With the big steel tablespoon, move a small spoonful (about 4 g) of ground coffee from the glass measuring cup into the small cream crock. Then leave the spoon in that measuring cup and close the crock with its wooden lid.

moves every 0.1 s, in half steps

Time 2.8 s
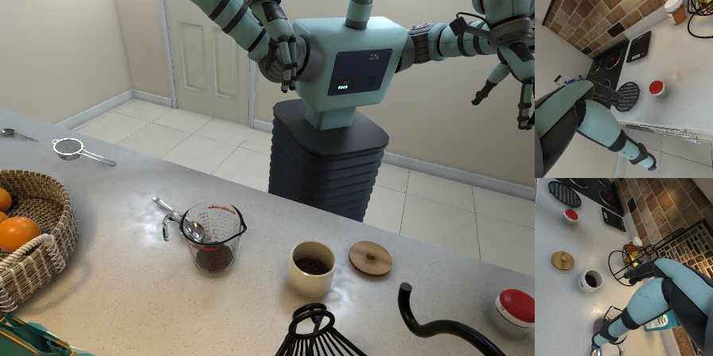C536 R507545397500600500537500407081t513490603i518589604m503590605e454514476 L608554390500600500464500593080t513510603i518411604m503410605e654533457

R501496504 L502496503
R502498503 L501494504e498494501
L501486504e500476510
Re495486496 L501478504e498458514
R501498504e492478496 L501470504e494450516
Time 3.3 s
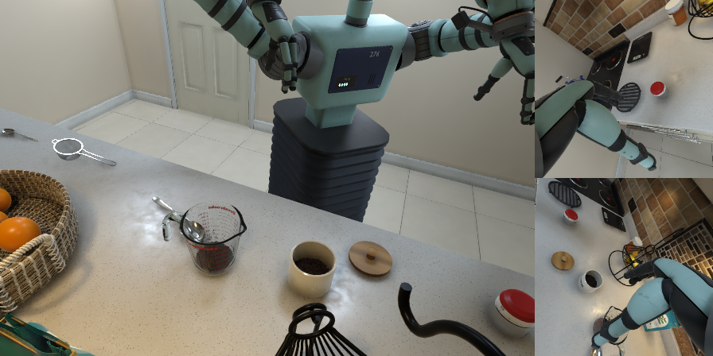C536 R507545397500600500537500407081t513490603i518589604m503590605e454512476 L608551390500600500464500593080t513510603i518411604m503410605e654528459

Re491472494 L502464506e494448516
Re491470494 L502462506e493452515
Re493470493 L502462503e492454513
Re493470493 L501464502e492456510
R501498502e493472493 L503468500e493458507
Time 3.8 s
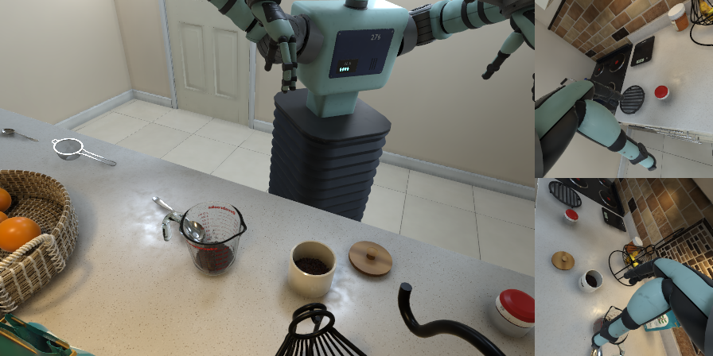C536 R507545397500600500537500407081t513490603i518589604m503590605e452504476 L607541390500600500464500593080t513510603i518411604m503410605e652513463

Re494476495 L503470500e493464507
Re494482495 L501476502e495472506
R501496504 L502484503e494480502
Le498492501
R502496503
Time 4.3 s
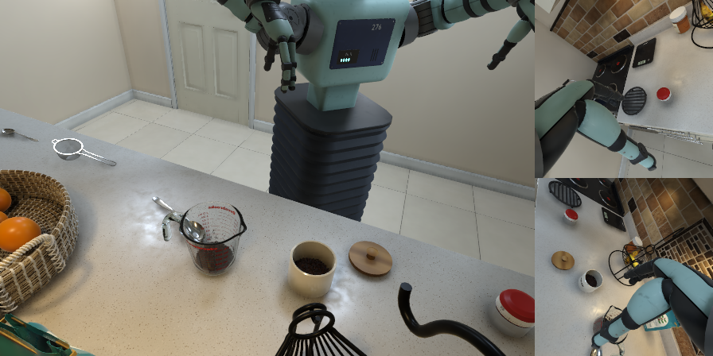C536 R507545397500600500537500407081t513490603i518589604m503590605e451499475 L608537390500600500464500593080t513510603i518411604m503410605e651506465

L501496502
hold
hold
hold
Ri499500500m500496500
Ri498500500m500476497
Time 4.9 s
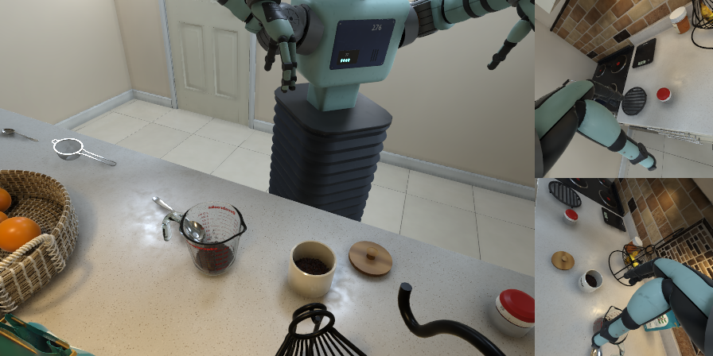C536 R507545397500600500537500407081t513490603i517589604m503587605e451500475 L608537390500600500464500593080t513510603i518411604m503410605e651507464

Ri496500500m501455480
Ri496500500m501454466
Rm501471462
hold
hold
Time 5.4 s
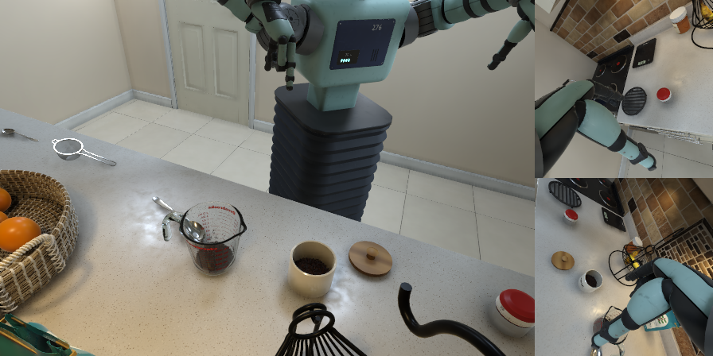C536 R507545397500600500537500407060t513490603i513588604m505537565e451500475 L608537390500600500464500593080t513510603i518411604m503410605e651507464

Rm501499496
Rm500500498
R504500502m500500499
R513508498501498502500
R523518491505494504500
R531530485507494503500
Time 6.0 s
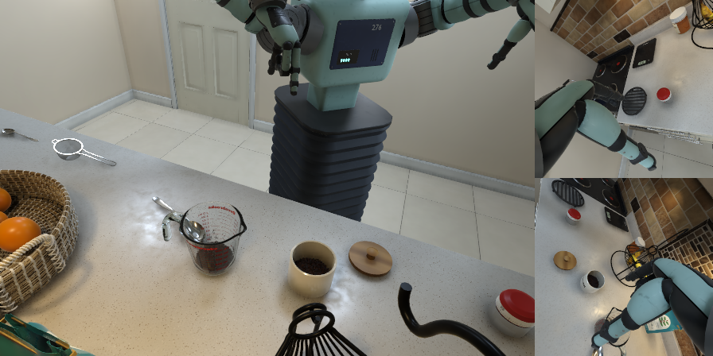C536 R510547396498600502539502408060t513489603i513588604m505537563e450501470 L608537390500600500464500593080t513510603i518411604m503410605e651507464

R535538480508496497500e487558423
R533542477507502493500e481586418
R519544472504510485500e479608429
R496546466502522479500e475626451
R462546463502538474500e472644478
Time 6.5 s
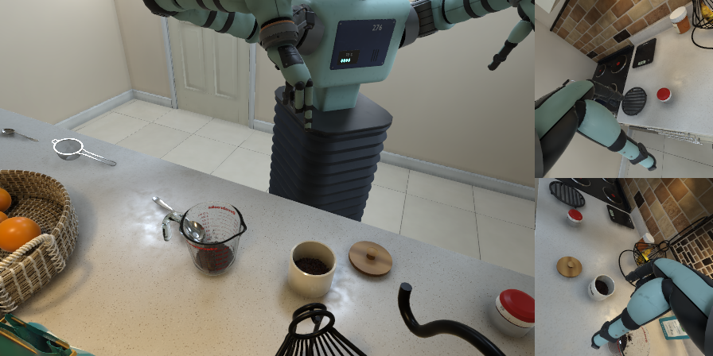C536 R515560387509599508532504405060t513489603i513588604m505537563e445526451 L608537389500600500464500593080t513510603i518411604m503410605e651507465

R421548465502554472500e471650511
R378554473505568472500e472644547
R344560490505576477500e479630571
R320562512506582484500e486606588
R318560537508580490500e492582596
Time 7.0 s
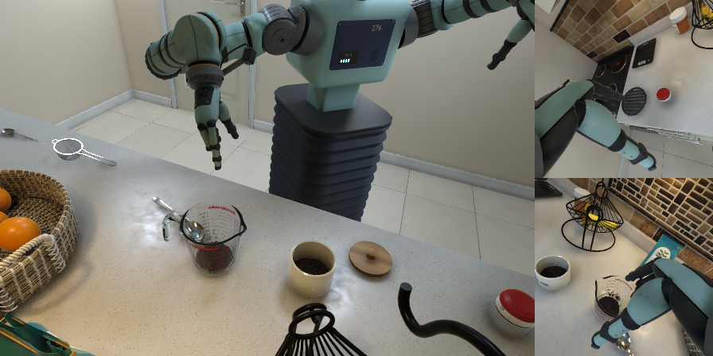C536 R479577381536593496468508405060t513489603i513588604m505537563e439564466 L607537390500600500464500593080t513510603i518411604m503410605e651506465

R337552554509570496500e496556588
R372538554507556500500e501536570
R417522542504536502500e502520545
R463508521502516503500e501508522
R493500507502504503500e500500503
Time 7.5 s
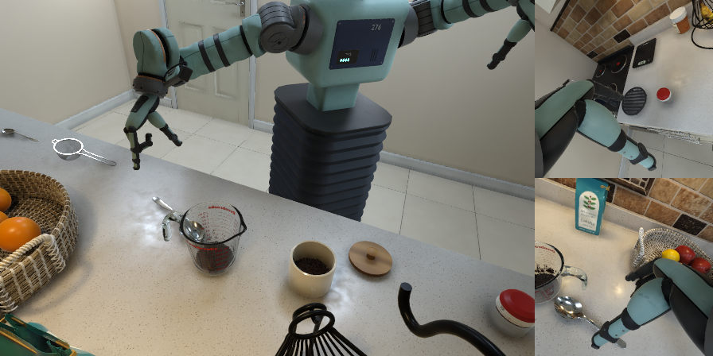C536 R448587393534593485431514429060t513489603i513588604m505537563e439574483 L608537390500600500464500593080t513510603i518411604m503410605e651507465

hold
hold
R504496502500500500500
R502500503t500505501i500494501
R502506503t500509500i500489495
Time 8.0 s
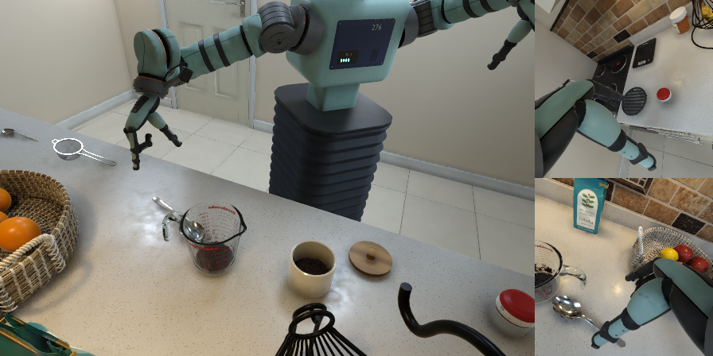C536 R448587393534593485430514430058t513490604i513586605m505537563e439574483 L608537390500600500464500593080t513510603i518411604m503410605e651507465

R504516502t500511496i500488492
R504530502t500513489i500491489
R505540504t500512487i500492489
R505542504t500511490i500490493
R503544505t501511495i501490496
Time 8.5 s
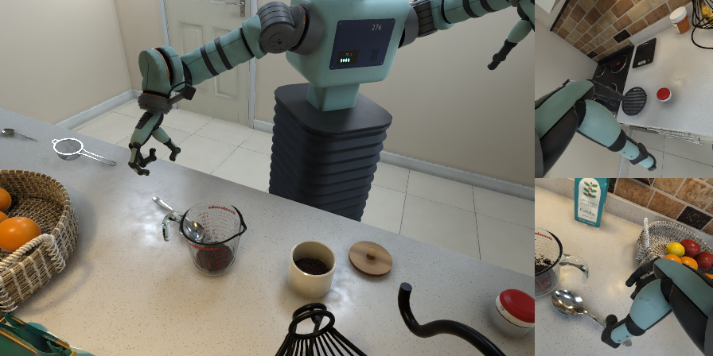C536 R449597393534593486430514430030t513509592i513567593m505537563e441580485 L608537390500600500464500593080t513510603i518411604m503410605e651507465

R503544505t501510498i501491499
R503544505t500505499i501493499m500500499e521536509
R503544505t500499500i500499500m501500500
R505544504498502501500t500500499i500499500m501500500
R503542505t500501500m500500501
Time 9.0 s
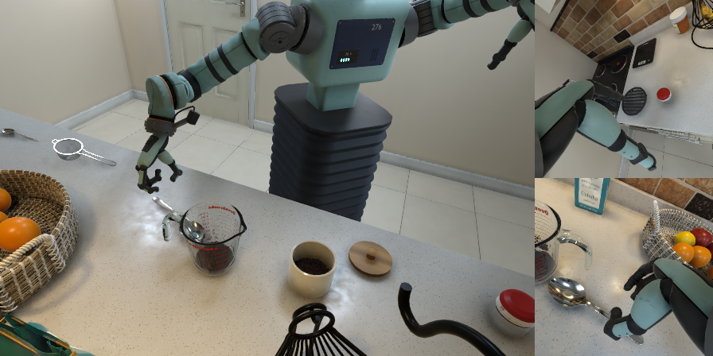C536 R450610394533593485430514430019t514516591i514559591m506537562e446589488 L608537390500600500464500593080t513510603i518411604m503410605e651506465

R502540503t500503500m499500500
R502538503t500505499i501494498m499500499
R502534503t501512496i502488495m500500497
R501528502t501501500i500501500m501500500
R501522502t500498501i499505502m500500501
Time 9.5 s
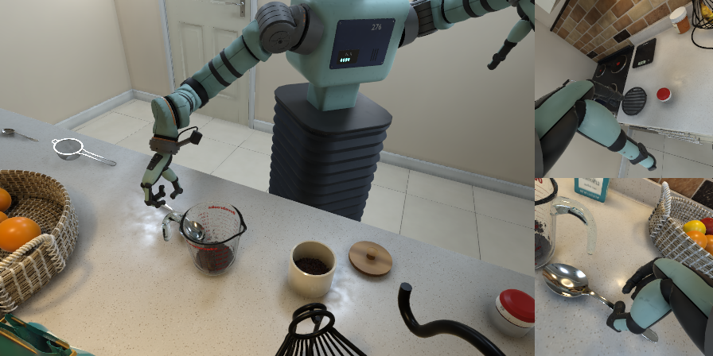C536 R450621394533593485430514430006t514525588i515551589m505536561e451594490 L608537390500600500464500593080t513510603i518411604m503410605e651506465

R501514502
R500506503
R501500504
hold
hold
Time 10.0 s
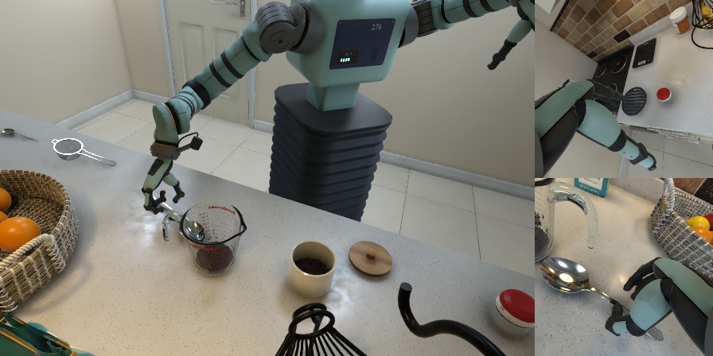C536 R450624394533593485430514430015t514520590i514559591m505537562e452595490 L608537390500600500464500593080t513510603i518411604m503410605e651506465

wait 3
R502494503
R502492503
hold
hold
R501502504
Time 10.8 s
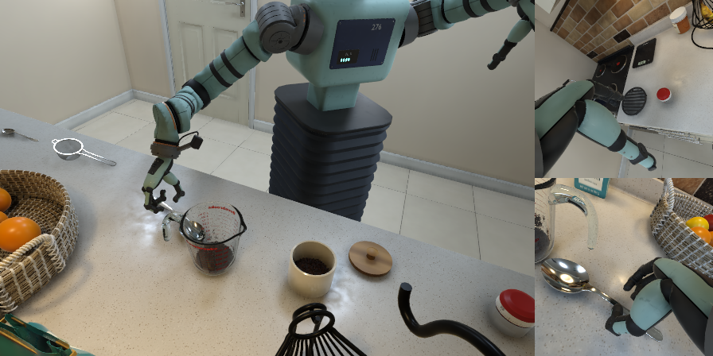C536 R450624394533593485430514430015t514520590i514559592m505537562e451595490 L608537390500600500464500593080t513510603i518411604m503410605e651506464

R501506504
R501510504
R501512504
R501510504
R502506503
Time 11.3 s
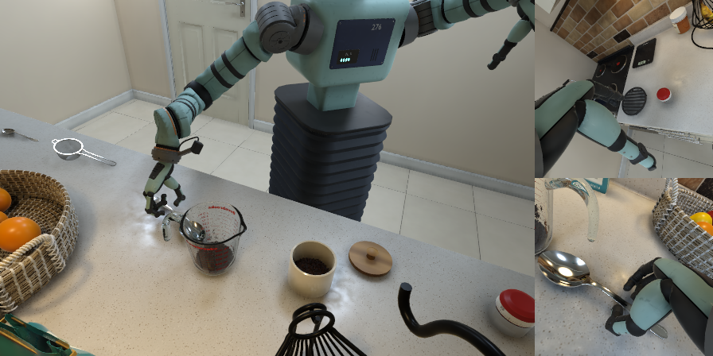C536 R450627395533593485430514430015t514520590i514559592m505537562e453596491 L608537390500600500464500593080t513510603i518411604m503410605e651506464

hold
R500498503
Rt500502500i500497500
Rt501505500i501495500
hold
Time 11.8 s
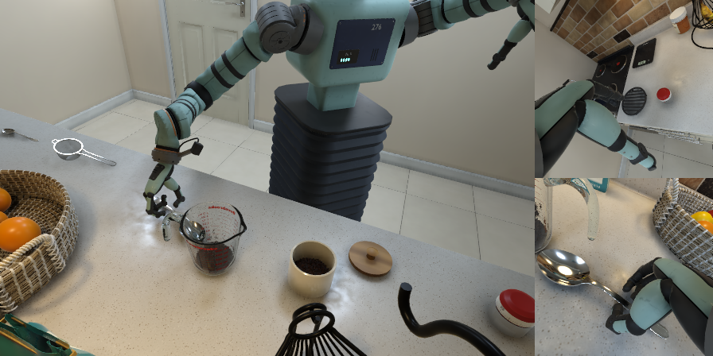C536 R450628395533593485430514430010t514523590i515555592m505537562e453597491 L608537390500600500464500593080t513510603i518411604m503410605e651506464

Ri501495500
Ri500495500
Rt500501500i500495500
Rt500502500i500495500
Rt500503500i501495500
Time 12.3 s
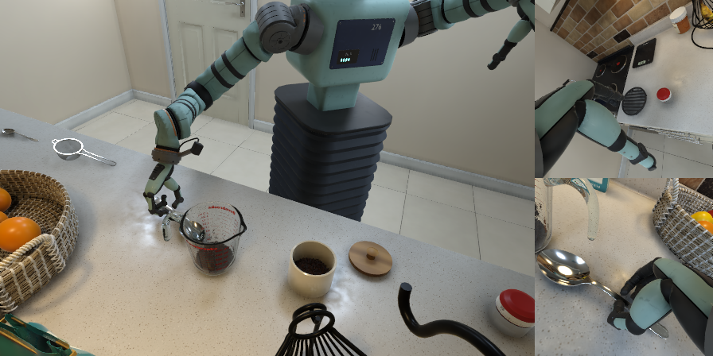C536 R450628395533593485430514430004t515526590i515549592m505536562e453597491 L608537390500600500464500593080t513510603i518411604m503410605e651506464

Rt500503500i501495500
Rt500503500i501495500
Rt500504500i501496499
Rt500499500i500499500
Rt500505497i500495497m500500499
Rt501511493i501490493m500500497
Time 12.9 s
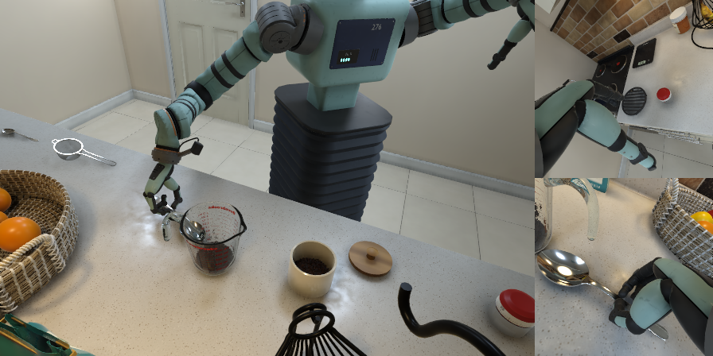C536 R450628395533593485430514430000t515528591i516544592m505536562e453597491 L608537390500600500464500593080t513510603i518411604m503410605e651506464

Rt502515491i503487490
Rm500500497
Rt502516491i502486491m500500497
hold
Rm500500497
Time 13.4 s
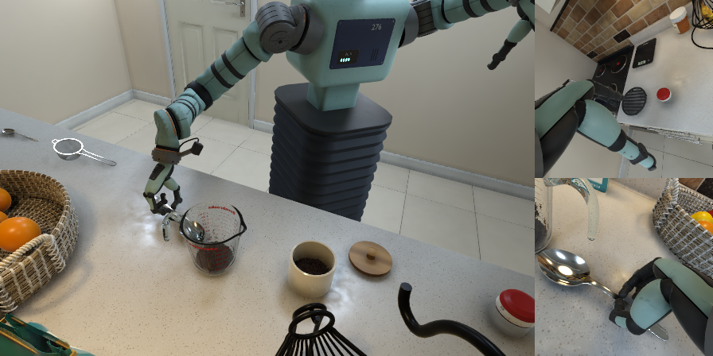C536 R450628395533593485430514430000t515529591i516544592m505537557e453597491 L608537390500600500464500593080t513510603i518411604m503410605e651506464

Rt502519488i503484488
R502492503t503521486i504483486m500500498
R501486504m500500498
R496474508m500500498
R492462510m500501498
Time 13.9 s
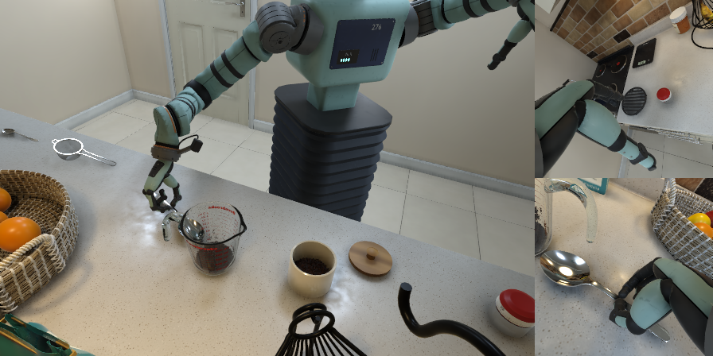C536 R449625395533593485430514430000t515529591i516544592m505537554e452595492 L608537390500600500464500593080t513510603i518411604m503410605e651506464

R489448508502494503500e479478495
R486438505506488505500
R482430495510480510500
R481426487512474516500
R482426481513472518500
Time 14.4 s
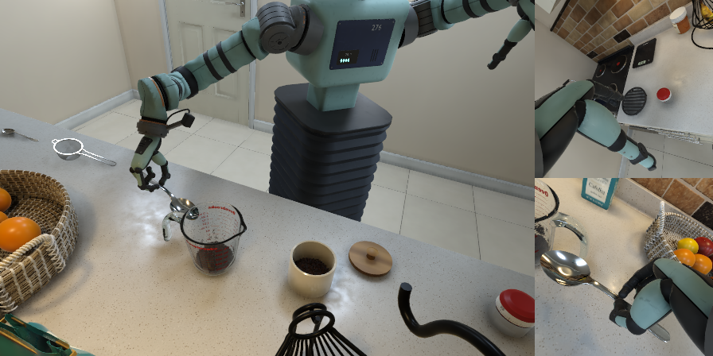C536 R445609395527596496439513422000t515529591i516544592m505538553e443583487 L608537390500600500464500593080t513510603i518411604m503410605e651507465

R485428479513472518500
R490432475512470516500
R494436470509468516500e490456448
R500440466506468515500e496460446
R507446461504470517500
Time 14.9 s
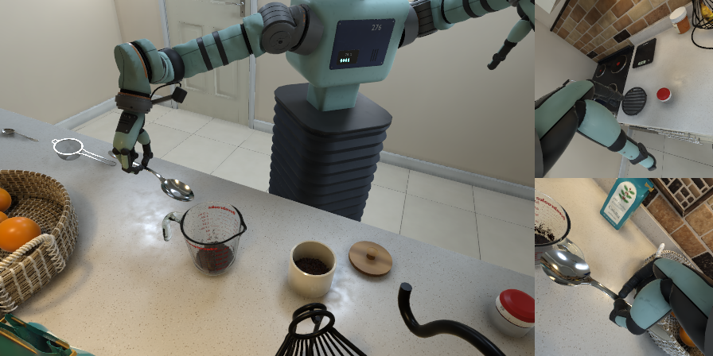C536 R441592387510599511463514408000t515529591i516544592m505538553e438568473 L608537390500600500464500593080t513510603i518411604m503410605e651507465

R517454454503470518500
R529460448503468518500
R542470441501468519500
R553478436501470519500
R557482435500470517500e528478432
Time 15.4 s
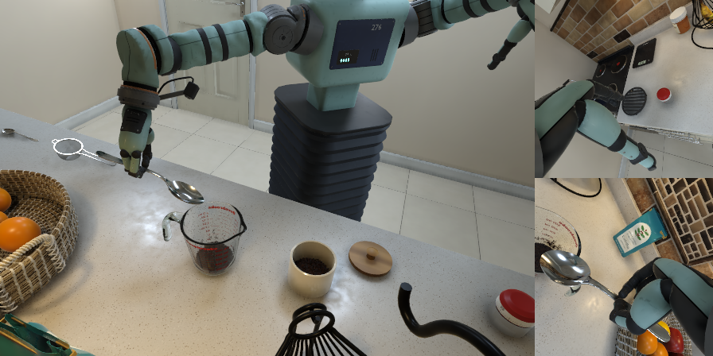C536 R450583370488598515489514402000t515529591i516544592m505538553e441556456 L608537390500600500464500593080t513510603i518411604m503410605e651507465

R555484442499472516500e531492436
R543486457499480513500e529502450
R528490473499486508500
R515494490
R507496500
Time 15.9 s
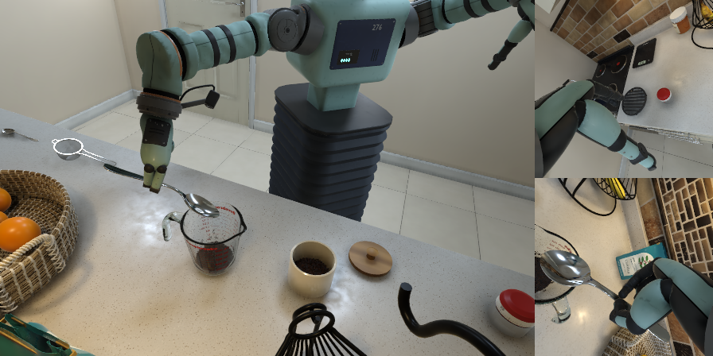C536 R459580359476596512505514401000t515529591i516544592m505538553e447555445 L608537389500600500464500593080t513510603i518411604m503410605e651506465

R502496503497500500500
hold
L502498503
R502496503501500502500
R505498504500500507500
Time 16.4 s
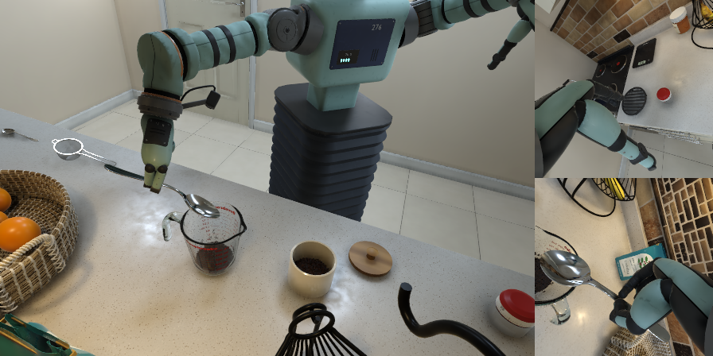C536 R459581359475596512505513401000t515529591i516544592m505538553e447555444 L608537390500600500464500593080t513510603i518411604m503410605e651506465

R509500506500500514500t503521485i504483487
R515502507499498523500
R517506507499498530500
R520510508501498533500
R522514507500498532500
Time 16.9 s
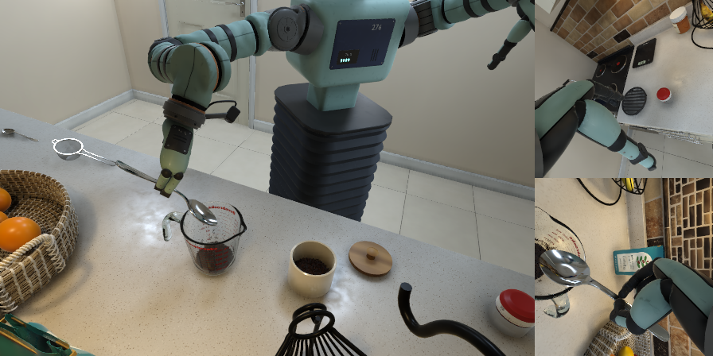C536 R462583360454588512503514401000t515529591i516544592m505538553e448554442 L608537390500600500464500593080t513510603i518411604m503410605e651506465

R522518507499500533500
R522522507497500534500
R521528505496500532500
R521532505498500528500
R513536505498500521500
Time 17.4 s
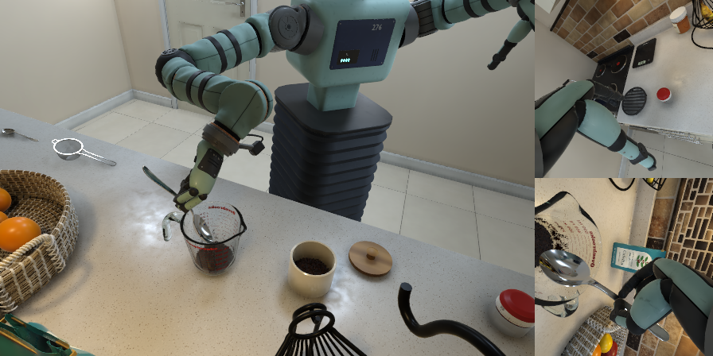C536 R466590361429570510499513401000t515529591i516544592m505538553e453560438 L608537390500600500464500593080t513510603i518411604m503410605e651506465

R506538505498500514500
R503534505499500508500
R502528503
R500518503
R501510504
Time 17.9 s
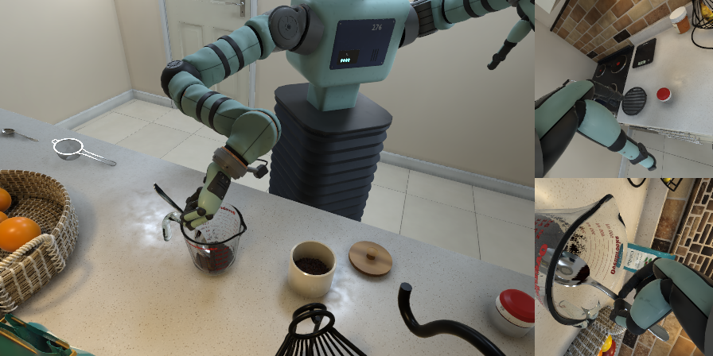C536 R467599361424564509497511401000t515529591i516544592m505538553e454565438 L608537390500600500464500593080t513510603i518411604m503410605e651506465

R502504503500498493500
R501500502501498487500
R500500503503500483500
R502502503502500479500
R505504504501500480500
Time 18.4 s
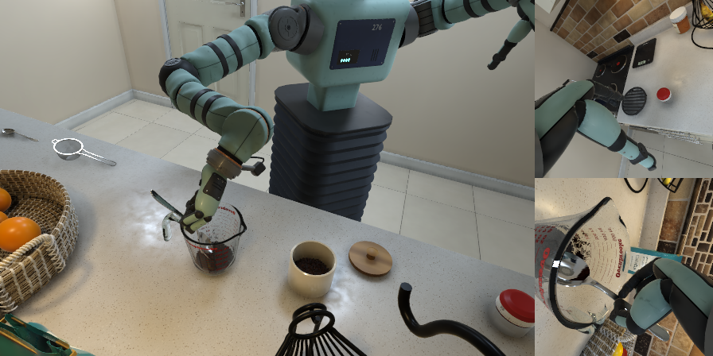C536 R467602361433574510500513401000t515529591i516544592m505538553e453565439 L608537390500600500464500593080t513510603i518411604m503410605e651506465

R508504504502500482500
R511504505503500483500t503521484
R511502505501500484500
R508502504501500487500
R505500504500502490500
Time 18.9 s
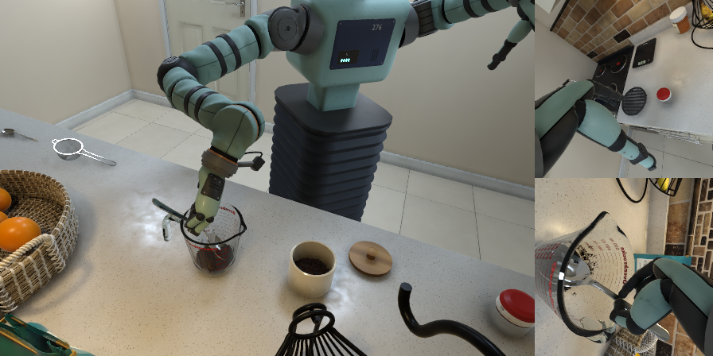C536 R470604361445583511502514401000t515529591i516544592m505538553e452564441 L608537390500600500464500593080t513510603i518411604m503410605e651506465

R502496503501502492500
R500492503501500492500
R494488502500500490500
R488486501501500484500
R486486500502500479500
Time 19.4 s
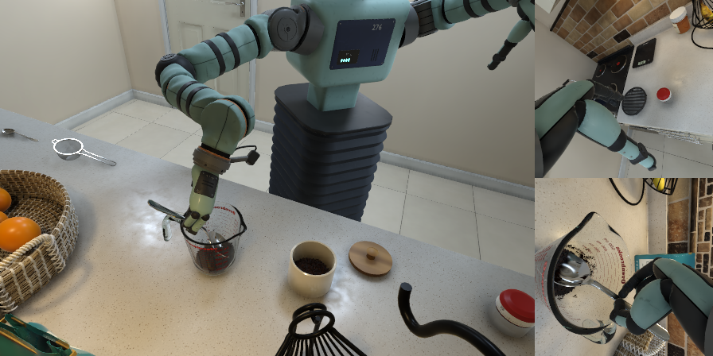C536 R469603361454588513503516401000t515529591i516544592m505538553e450563442 L608537390500600500464500593080t513510603i518411604m503410605e651506465

R484486502503500473500
R481488501503500469500
R478488501503500466500
R481488501503500466500
R483486500503500466500
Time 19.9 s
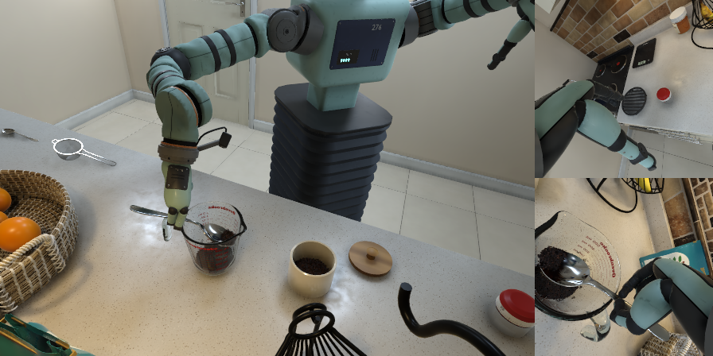C536 R464601360482597516508517402000t515529591i516544592m505538553e447561446 L608537390500600500464500593080t513510603i518411604m503410605e651506465

R481480501503500469500
R481472501502500472500
R484464502502500479500
R492456499502498486500
R514458488501492494500
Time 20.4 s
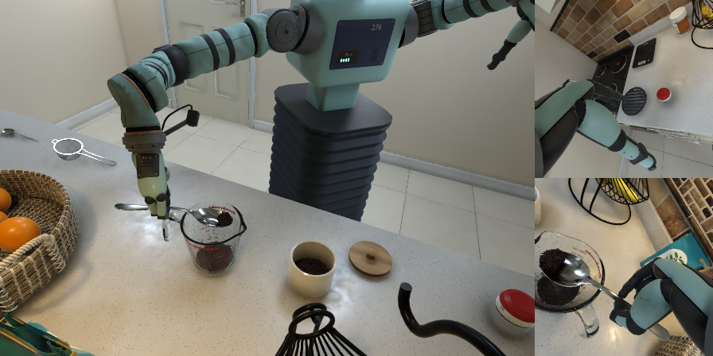C536 R460594360505598518513517402000t515529591i516544592m505538553e446559446 L607537390500600500464500593080t513510603i518411604m503410605e651506465

R536464475500484500500
R556476461500476503500
R570488450498470504500
R576492449496468505500
R576494451496470505500
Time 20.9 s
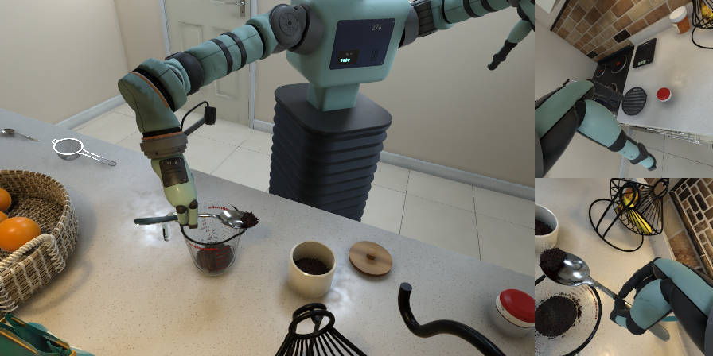C536 R475589348499598518535517408000t515529591i516544592m505538553e459559431 L608537389500600500464500593080t513510603i518411604m503410605e651506465

R574498460496472508500
R571502469496476508500t504521483i504483488
R569506476493482507500
R568510482491484509500
R566512483492486510500
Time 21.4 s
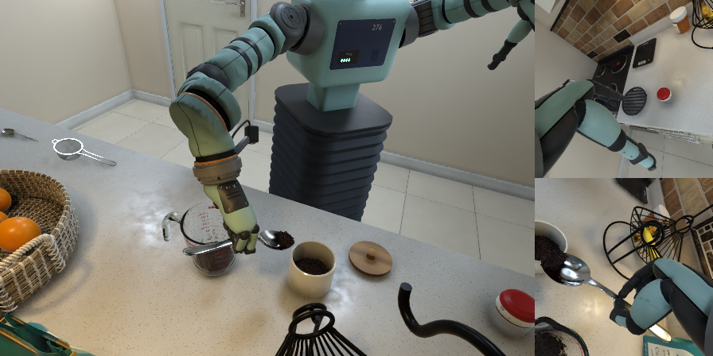C536 R495591338488598513553517417000t515529591i516544592m505538553e473561420 L608537390500600500464500593080t513510603i518411604m503410605e651506465

R565510484494486509500
R554508486495488506500
R539504492495492503500
R519500499497496502500
hold
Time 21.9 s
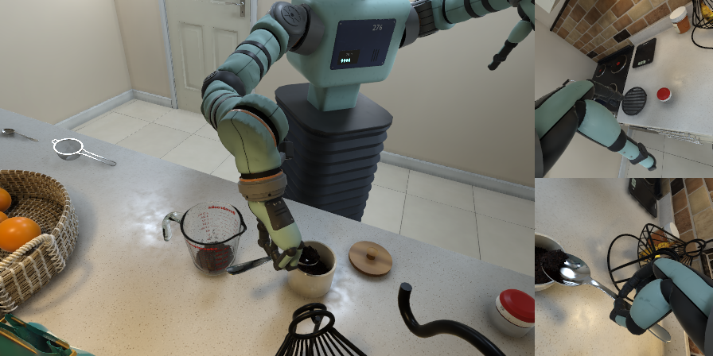C536 R507594334481598507559517421000t515529591i516544592m505538553e481562417 L608537389500600500464500593080t513510603i518411604m503410605e651506465

R501496504
hold
hold
hold
hold
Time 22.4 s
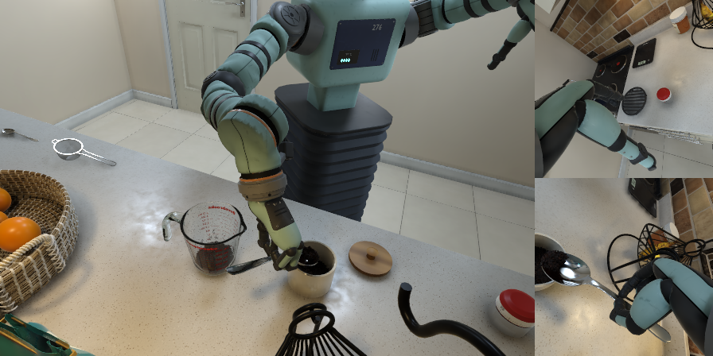C536 R507594334481598507559517421000t515529591i516544592m505538553e481562417 L608537390500600500464500593080t513510603i518411604m503410605e651506465

hold
hold
hold
hold
hold
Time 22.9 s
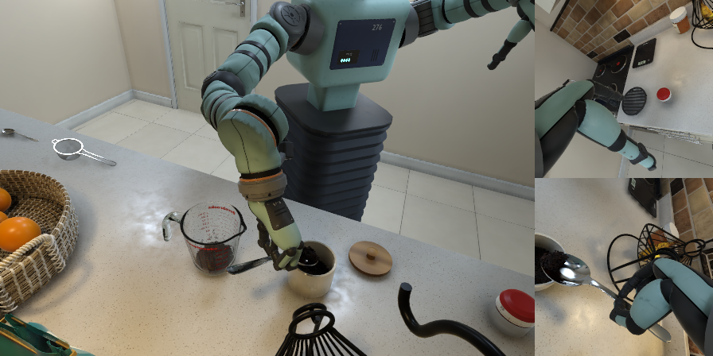C536 R507594334481598507559517421000t515529591i516544592m505538553e481562417 L608537390500600500464500593080t513510603i518411604m503410605e651506465

hold
hold
hold
hold
hold
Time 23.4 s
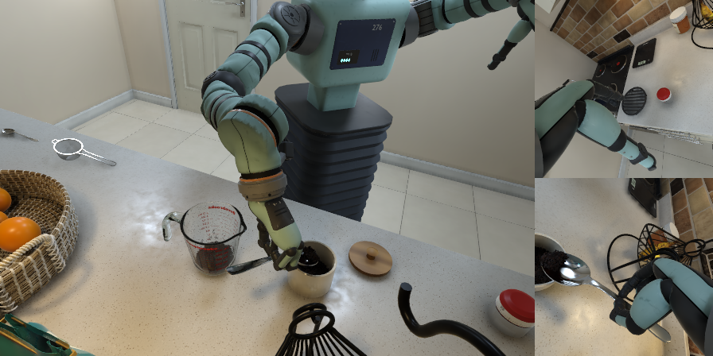C536 R507594334481598507559517421000t515529591i516544592m505538553e481562417 L608537390500600500464500593080t513510603i518411604m503410605e651506465

hold
hold
hold
hold
hold
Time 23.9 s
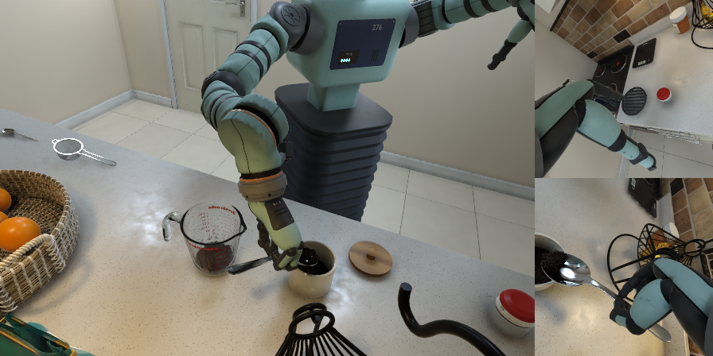C536 R507594334481598507559517421000t515529591i516544592m505538553e481562417 L608537390500600500464500593080t513510603i518411604m503410605e651506465

hold
hold
hold
hold
hold
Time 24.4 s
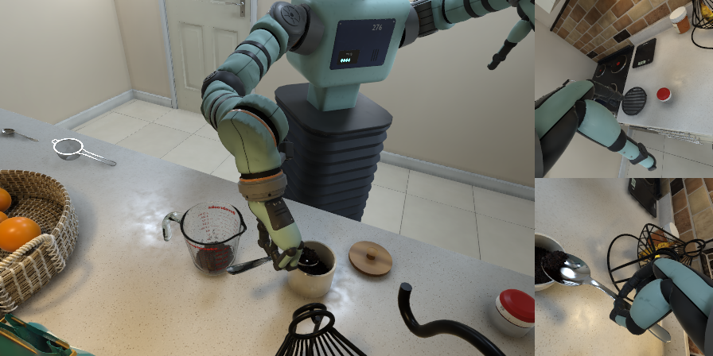C536 R507594334481598507559517421000t515529591i516544592m505538553e481562417 L608537390500600500464500593080t513510603i518411604m503410605e651506465

hold
hold
hold
hold
hold
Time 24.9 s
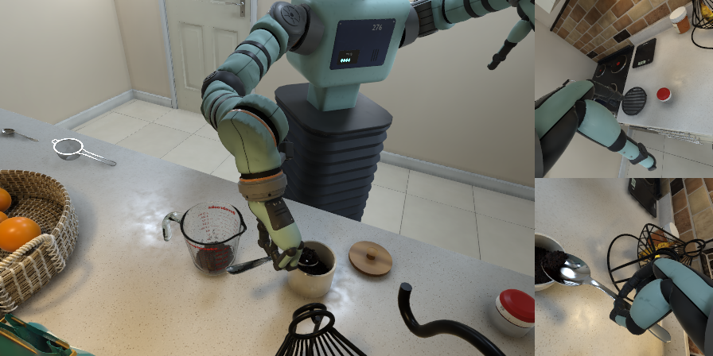C536 R507594334481598507559517421000t515529591i516544592m505538553e481562417 L608537390500600500464500593080t513510603i518411604m503410605e651506465

hold
hold
hold
R505492507495498503500
R508490511490498507500
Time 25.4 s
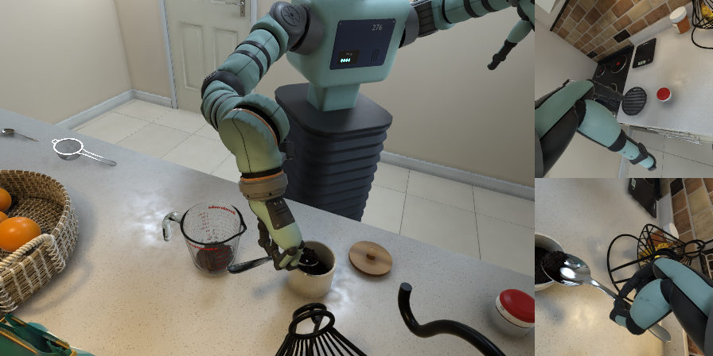C536 R507594334480598506560517421000t515529591i516544592m505538553e480563417 L608537390500600500464500593080t513510603i518411604m503410605e651506465

R514488520486498512500
R520486525480496517500
R522486528477494519500
R524486530476494522500
R525486529477496523500
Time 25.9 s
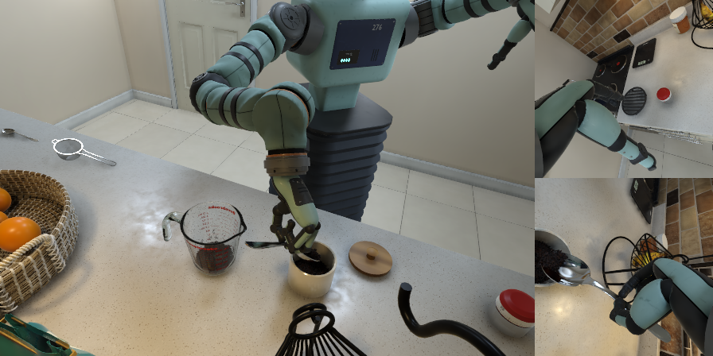C536 R511591339464592486560511421000t515530591i516544592m505538553e473566422 L608537390500600500464500593080t513510603i518411604m503410605e651506465

R526486526479498522500
R526486523480498524500
R526488523480500527500
R526488523480500527500
R529490524480500527500
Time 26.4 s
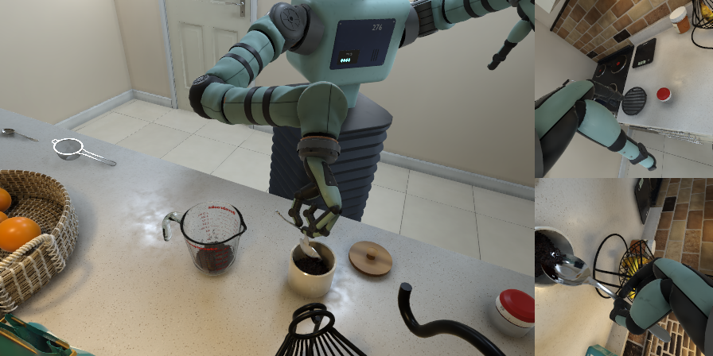C536 R518588344444576468559509420000t515530591i516544592m505538553e473568422 L608537390500600500464500593080t513510603i518411604m503410605e651506465

R529492524480500524500
R525494522482500523500
R520496518485500518500
R514496512491500511500
R507494510496500508500
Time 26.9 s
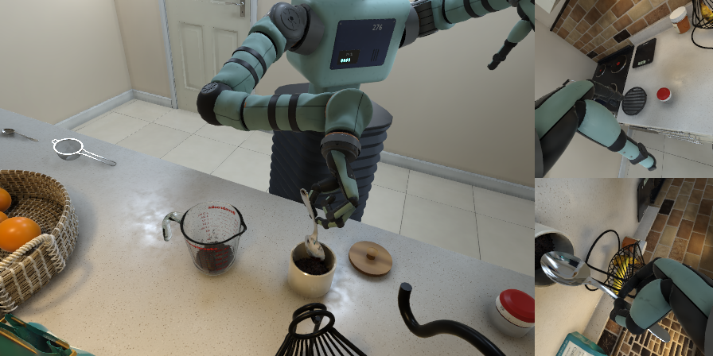C536 R523587349431559457557508418000t515529591i516544592m505538553e477571422 L608537390500600500464500593080t513510603i518411604m503410605e651506465

R505490507496500505500
R505482507496500505500
R505470507496500505500
R497454507497502502500t503521482i504483488
R486442508498504501500
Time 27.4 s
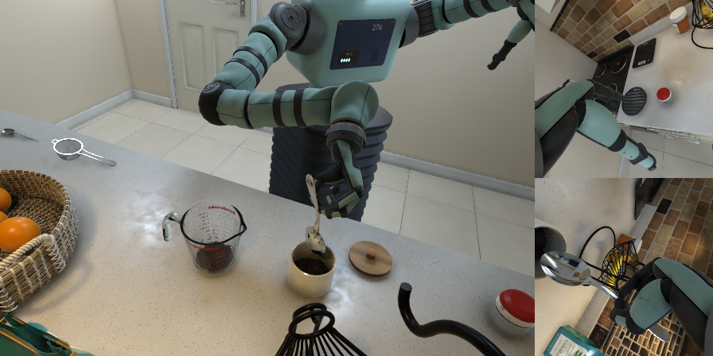C536 R523581349429555456556507418000t515530591i516544592m505538553e478570421 L608537390500600500464500593080t513510603i518411604m503410605e651506465

R464446511500508500500
R440454513502514499500
R424464517502518499500
R416470520502520499500
R413478519503524498500
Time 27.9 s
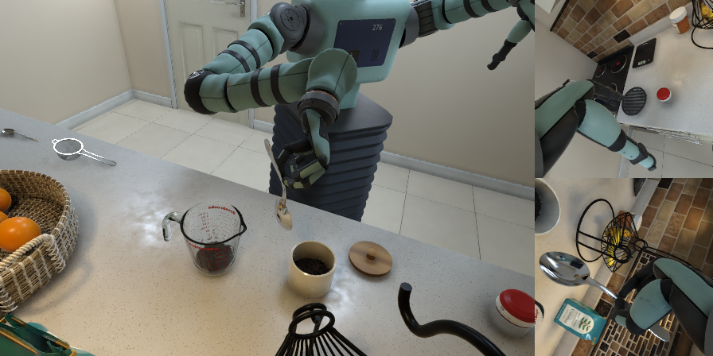C536 R506570353424556466545508411000t515530591i516544592m505538553e469565424 L607537390500600500464500593080t513510603i518411604m503410605e651506465

R413484519506528498500
R414492517507532500500
R414498517507534500500
R414498517507534500500
R421500516507530500500
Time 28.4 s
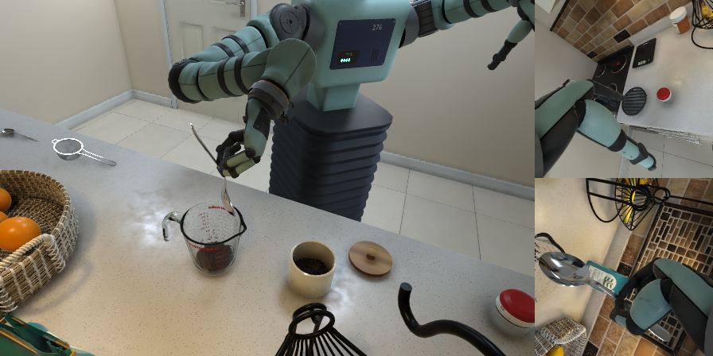C536 R481569358419559493518513403000t515530591i516544592m505538553e460561430 L608537390500600500464500593080t513510603i518411604m503410605e651506465

R442500514506524501500
R463498509506516501500
R485496506503508500500
R498496504
hold
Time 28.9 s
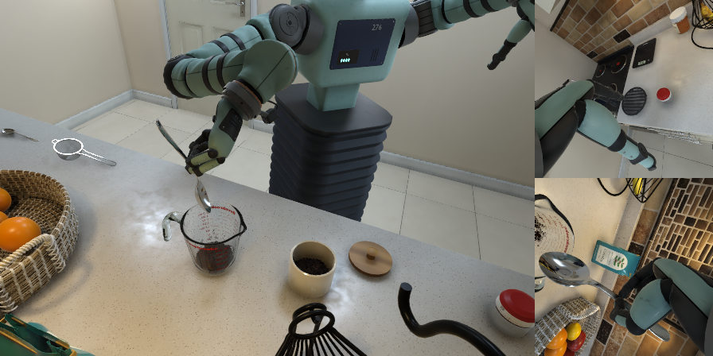C536 R471569360419559506505517402000t515530591i516544592m505538553e458560432 L608537390500600500464500593080t513510603i518411604m503410605e651506465

hold
R502512503500500503500
R503530500502500506500
R504550499506498508500
R506564498507498510500
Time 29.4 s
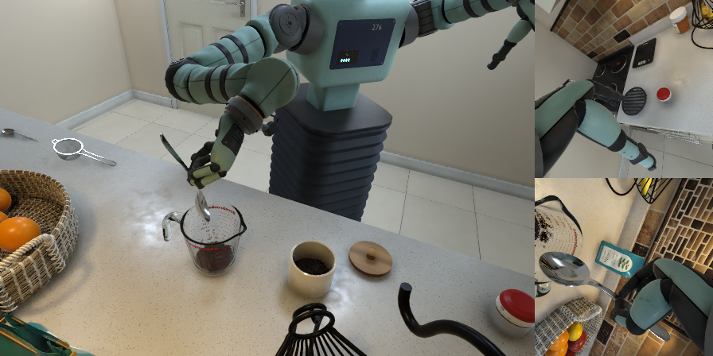C536 R472576360417555506505519402000t515530591i516544592m505538553e459563432 L608537390500600500464500593080t513510603i518411604m503410605e651506465

R506570498505498511500
R506570498504496509500
R504560499503496508500
R501548502502498506500
R501534504
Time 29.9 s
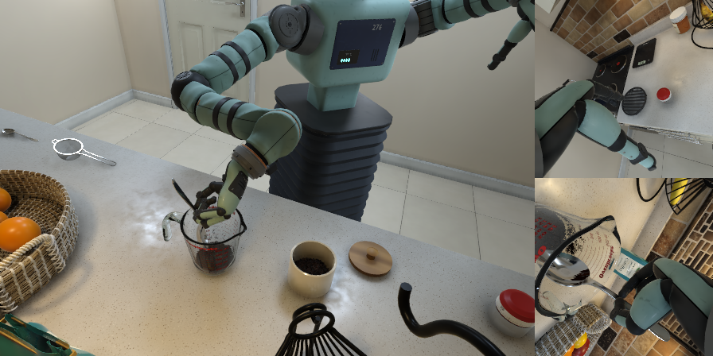C536 R472595358412548507505524403000t515530591i516544592m505538553e461570433 L608537390500600500464500593080t513510603i518411604m503410605e651506465

R501522504
R500514503500500500500
R500508503502500499500
R497502502503502493500
R491500501508504487500
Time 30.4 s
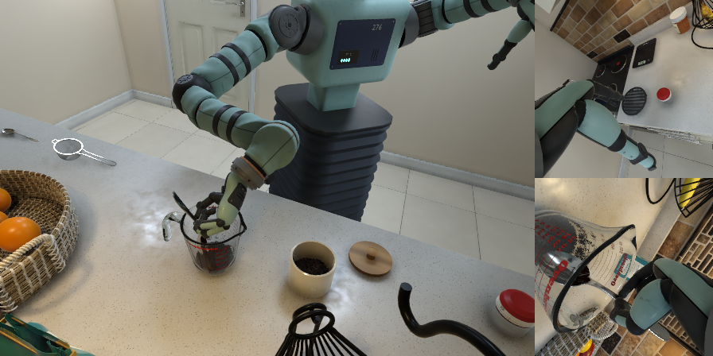C536 R472599358413549508505525403000t515530591i516544592m505538553e461571433 L608537390500600500464500593080t513510603i518411604m503410605e651506465

R487500499512502479500
R489502498510500473500
R493504500508494473500
R500502503504484475500
R505498504499478478500
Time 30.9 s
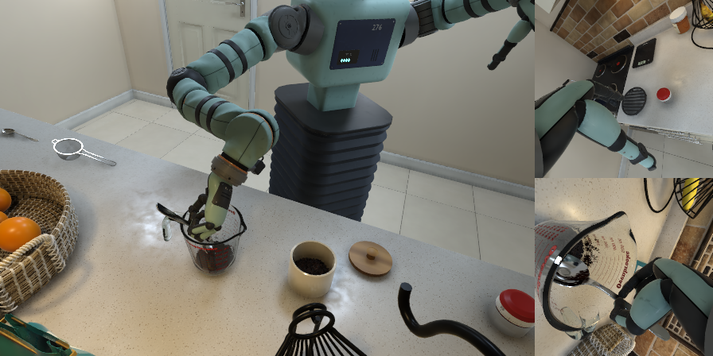C536 R470602358426567509516531406000t515530591i516544592m505538553e457568436 L608537390500600500464500593080t513510603i518411604m503410605e651506465

R511498505496472481500
R511498505493470483500
R508498504493470483500
R507500503493470483500
R504498502493470483500
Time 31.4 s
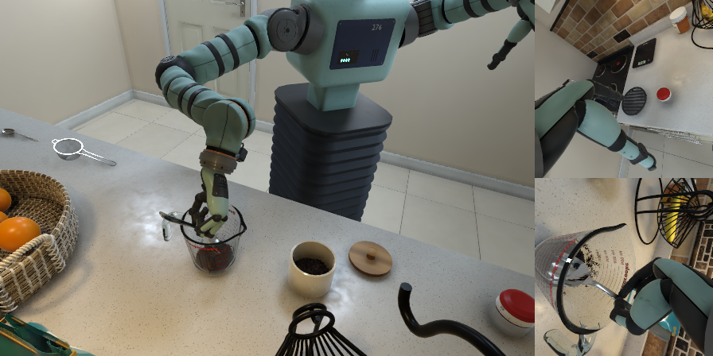C536 R472603357439578486546521414000t515530591i516544592m505538553e449565445 L608537390500600500464500593080t513510603i518411604m503410605e651506465

R503498500492470481500
R504498499492472481500
R506498501494478485500
R504498502496484491500
R500496500500492493500
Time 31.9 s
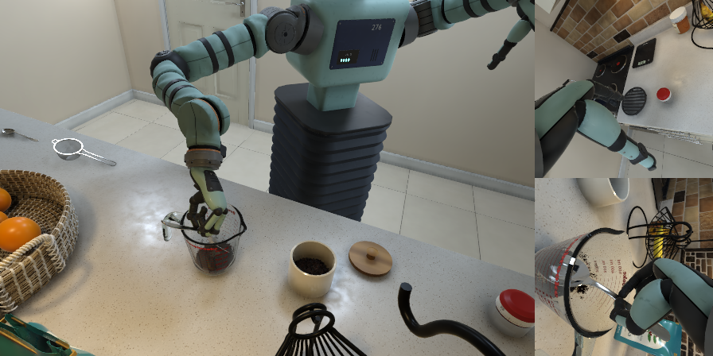C536 R474604356456584469567508426000t515530591i516544592m505538553e445564451 L608537390500600500464500593080t513510603i518411604m503410605e651506465

R499492498503498493500
R496488498507500493500
R492486496512500489500
R489486491516500484500
R486488488521502481500
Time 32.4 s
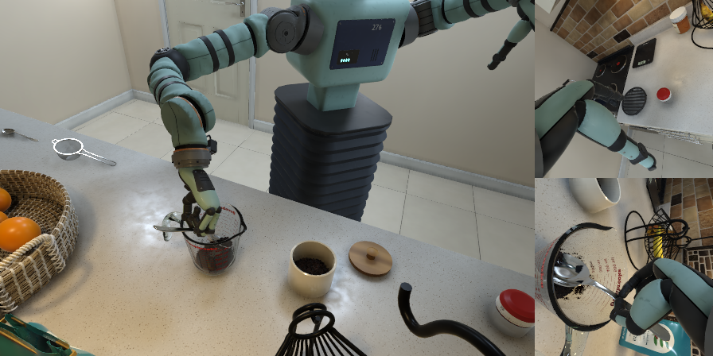C536 R472602354466591476569507428000t515530591i516544592m505538553e446562449 L608537390500600500464500593080t513510603i518411604m503410605e651506465

R485488489521502478500
R486488488523500477500
R486486488524500476500
R488484489524500476500
R488480489521500478500
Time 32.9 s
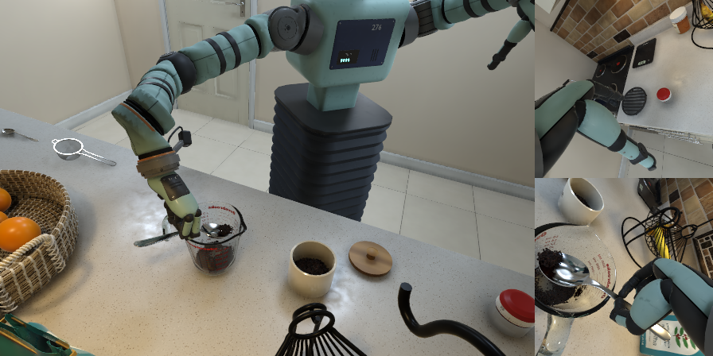C536 R468600351488599499570508429000t515530591i516544592m505538553e452561438 L608537390500600500464500593080t513510603i518411604m503410605e651506465

R486472488519500482500
R490460492516500484500
R498454494510502490500
R517458490
R540466484498504501500
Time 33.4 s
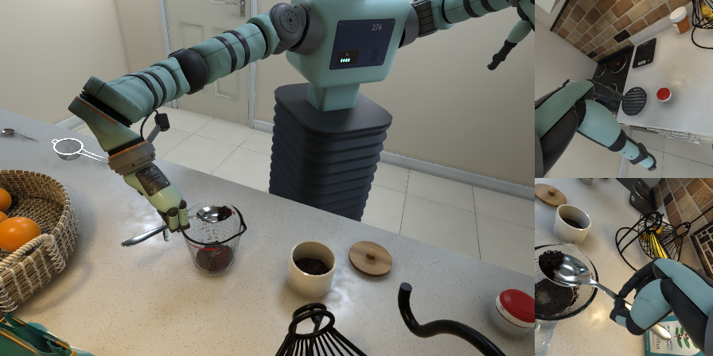C536 R468591347501599511571507430000t515530591i516544592m505538553e461556428 L608537390500600500464500593080t513510603i518411604m503410605e651506465

R560478475495506503500
R574490470496508505500
R579494469496508505500
R578496472493506505500
R572502481492504506500
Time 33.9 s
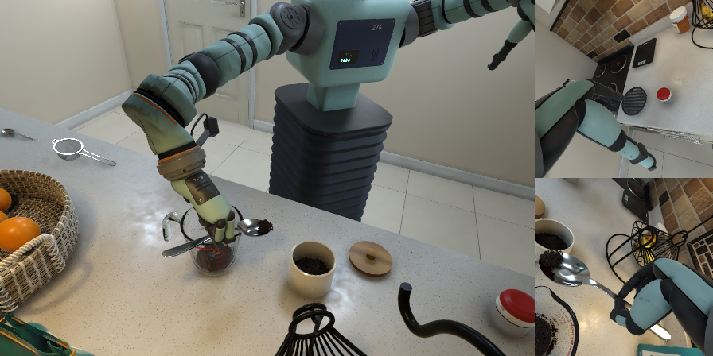C536 R487589338497600508566508425000t515530591i516544592m505538553e468556423 L608537389500600500464500593080t513510603i518411604m503410605e651506465

R567510492491504509500
R567514497491504509500
R562514498491504509500
R552510498493502507500
R539506500495502506500
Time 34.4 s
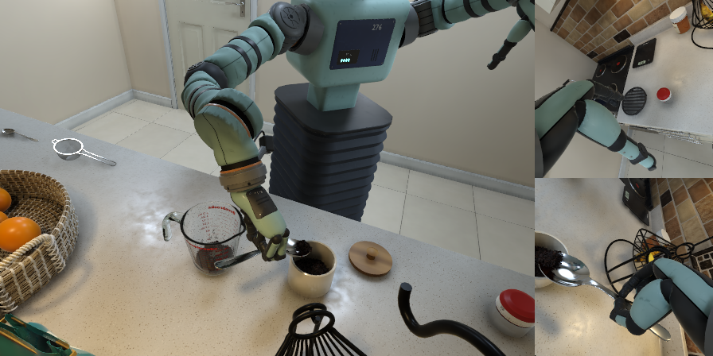C536 R504593336488599500563508423000t515530591i516544592m505538553e472560421 L608537390500600500464500593080t513510603i518411604m503410605e651506465

R520502503
hold
hold
R500496503
hold
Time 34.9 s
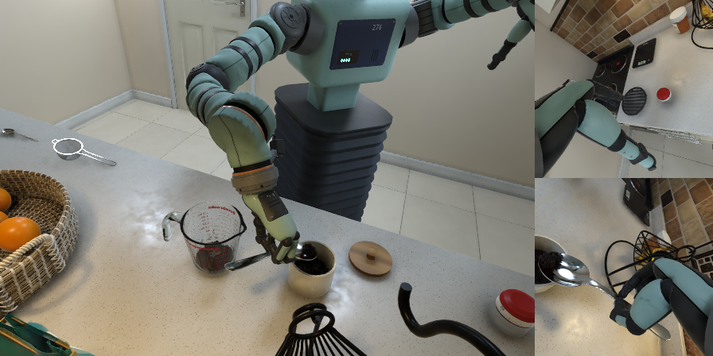C536 R506594335487599499562508422000t515530591i516544592m505538553e472561421 L607537390500600500464500593080t513510603i518411604m503410605e651506465

R502496503
hold
hold
hold
hold
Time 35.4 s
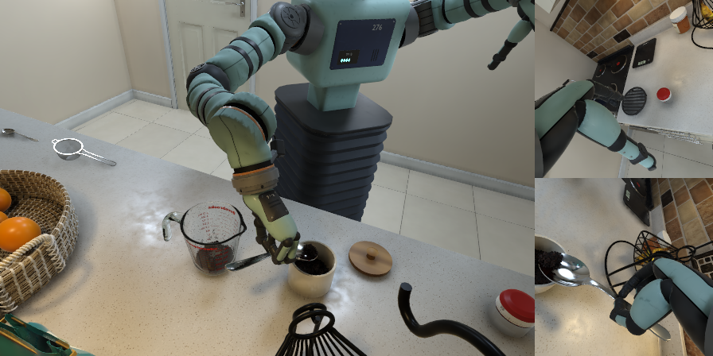C536 R506594335487599500562508422000t515530591i516544592m505538553e472561421 L608537390500600500464500593080t513510603i518411604m503410605e651506465

hold
hold
hold
hold
hold
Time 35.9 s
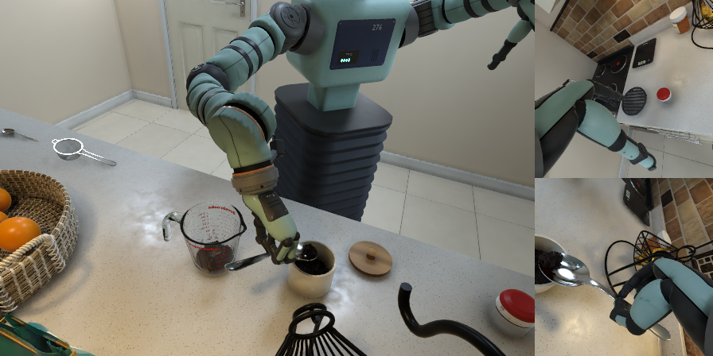C536 R506594335487599500562508422000t515530591i516544592m505538553e472561421 L608537390500600500464500593080t513510603i518411604m503410605e651506465

hold
hold
Rt502521482
hold
hold
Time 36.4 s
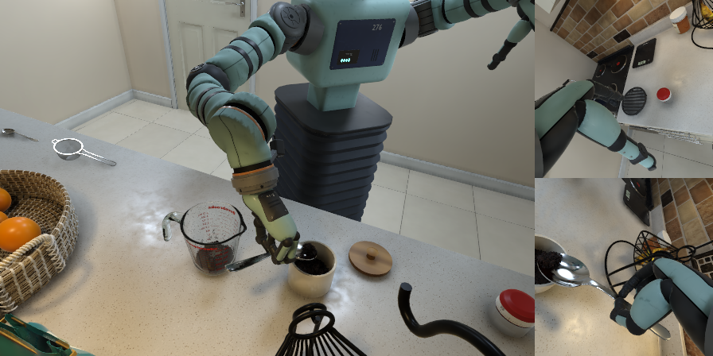C536 R506594335487599500562508422000t515530591i516544592m505538553e472561421 L608537390500600500464500593080t513510603i518411604m503410605e651506465

hold
hold
hold
R505494507495500503500
R510492510491500509500
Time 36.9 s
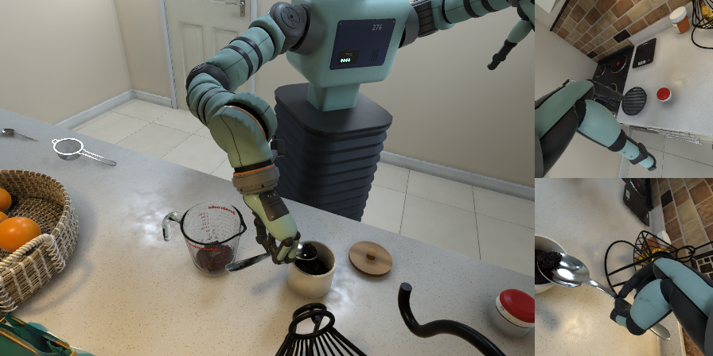C536 R506594335486599498562507422000t515530591i516544592m505538553e472561421 L608537390500600500464500593080t513510603i518411604m503410605e651506465

R516488516489498515500
R521486519483500522500
R523486523480500524500
R527486525480498524500
R526484523478498525500
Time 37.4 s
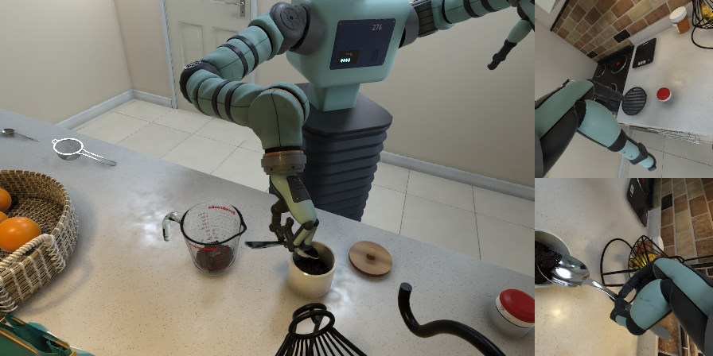C536 R511591340467593482561507421000t515530591i516544592m505538553e468561423 L608537390500600500464500593080t513510603i518411604m503410605e651506465

R526486523478500525500
R526488523480500524500
R526488523481500525500
R526488523480500527500
R528490522480500527500
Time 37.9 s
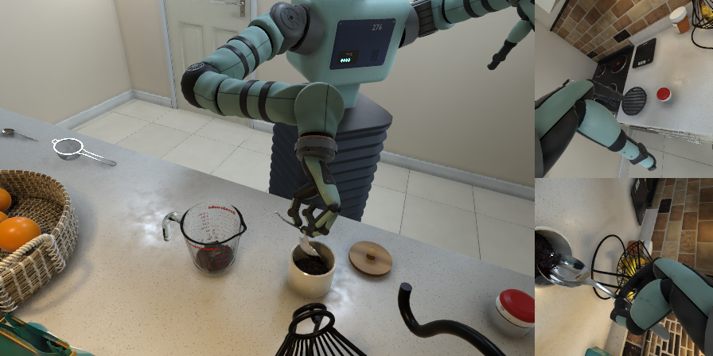C536 R518588345446576465560506420000t515530591i516544592m505538553e469562423 L608537390500600500464500593080t513510603i518411604m503410605e651506465

R526492523481500525500
R526494523482500523500
R520496518485500518500
R514496512491500511500
R507494510495500506500
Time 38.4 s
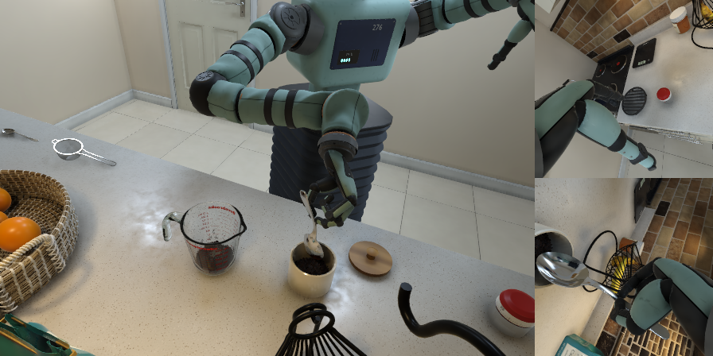C536 R523587349433559455559505419000t515530591i516544592m505538553e474565421 L608537390500600500464500593080t513510603i518411604m503410605e651506465

R505492507496500505500
R505482507496500505500
R505470507496500505500
R497454507498502504500e501480492
R486442508498504501500e494472495
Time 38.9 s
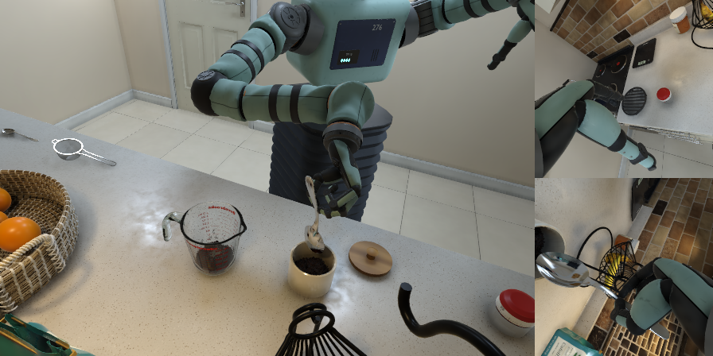C536 R523580350430555453558505419000t515530591i516544592m505538553e474563420 L608537390500600500464500593080t513510603i518411604m503410605e651506465

R464446511500510500500
R442452514502514499500
R424464517500518497500
R415470518500520497500
R412478518504518495500
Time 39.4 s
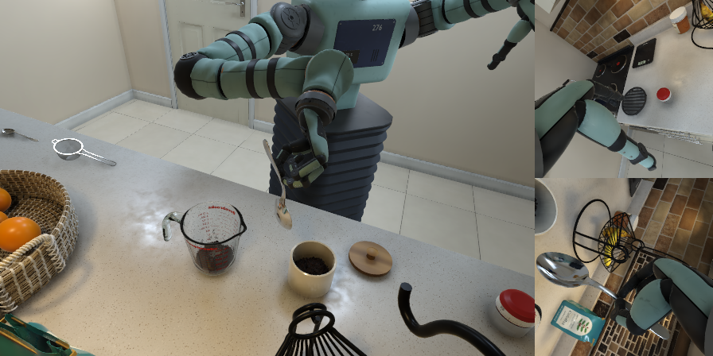C536 R506570353426556463547504412000t515530591i516544592m505538553e464556425 L607537390500600500464500593080t513510603i518411604m503410605e651506465

R412484518504514492500
R411492516505510489500
R410498515508508487500
R412502513508508487500
R419502513506508488500
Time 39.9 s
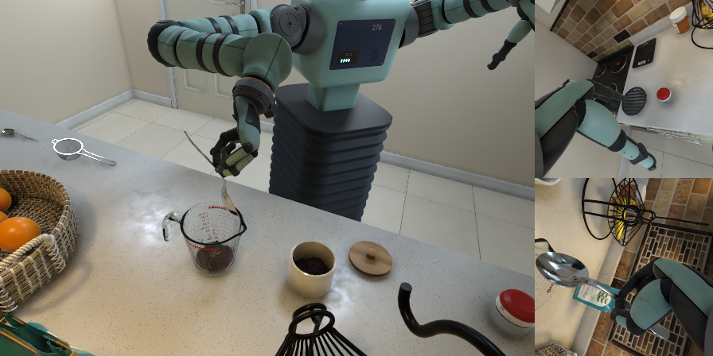C536 R480569357429566474539505408000t515530591i516544592m505538553e449543440 L608537390500600500464500593080t513510603i518411604m503410605e651506465

R439498511503506490500
R464496508503502493500
R485496506
hold
hold
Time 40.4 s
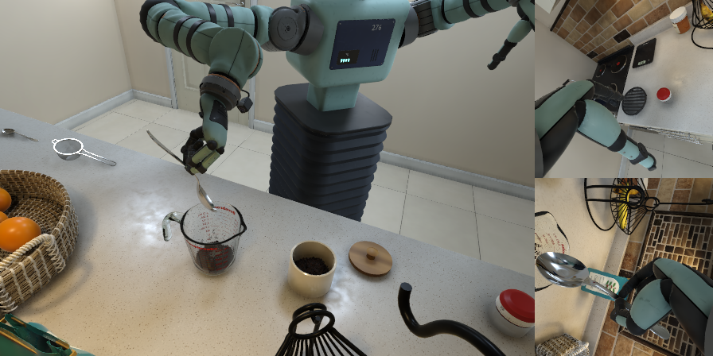C536 R471570358432570477537505407000t515530591i516544593m505538553e445535447 L608537390500600500464500593080t513510603i518411604m503410605e651507465

hold
hold
hold
R501496504
R499498506
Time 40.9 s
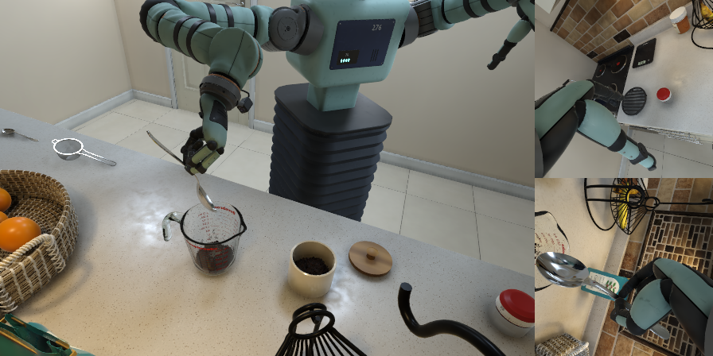C536 R471570359432570477537505407000t515530591i516544593m505538553e445535447 L608537390500600500464500593080t513510603i518411604m503410605e651506465

hold
hold
hold
R502508503500500497500
R502522503501500494500
R500542503501500492500
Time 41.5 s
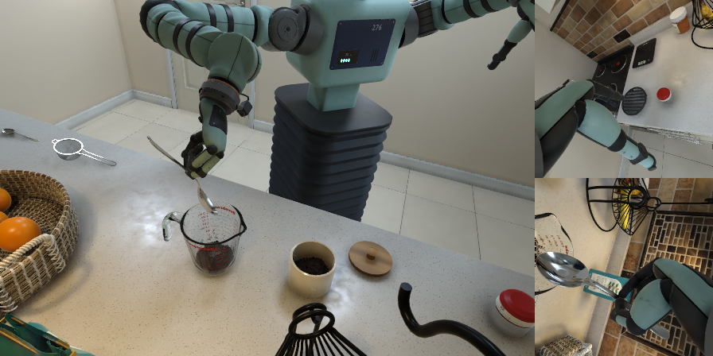C536 R471573359434572478537505407000t515530591i516544593m505538553e445535447 L608537390500600500464500593080t513510603i518411604m503410605e651506465

R500560503502500489500
R501570502502500486500
R501572502502500486500
R500566503504500488500
R501558504504500488500e502532496
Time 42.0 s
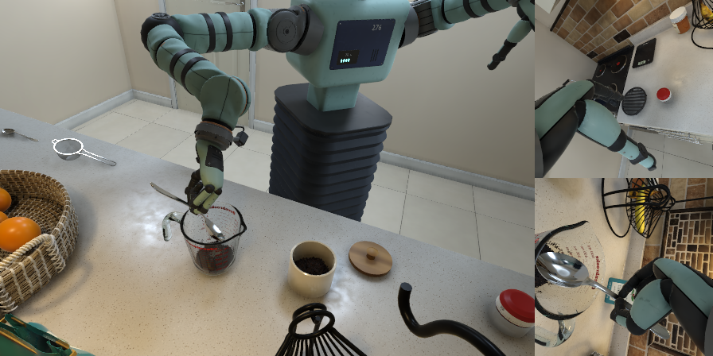C536 R471593358443580480537503407000t515530591i516544593m505538553e444545448 L608537390500600500464500593080t513510603i518411604m503410605e651507465

R502546503503500490500e500524500
R502532503504500492500
R502522503503500493500
R500516503501500494500
R500508503
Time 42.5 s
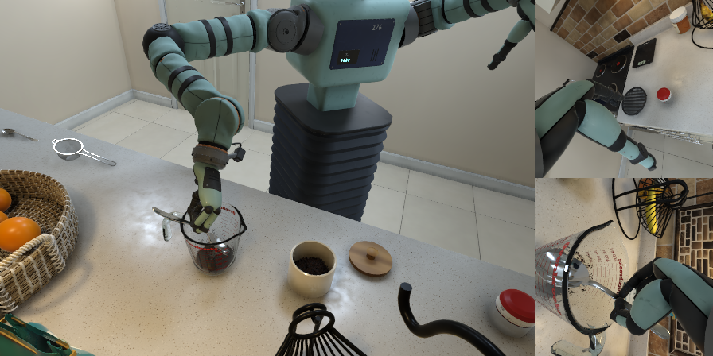C536 R471603358449584482537503407000t515530591i516544593m505538553e444549448 L608537390500600500464500593080t513510603i518411604m503410605e651506465

R502502503500500497500t502517488i503486491
Rt500506496i501495497
Rt500499500i500501500
Rt500498500
Rt500498500i500502500
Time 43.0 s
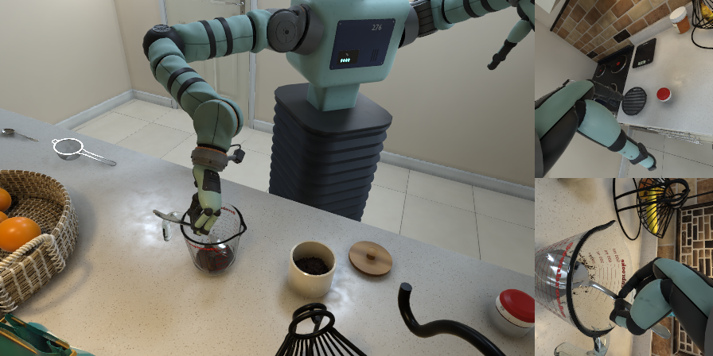C536 R471604358450585483537503407000t514529591i516545592m505538553e444550448 L608537390500600500464500593080t513510603i518411604m503410605e651506465

Rt500497500i499503500
Rt500495500i499507500m500500501
Rt500491500i499511500m500499505
Rt500494500i499510499m500500505
Rt500497499i499506499m500500505
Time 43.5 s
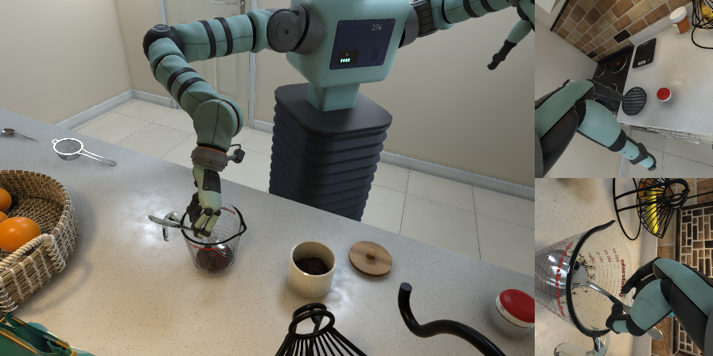C536 R471604358450585483537503407012t514521591i515555592m505537557e444550448 L608537390500600500464500593080t513510603i518411604m503410605e651506465

Rm500500505
Rt500501500
hold
Rm500500501
Rm500500501
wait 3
R503490505
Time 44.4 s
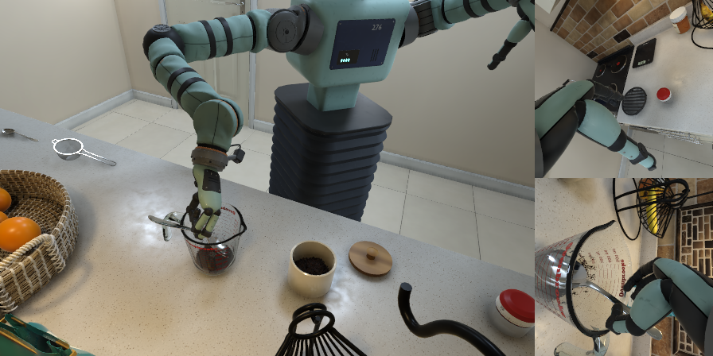C536 R471604358450585483537503407013t514521591i514558592m505537562e444550448 L608537390500600500464500593080t513510603i518411604m503410605e651506465

R509482506
R516472508
R522460511
R534450510502500496500
R544444511504500492500
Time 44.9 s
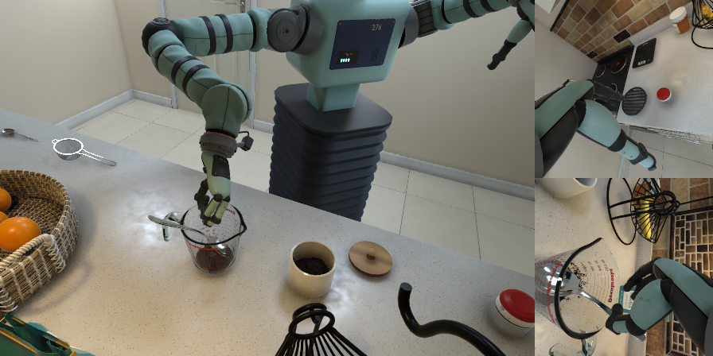C536 R476596360451586483537503407013t514521591i514558592m505537562e445546447 L608537390500600500464500593080t513510603i518411604m503410605e651506465

R554436511504500488500
R563434509506502484500
R571442511506502481500
R579456511507500478500
R586478511508500477500
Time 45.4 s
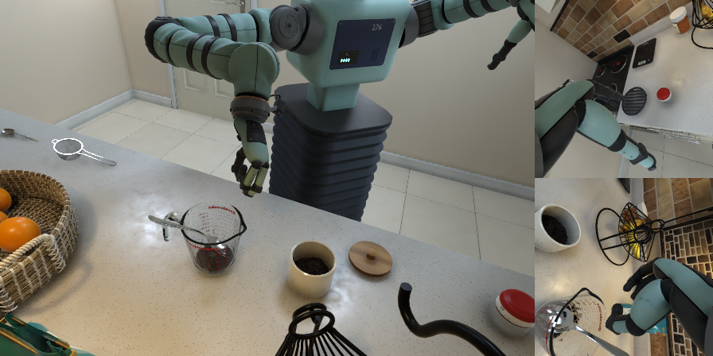C536 R495581362465593488537502407013t514521591i514558592m505537562e449544441 L608537390500600500464500593080t513510603i518411604m503410605e651506465

R594498512509500474500
R599512511508502473500
R600518513508502473500
R595518514509500474500
R587516512509500474500
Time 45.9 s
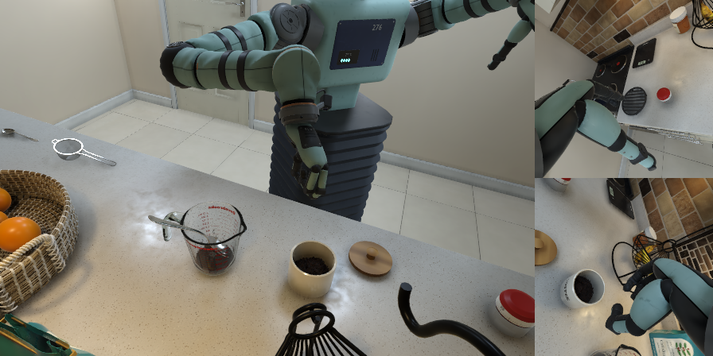C536 R523585365489599497537501407013t514521591i514558592m505537562e459554430 L608537390500600500464500593080t513510603i518411604m503410605e651506465

R566510510506500481500
R545504508504500488500
R522502507
hold
R500496503499500498500
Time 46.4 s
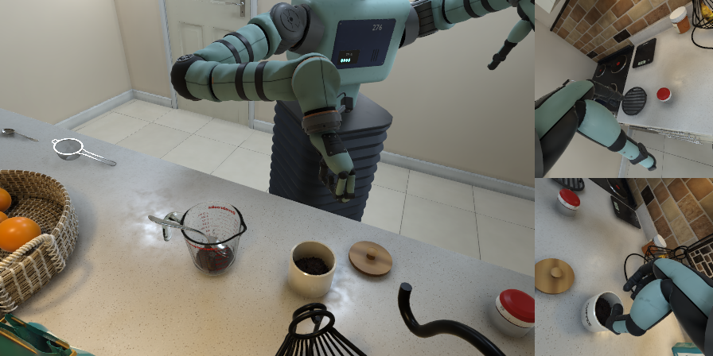C536 R533587366499600500536500407013t514521591i514558592m505537562e463559427 L608537390500600500464500593080t513510603i518411604m503410605e651506465

hold
hold
R502496503
Rt500498503i500503505m500500504
Rt500490511i501513512m499503519
Rt501478514i503524513m499521536
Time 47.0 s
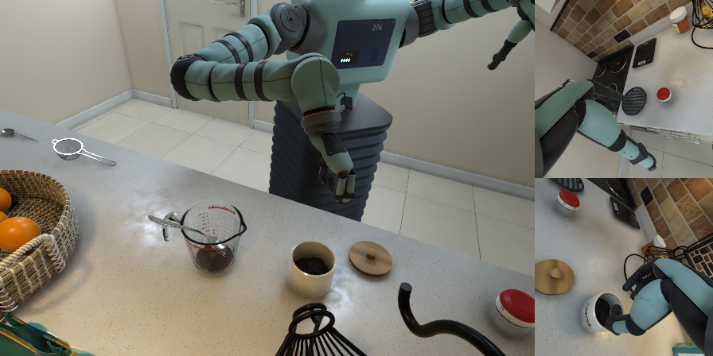C536 R533587366500600500536500407018t514519595i514562597m505536568e463559427 L608537390500600500464500593080t513510603i518411604m503410605e651506465

Rt500474510i503524508m500541537
Rt499478503i505518501m501549524
Rt498488499m501532508
Rt498494498m501519501
Rt499497499
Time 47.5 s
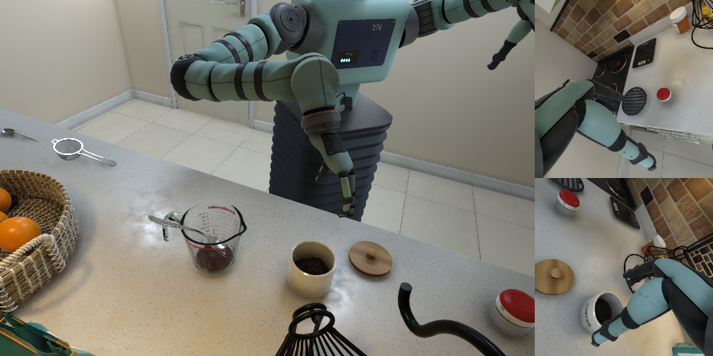C536 R533587366500600500536500407081t513491604i519588605m505585605e463559427 L608537390500600500464500593080t513510603i518411604m503410605e651506465

R502498503t500502501i501497501m500496500
R511504502t500509501i501492501m500489500
R524512503t500514501i500488501
R543524502t500511501m500489500
R557534501t500508499m500489499
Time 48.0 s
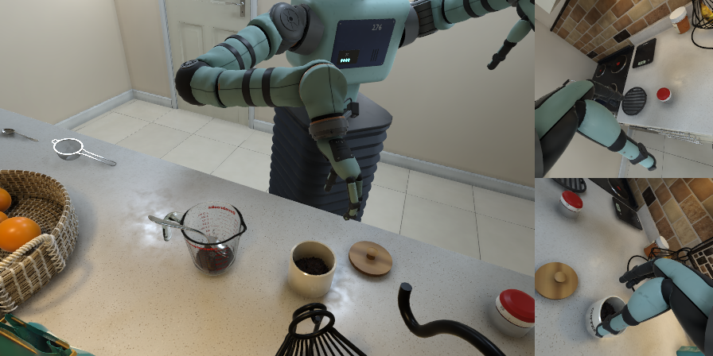C536 R539591366500600500536500407062t513502606i520576607m505577606e467562425 L607537390500600500464500593080t513510603i518411604m503410605e651506465

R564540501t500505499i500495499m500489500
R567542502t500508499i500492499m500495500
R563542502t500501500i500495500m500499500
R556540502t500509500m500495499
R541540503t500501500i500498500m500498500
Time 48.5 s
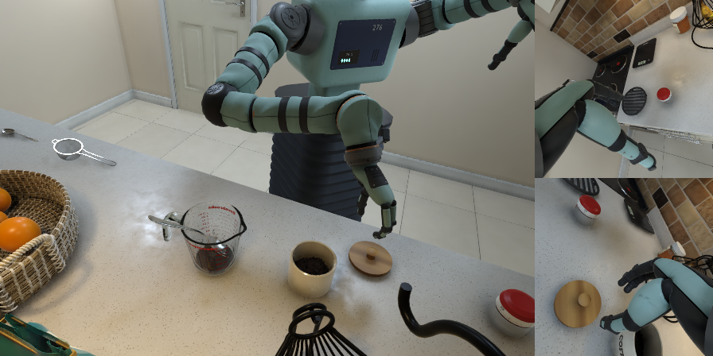C536 R556603365500600500536500407047t513509605i520570606m505567605e481571420 L608537390500600500464500593080t513510603i518411604m503410605e651506465

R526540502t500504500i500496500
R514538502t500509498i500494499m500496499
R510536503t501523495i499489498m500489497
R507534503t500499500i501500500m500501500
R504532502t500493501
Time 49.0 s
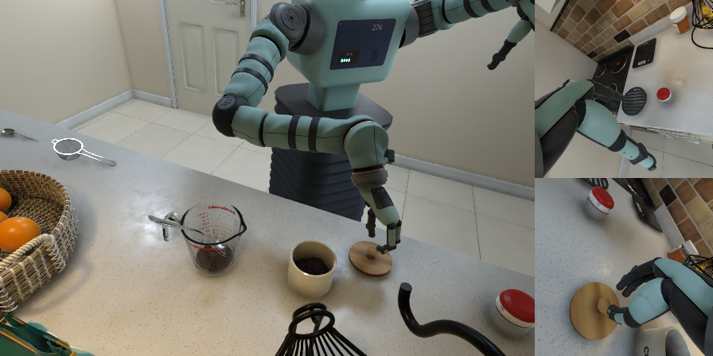C536 R560615365500600500536500407022t513525602i519561604m505559603e485578421 L608537390500600500464500593080t513510603i518411604m503410605e651506465

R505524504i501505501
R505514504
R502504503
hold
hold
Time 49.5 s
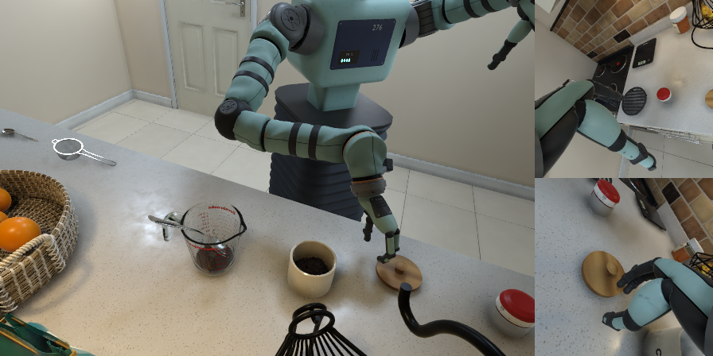C536 R561619365500600500536500407040t513513604i520565605m505566605e486580422 L608537390500600500464500593080t513510603i518411604m503410605e651506465

hold
R501490502
R506484498
R516480491
R527482483
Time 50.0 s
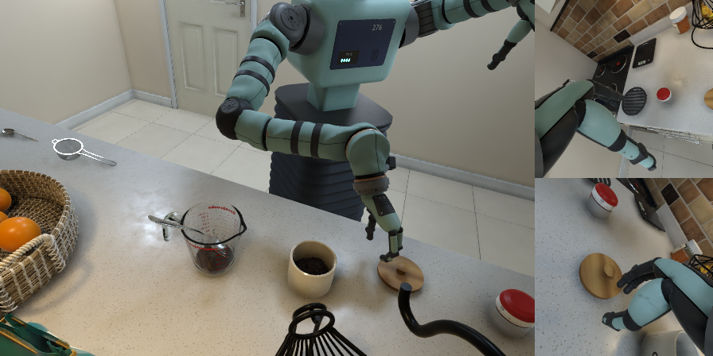C536 R562617364500600500536500407040t513513604i520565605m505566605e487579420 L608537390500600500464500593080t513510603i518411604m503410605e651506465

R540488477
R546494472
R540504477
R528510485
R514510492
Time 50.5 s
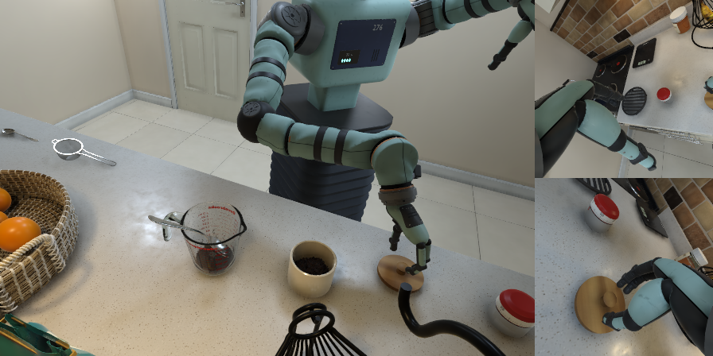C536 R572618357500600500536501407040t513513604i520566605m505566605e499578417 L608537390500600500464500593080t513510603i518411604m503410605e651506465

R503506500
R500502503
hold
hold
hold
hold
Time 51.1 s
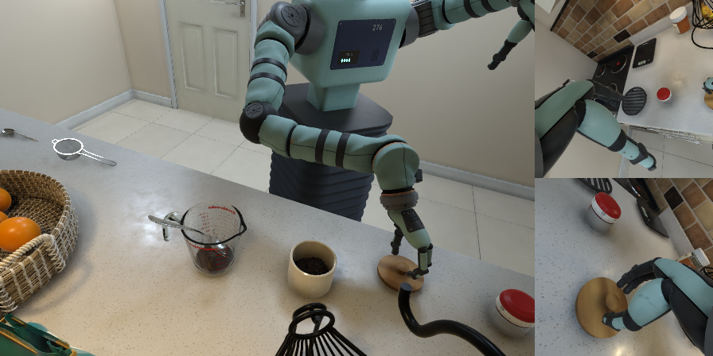C536 R573619357500600500536500407040t513513604i520566605m505566605e500579417 L608537390500600500464500593080t513510603i518411604m503410605e651506465

R502502503
R502506503t500504500i500497500m500498500
R504510502t500505500i500495500m500495500
R504512502
R502510503t500503500i500498500m500499500
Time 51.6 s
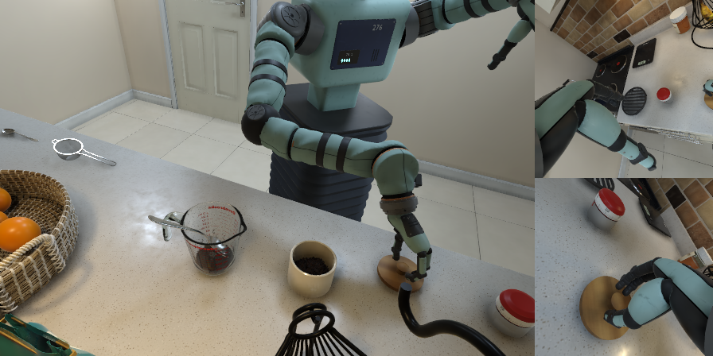C536 R573622357500600500536500407031t513517604i520561605m505562605e501580418 L608537390500600500464500593080t513510603i518411604m503410605e651506465

R502506503t500507499i499497499m500498499
Rt500501500i500499500m500499500
R500498503t500504499i500497499m500497499
Rt500500501i500499501m500499501
R500496503t500503500i500496500m500496500
Rm500497501
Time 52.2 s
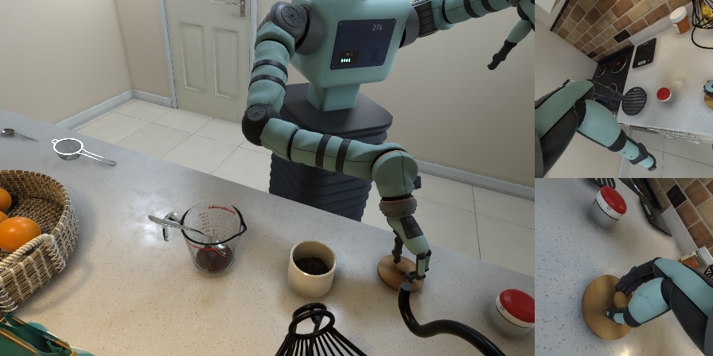C536 R573623357500600500536500407025t513521604i520558605m505559605e501580418 L608537390500600500464500593080t513510603i518411604m503410605e651506465

Rt500504500i500494500m500495500
Ri500495500m500496500
Rt500503500i500495500m500495500
Rt499498500i500494500m501500500
Rt500502500i500499500m500499500
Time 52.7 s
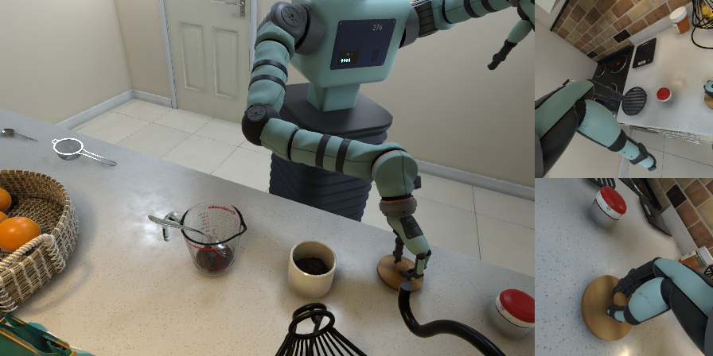C536 R573623357500600500536500407017t513523605i520552606m505555606e501580418 L608537390500600500464500593080t513510603i518411604m503410605e651506465

Rt500507498i499498499m500498499
Rt501513497i499497498m499495498
Rt501510497i499497498m500496498
Ri500496499m500495498
hold
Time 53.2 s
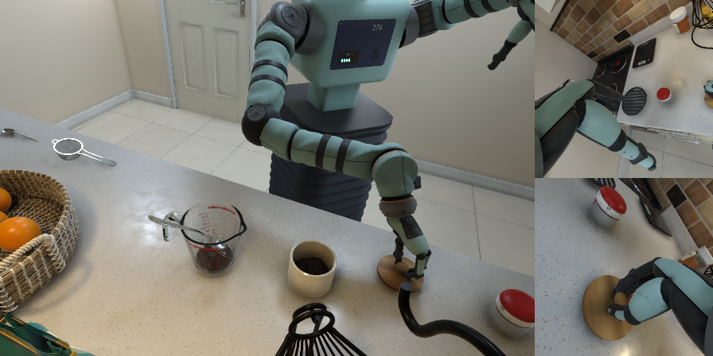C536 R573623357500600500536500407015t513525604i520551605m505555605e501580418 L608537390500600500464500593080t513510603i518411604m503410605e651506465

Rt500508498
Ri499496499
hold
R500492503
R500484503
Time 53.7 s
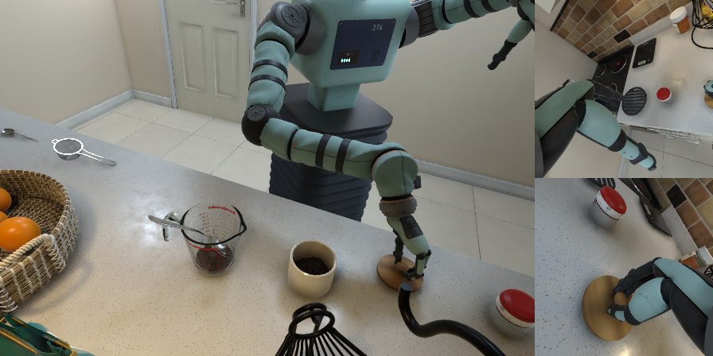C536 R573623357500600500536500407015t513525604i520551605m506555605e501580418 L608537390500600500464500593080t513510603i518411604m503410605e651506465

R497470502
R490454502
R474444501
R460438499
R446440496t501510497
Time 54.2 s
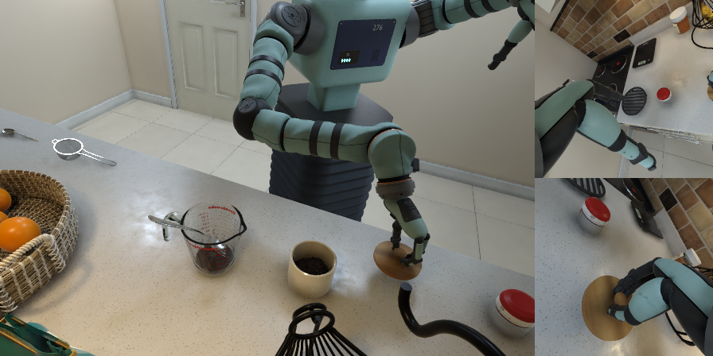C536 R568611356500600500536500407015t513525604i520551605m506555605e495576417 L608537390500600500464500593080t513510603i518411604m503410605e651506465

R436448496t502511497i499495498m500494498
R433462496503498500500t502512497
R433474496504500502500
R433486496507500503500
R433494496508500504500
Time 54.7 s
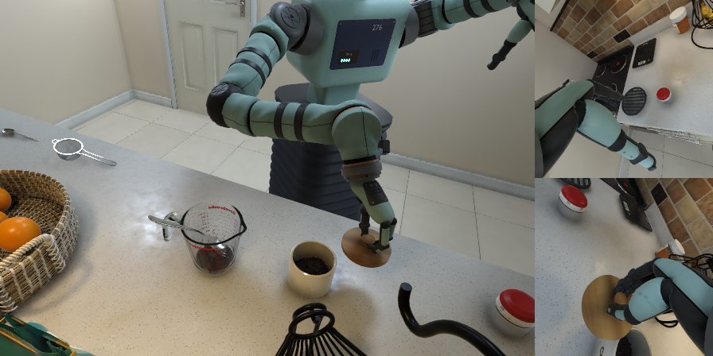C536 R549603355499600503537503407014t513526604i520551605m506554605e481570419 L608537390500600500464500593080t513510603i518411604m503410605e651506465

R436498496507500503500
R436498496507500503500
R436498496508500504500
R443498496505500504500
R457500498504500502500
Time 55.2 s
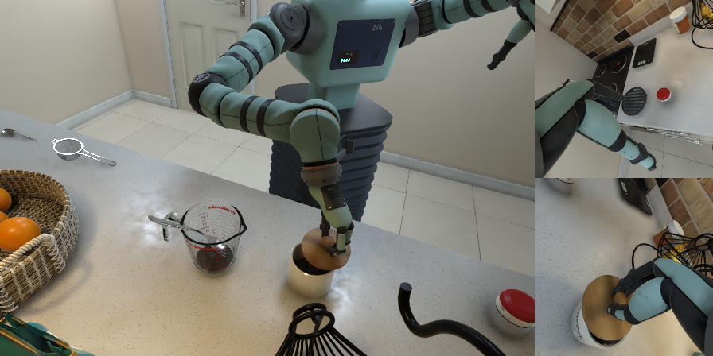C536 R531603353496600509537510408014t514526604i520551605m506554605e472566423 L608537390500600500464500593080t513510603i518411604m503410605e651506465

R474498501504500502500
R488496501
hold
hold
hold
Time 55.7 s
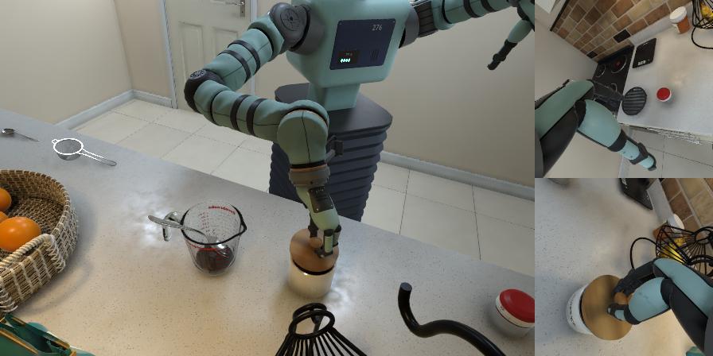C536 R527603353496599511537512408014t514526604i520551605m506554605e470565423 L608537390500600500464500593080t513510603i518411604m503410605e651506465

hold
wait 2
R503498505
R503504505502500499500
R502508503
R502510503
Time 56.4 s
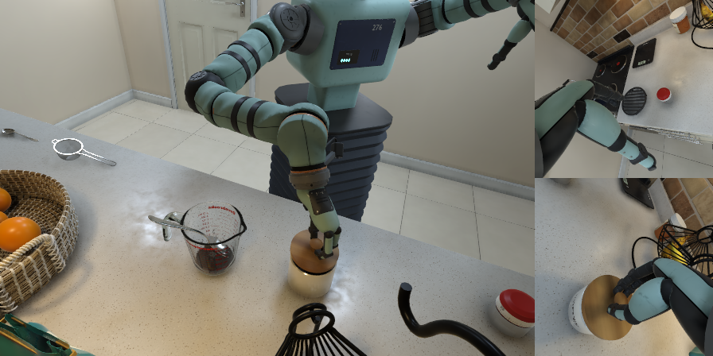C536 R528605353496599512537512408014t514526604i520551605m506554605e471566423 L608537390500600500464500593080t513510603i518411604m503410605e651506465

R501508502
R502502499
R503498498
R503498498497500500500
R502500503494500499500
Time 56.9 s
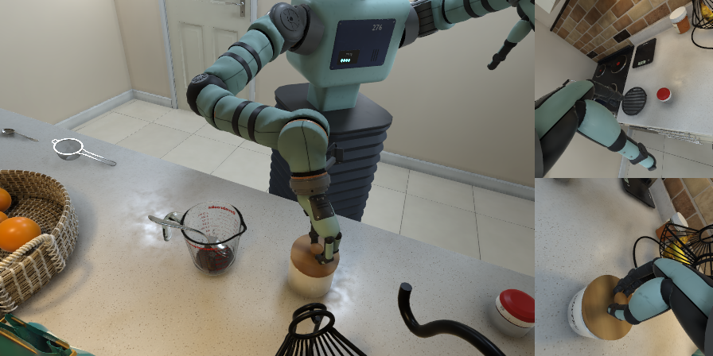C536 R528607352496599511537512408014t513526604i520551605m506554605e471567423 L608537390500600500464500593080t513510603i518411604m503410605e651506465

R500500507492500496500
R497500507489500495500
R499502508490500497500
R500500507492500496500
R501498504493500497500
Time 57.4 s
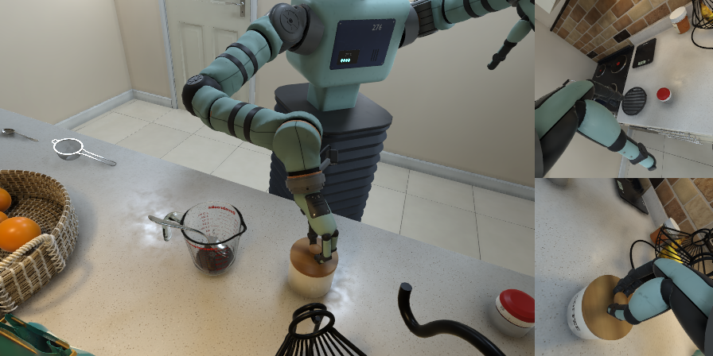C536 R528608353500600503537503407014t514526604i520551605m506554605e468569426 L608537390500600500464500593080t513510603i518411604m503410605e651506465

hold
R502498503
hold
hold
Rt500511497m499493498
hold
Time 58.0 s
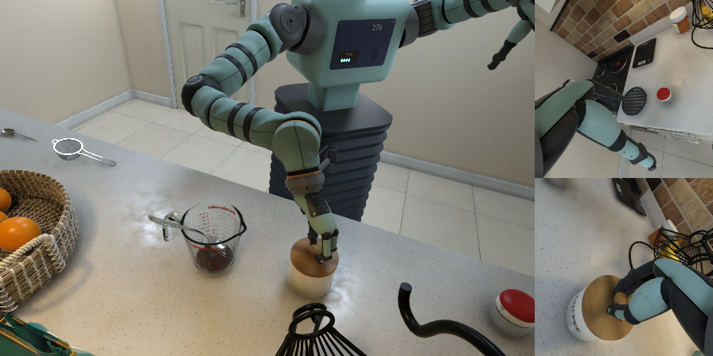C536 R528608353500600501537501407014t513526604i520551605m505554605e468569427 L608537390500600500464500593080t513510603i518411604m503410605e651506465

hold
R502496503t500509497i499497499m500495498
Rt500503499i500499499m500498499
Rt500499500i500501500m500501500
Rt500499500i500501500m500502500
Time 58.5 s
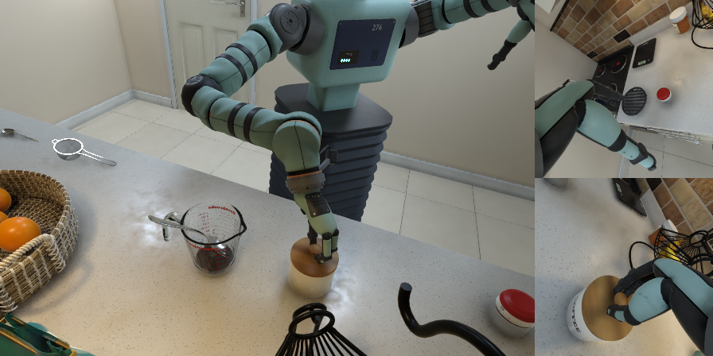C536 R528608353500600502537501407017t513524604i520552605m505555605e468569427 L608537390500600500464500593080t513510603i518411604m503410605e651506465

Rt500498500i500502500m500502500
Rt500498500i500503500m500503500
Rt500495500i500507500m500505500
Rt500495500i500507500
hold
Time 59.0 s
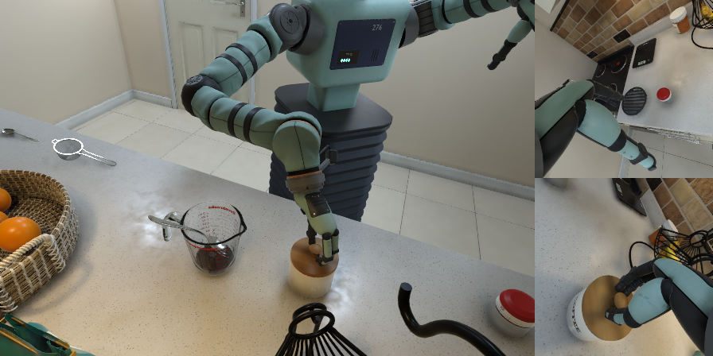C536 R528608353500600502537501407028t513519604i520559605m505560605e468569427 L608537390500600500464500593080t513510603i518411604m503410605e651506465

Ri500503500
R500494503t500498500i500503501m500502500
R500492503t500494500i500507501m500506500
R502488503t500497500i500503500m500502500
R502480503t500494500i500505500m500505500
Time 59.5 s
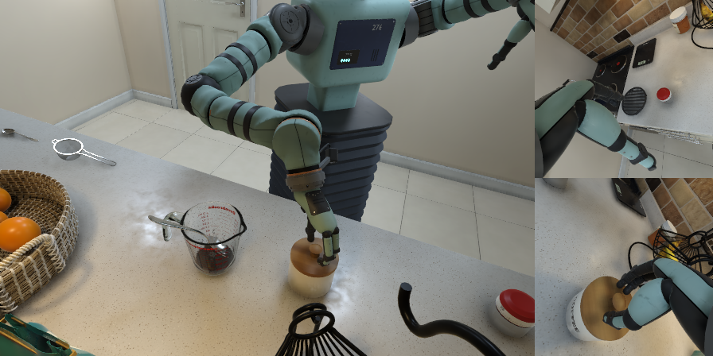C536 R528607353500600502537501407037t513515604i520564605m505565605e467569427 L608537390500600500464500593080t513510603i518411604m503410605e651506465

R501472504t500498500i500501500m500501500
R497458510t500496500i500504500m500504500
R493446515t500498500i500502500m500502500
R487438526t500497500i500503500m500503500
R479434537
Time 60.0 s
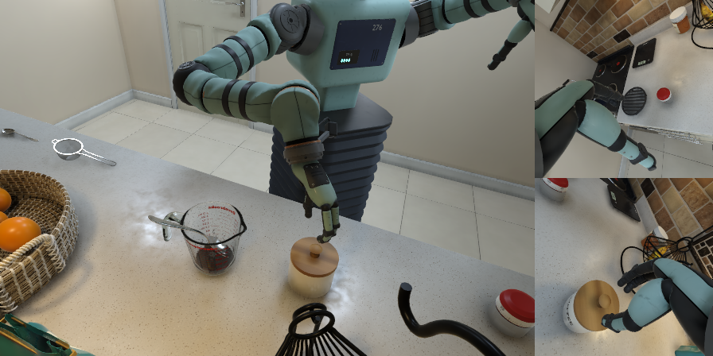C536 R526594357500600501537501407045t513510604i520568606m505569605e464562427 L608537390500600500464500593080t513510603i518411604m503410605e651506465

R476436542498502501500t500498500
R478440542i500501500m500501500
R484452533500500500500
R489468522
R495484511500500500500
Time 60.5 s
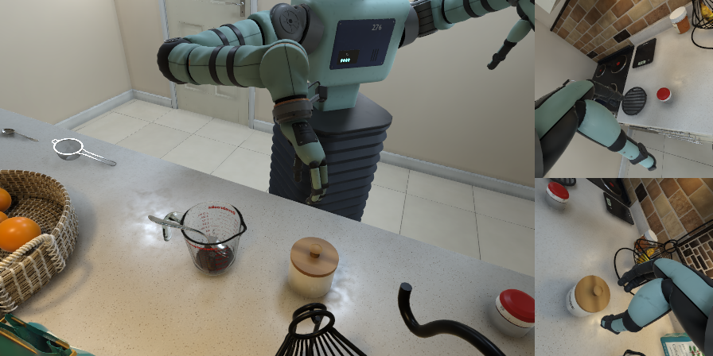C536 R521582365500600500536500407048t513509604i520570606m505570605e456552432 L608537390500600500464500593080t513510603i518411604m503410605e651506465

hold
R501496502
hold
R501496504
hold
hold
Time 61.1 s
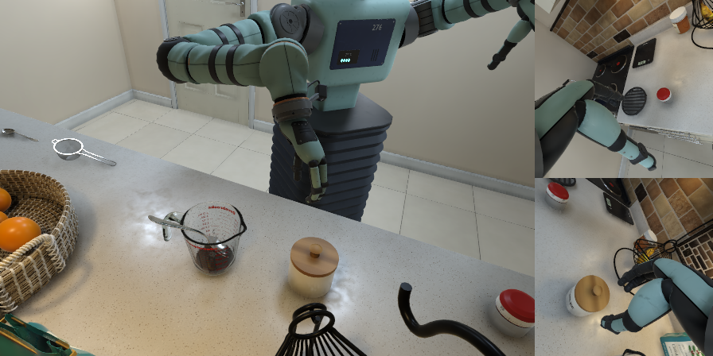C536 R521582365500600500536500407048t513509604i520570606m505570605e455551433 L608537390500600500464500593080t513510603i518411604m503410605e651506465

hold
hold
hold
hold
hold
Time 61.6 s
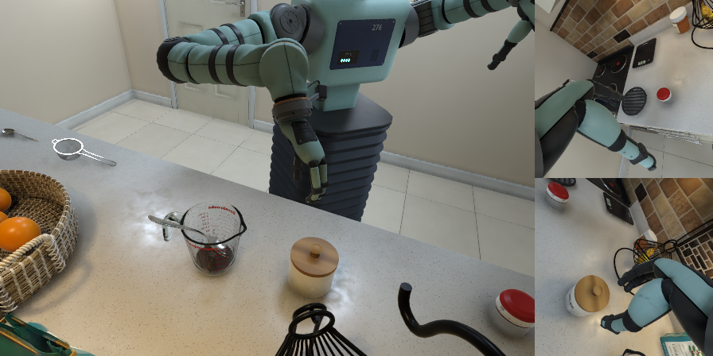C536 R521582365500600500536500407048t513509604i520570606m505570605e455552433 L608537390500600500464500593080t513510603i518411604m503410605e651506465

hold
hold
hold
hold
hold
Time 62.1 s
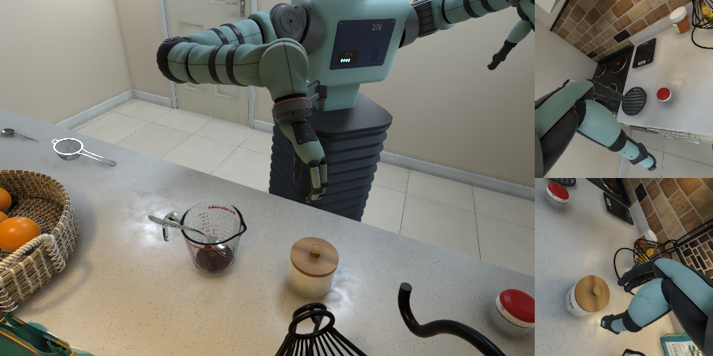C536 R521582365500600500536500407048t513509604i520570606m505570605e455552433 L608537390500600500464500593080t513510603i518411604m503410605e651506465

done
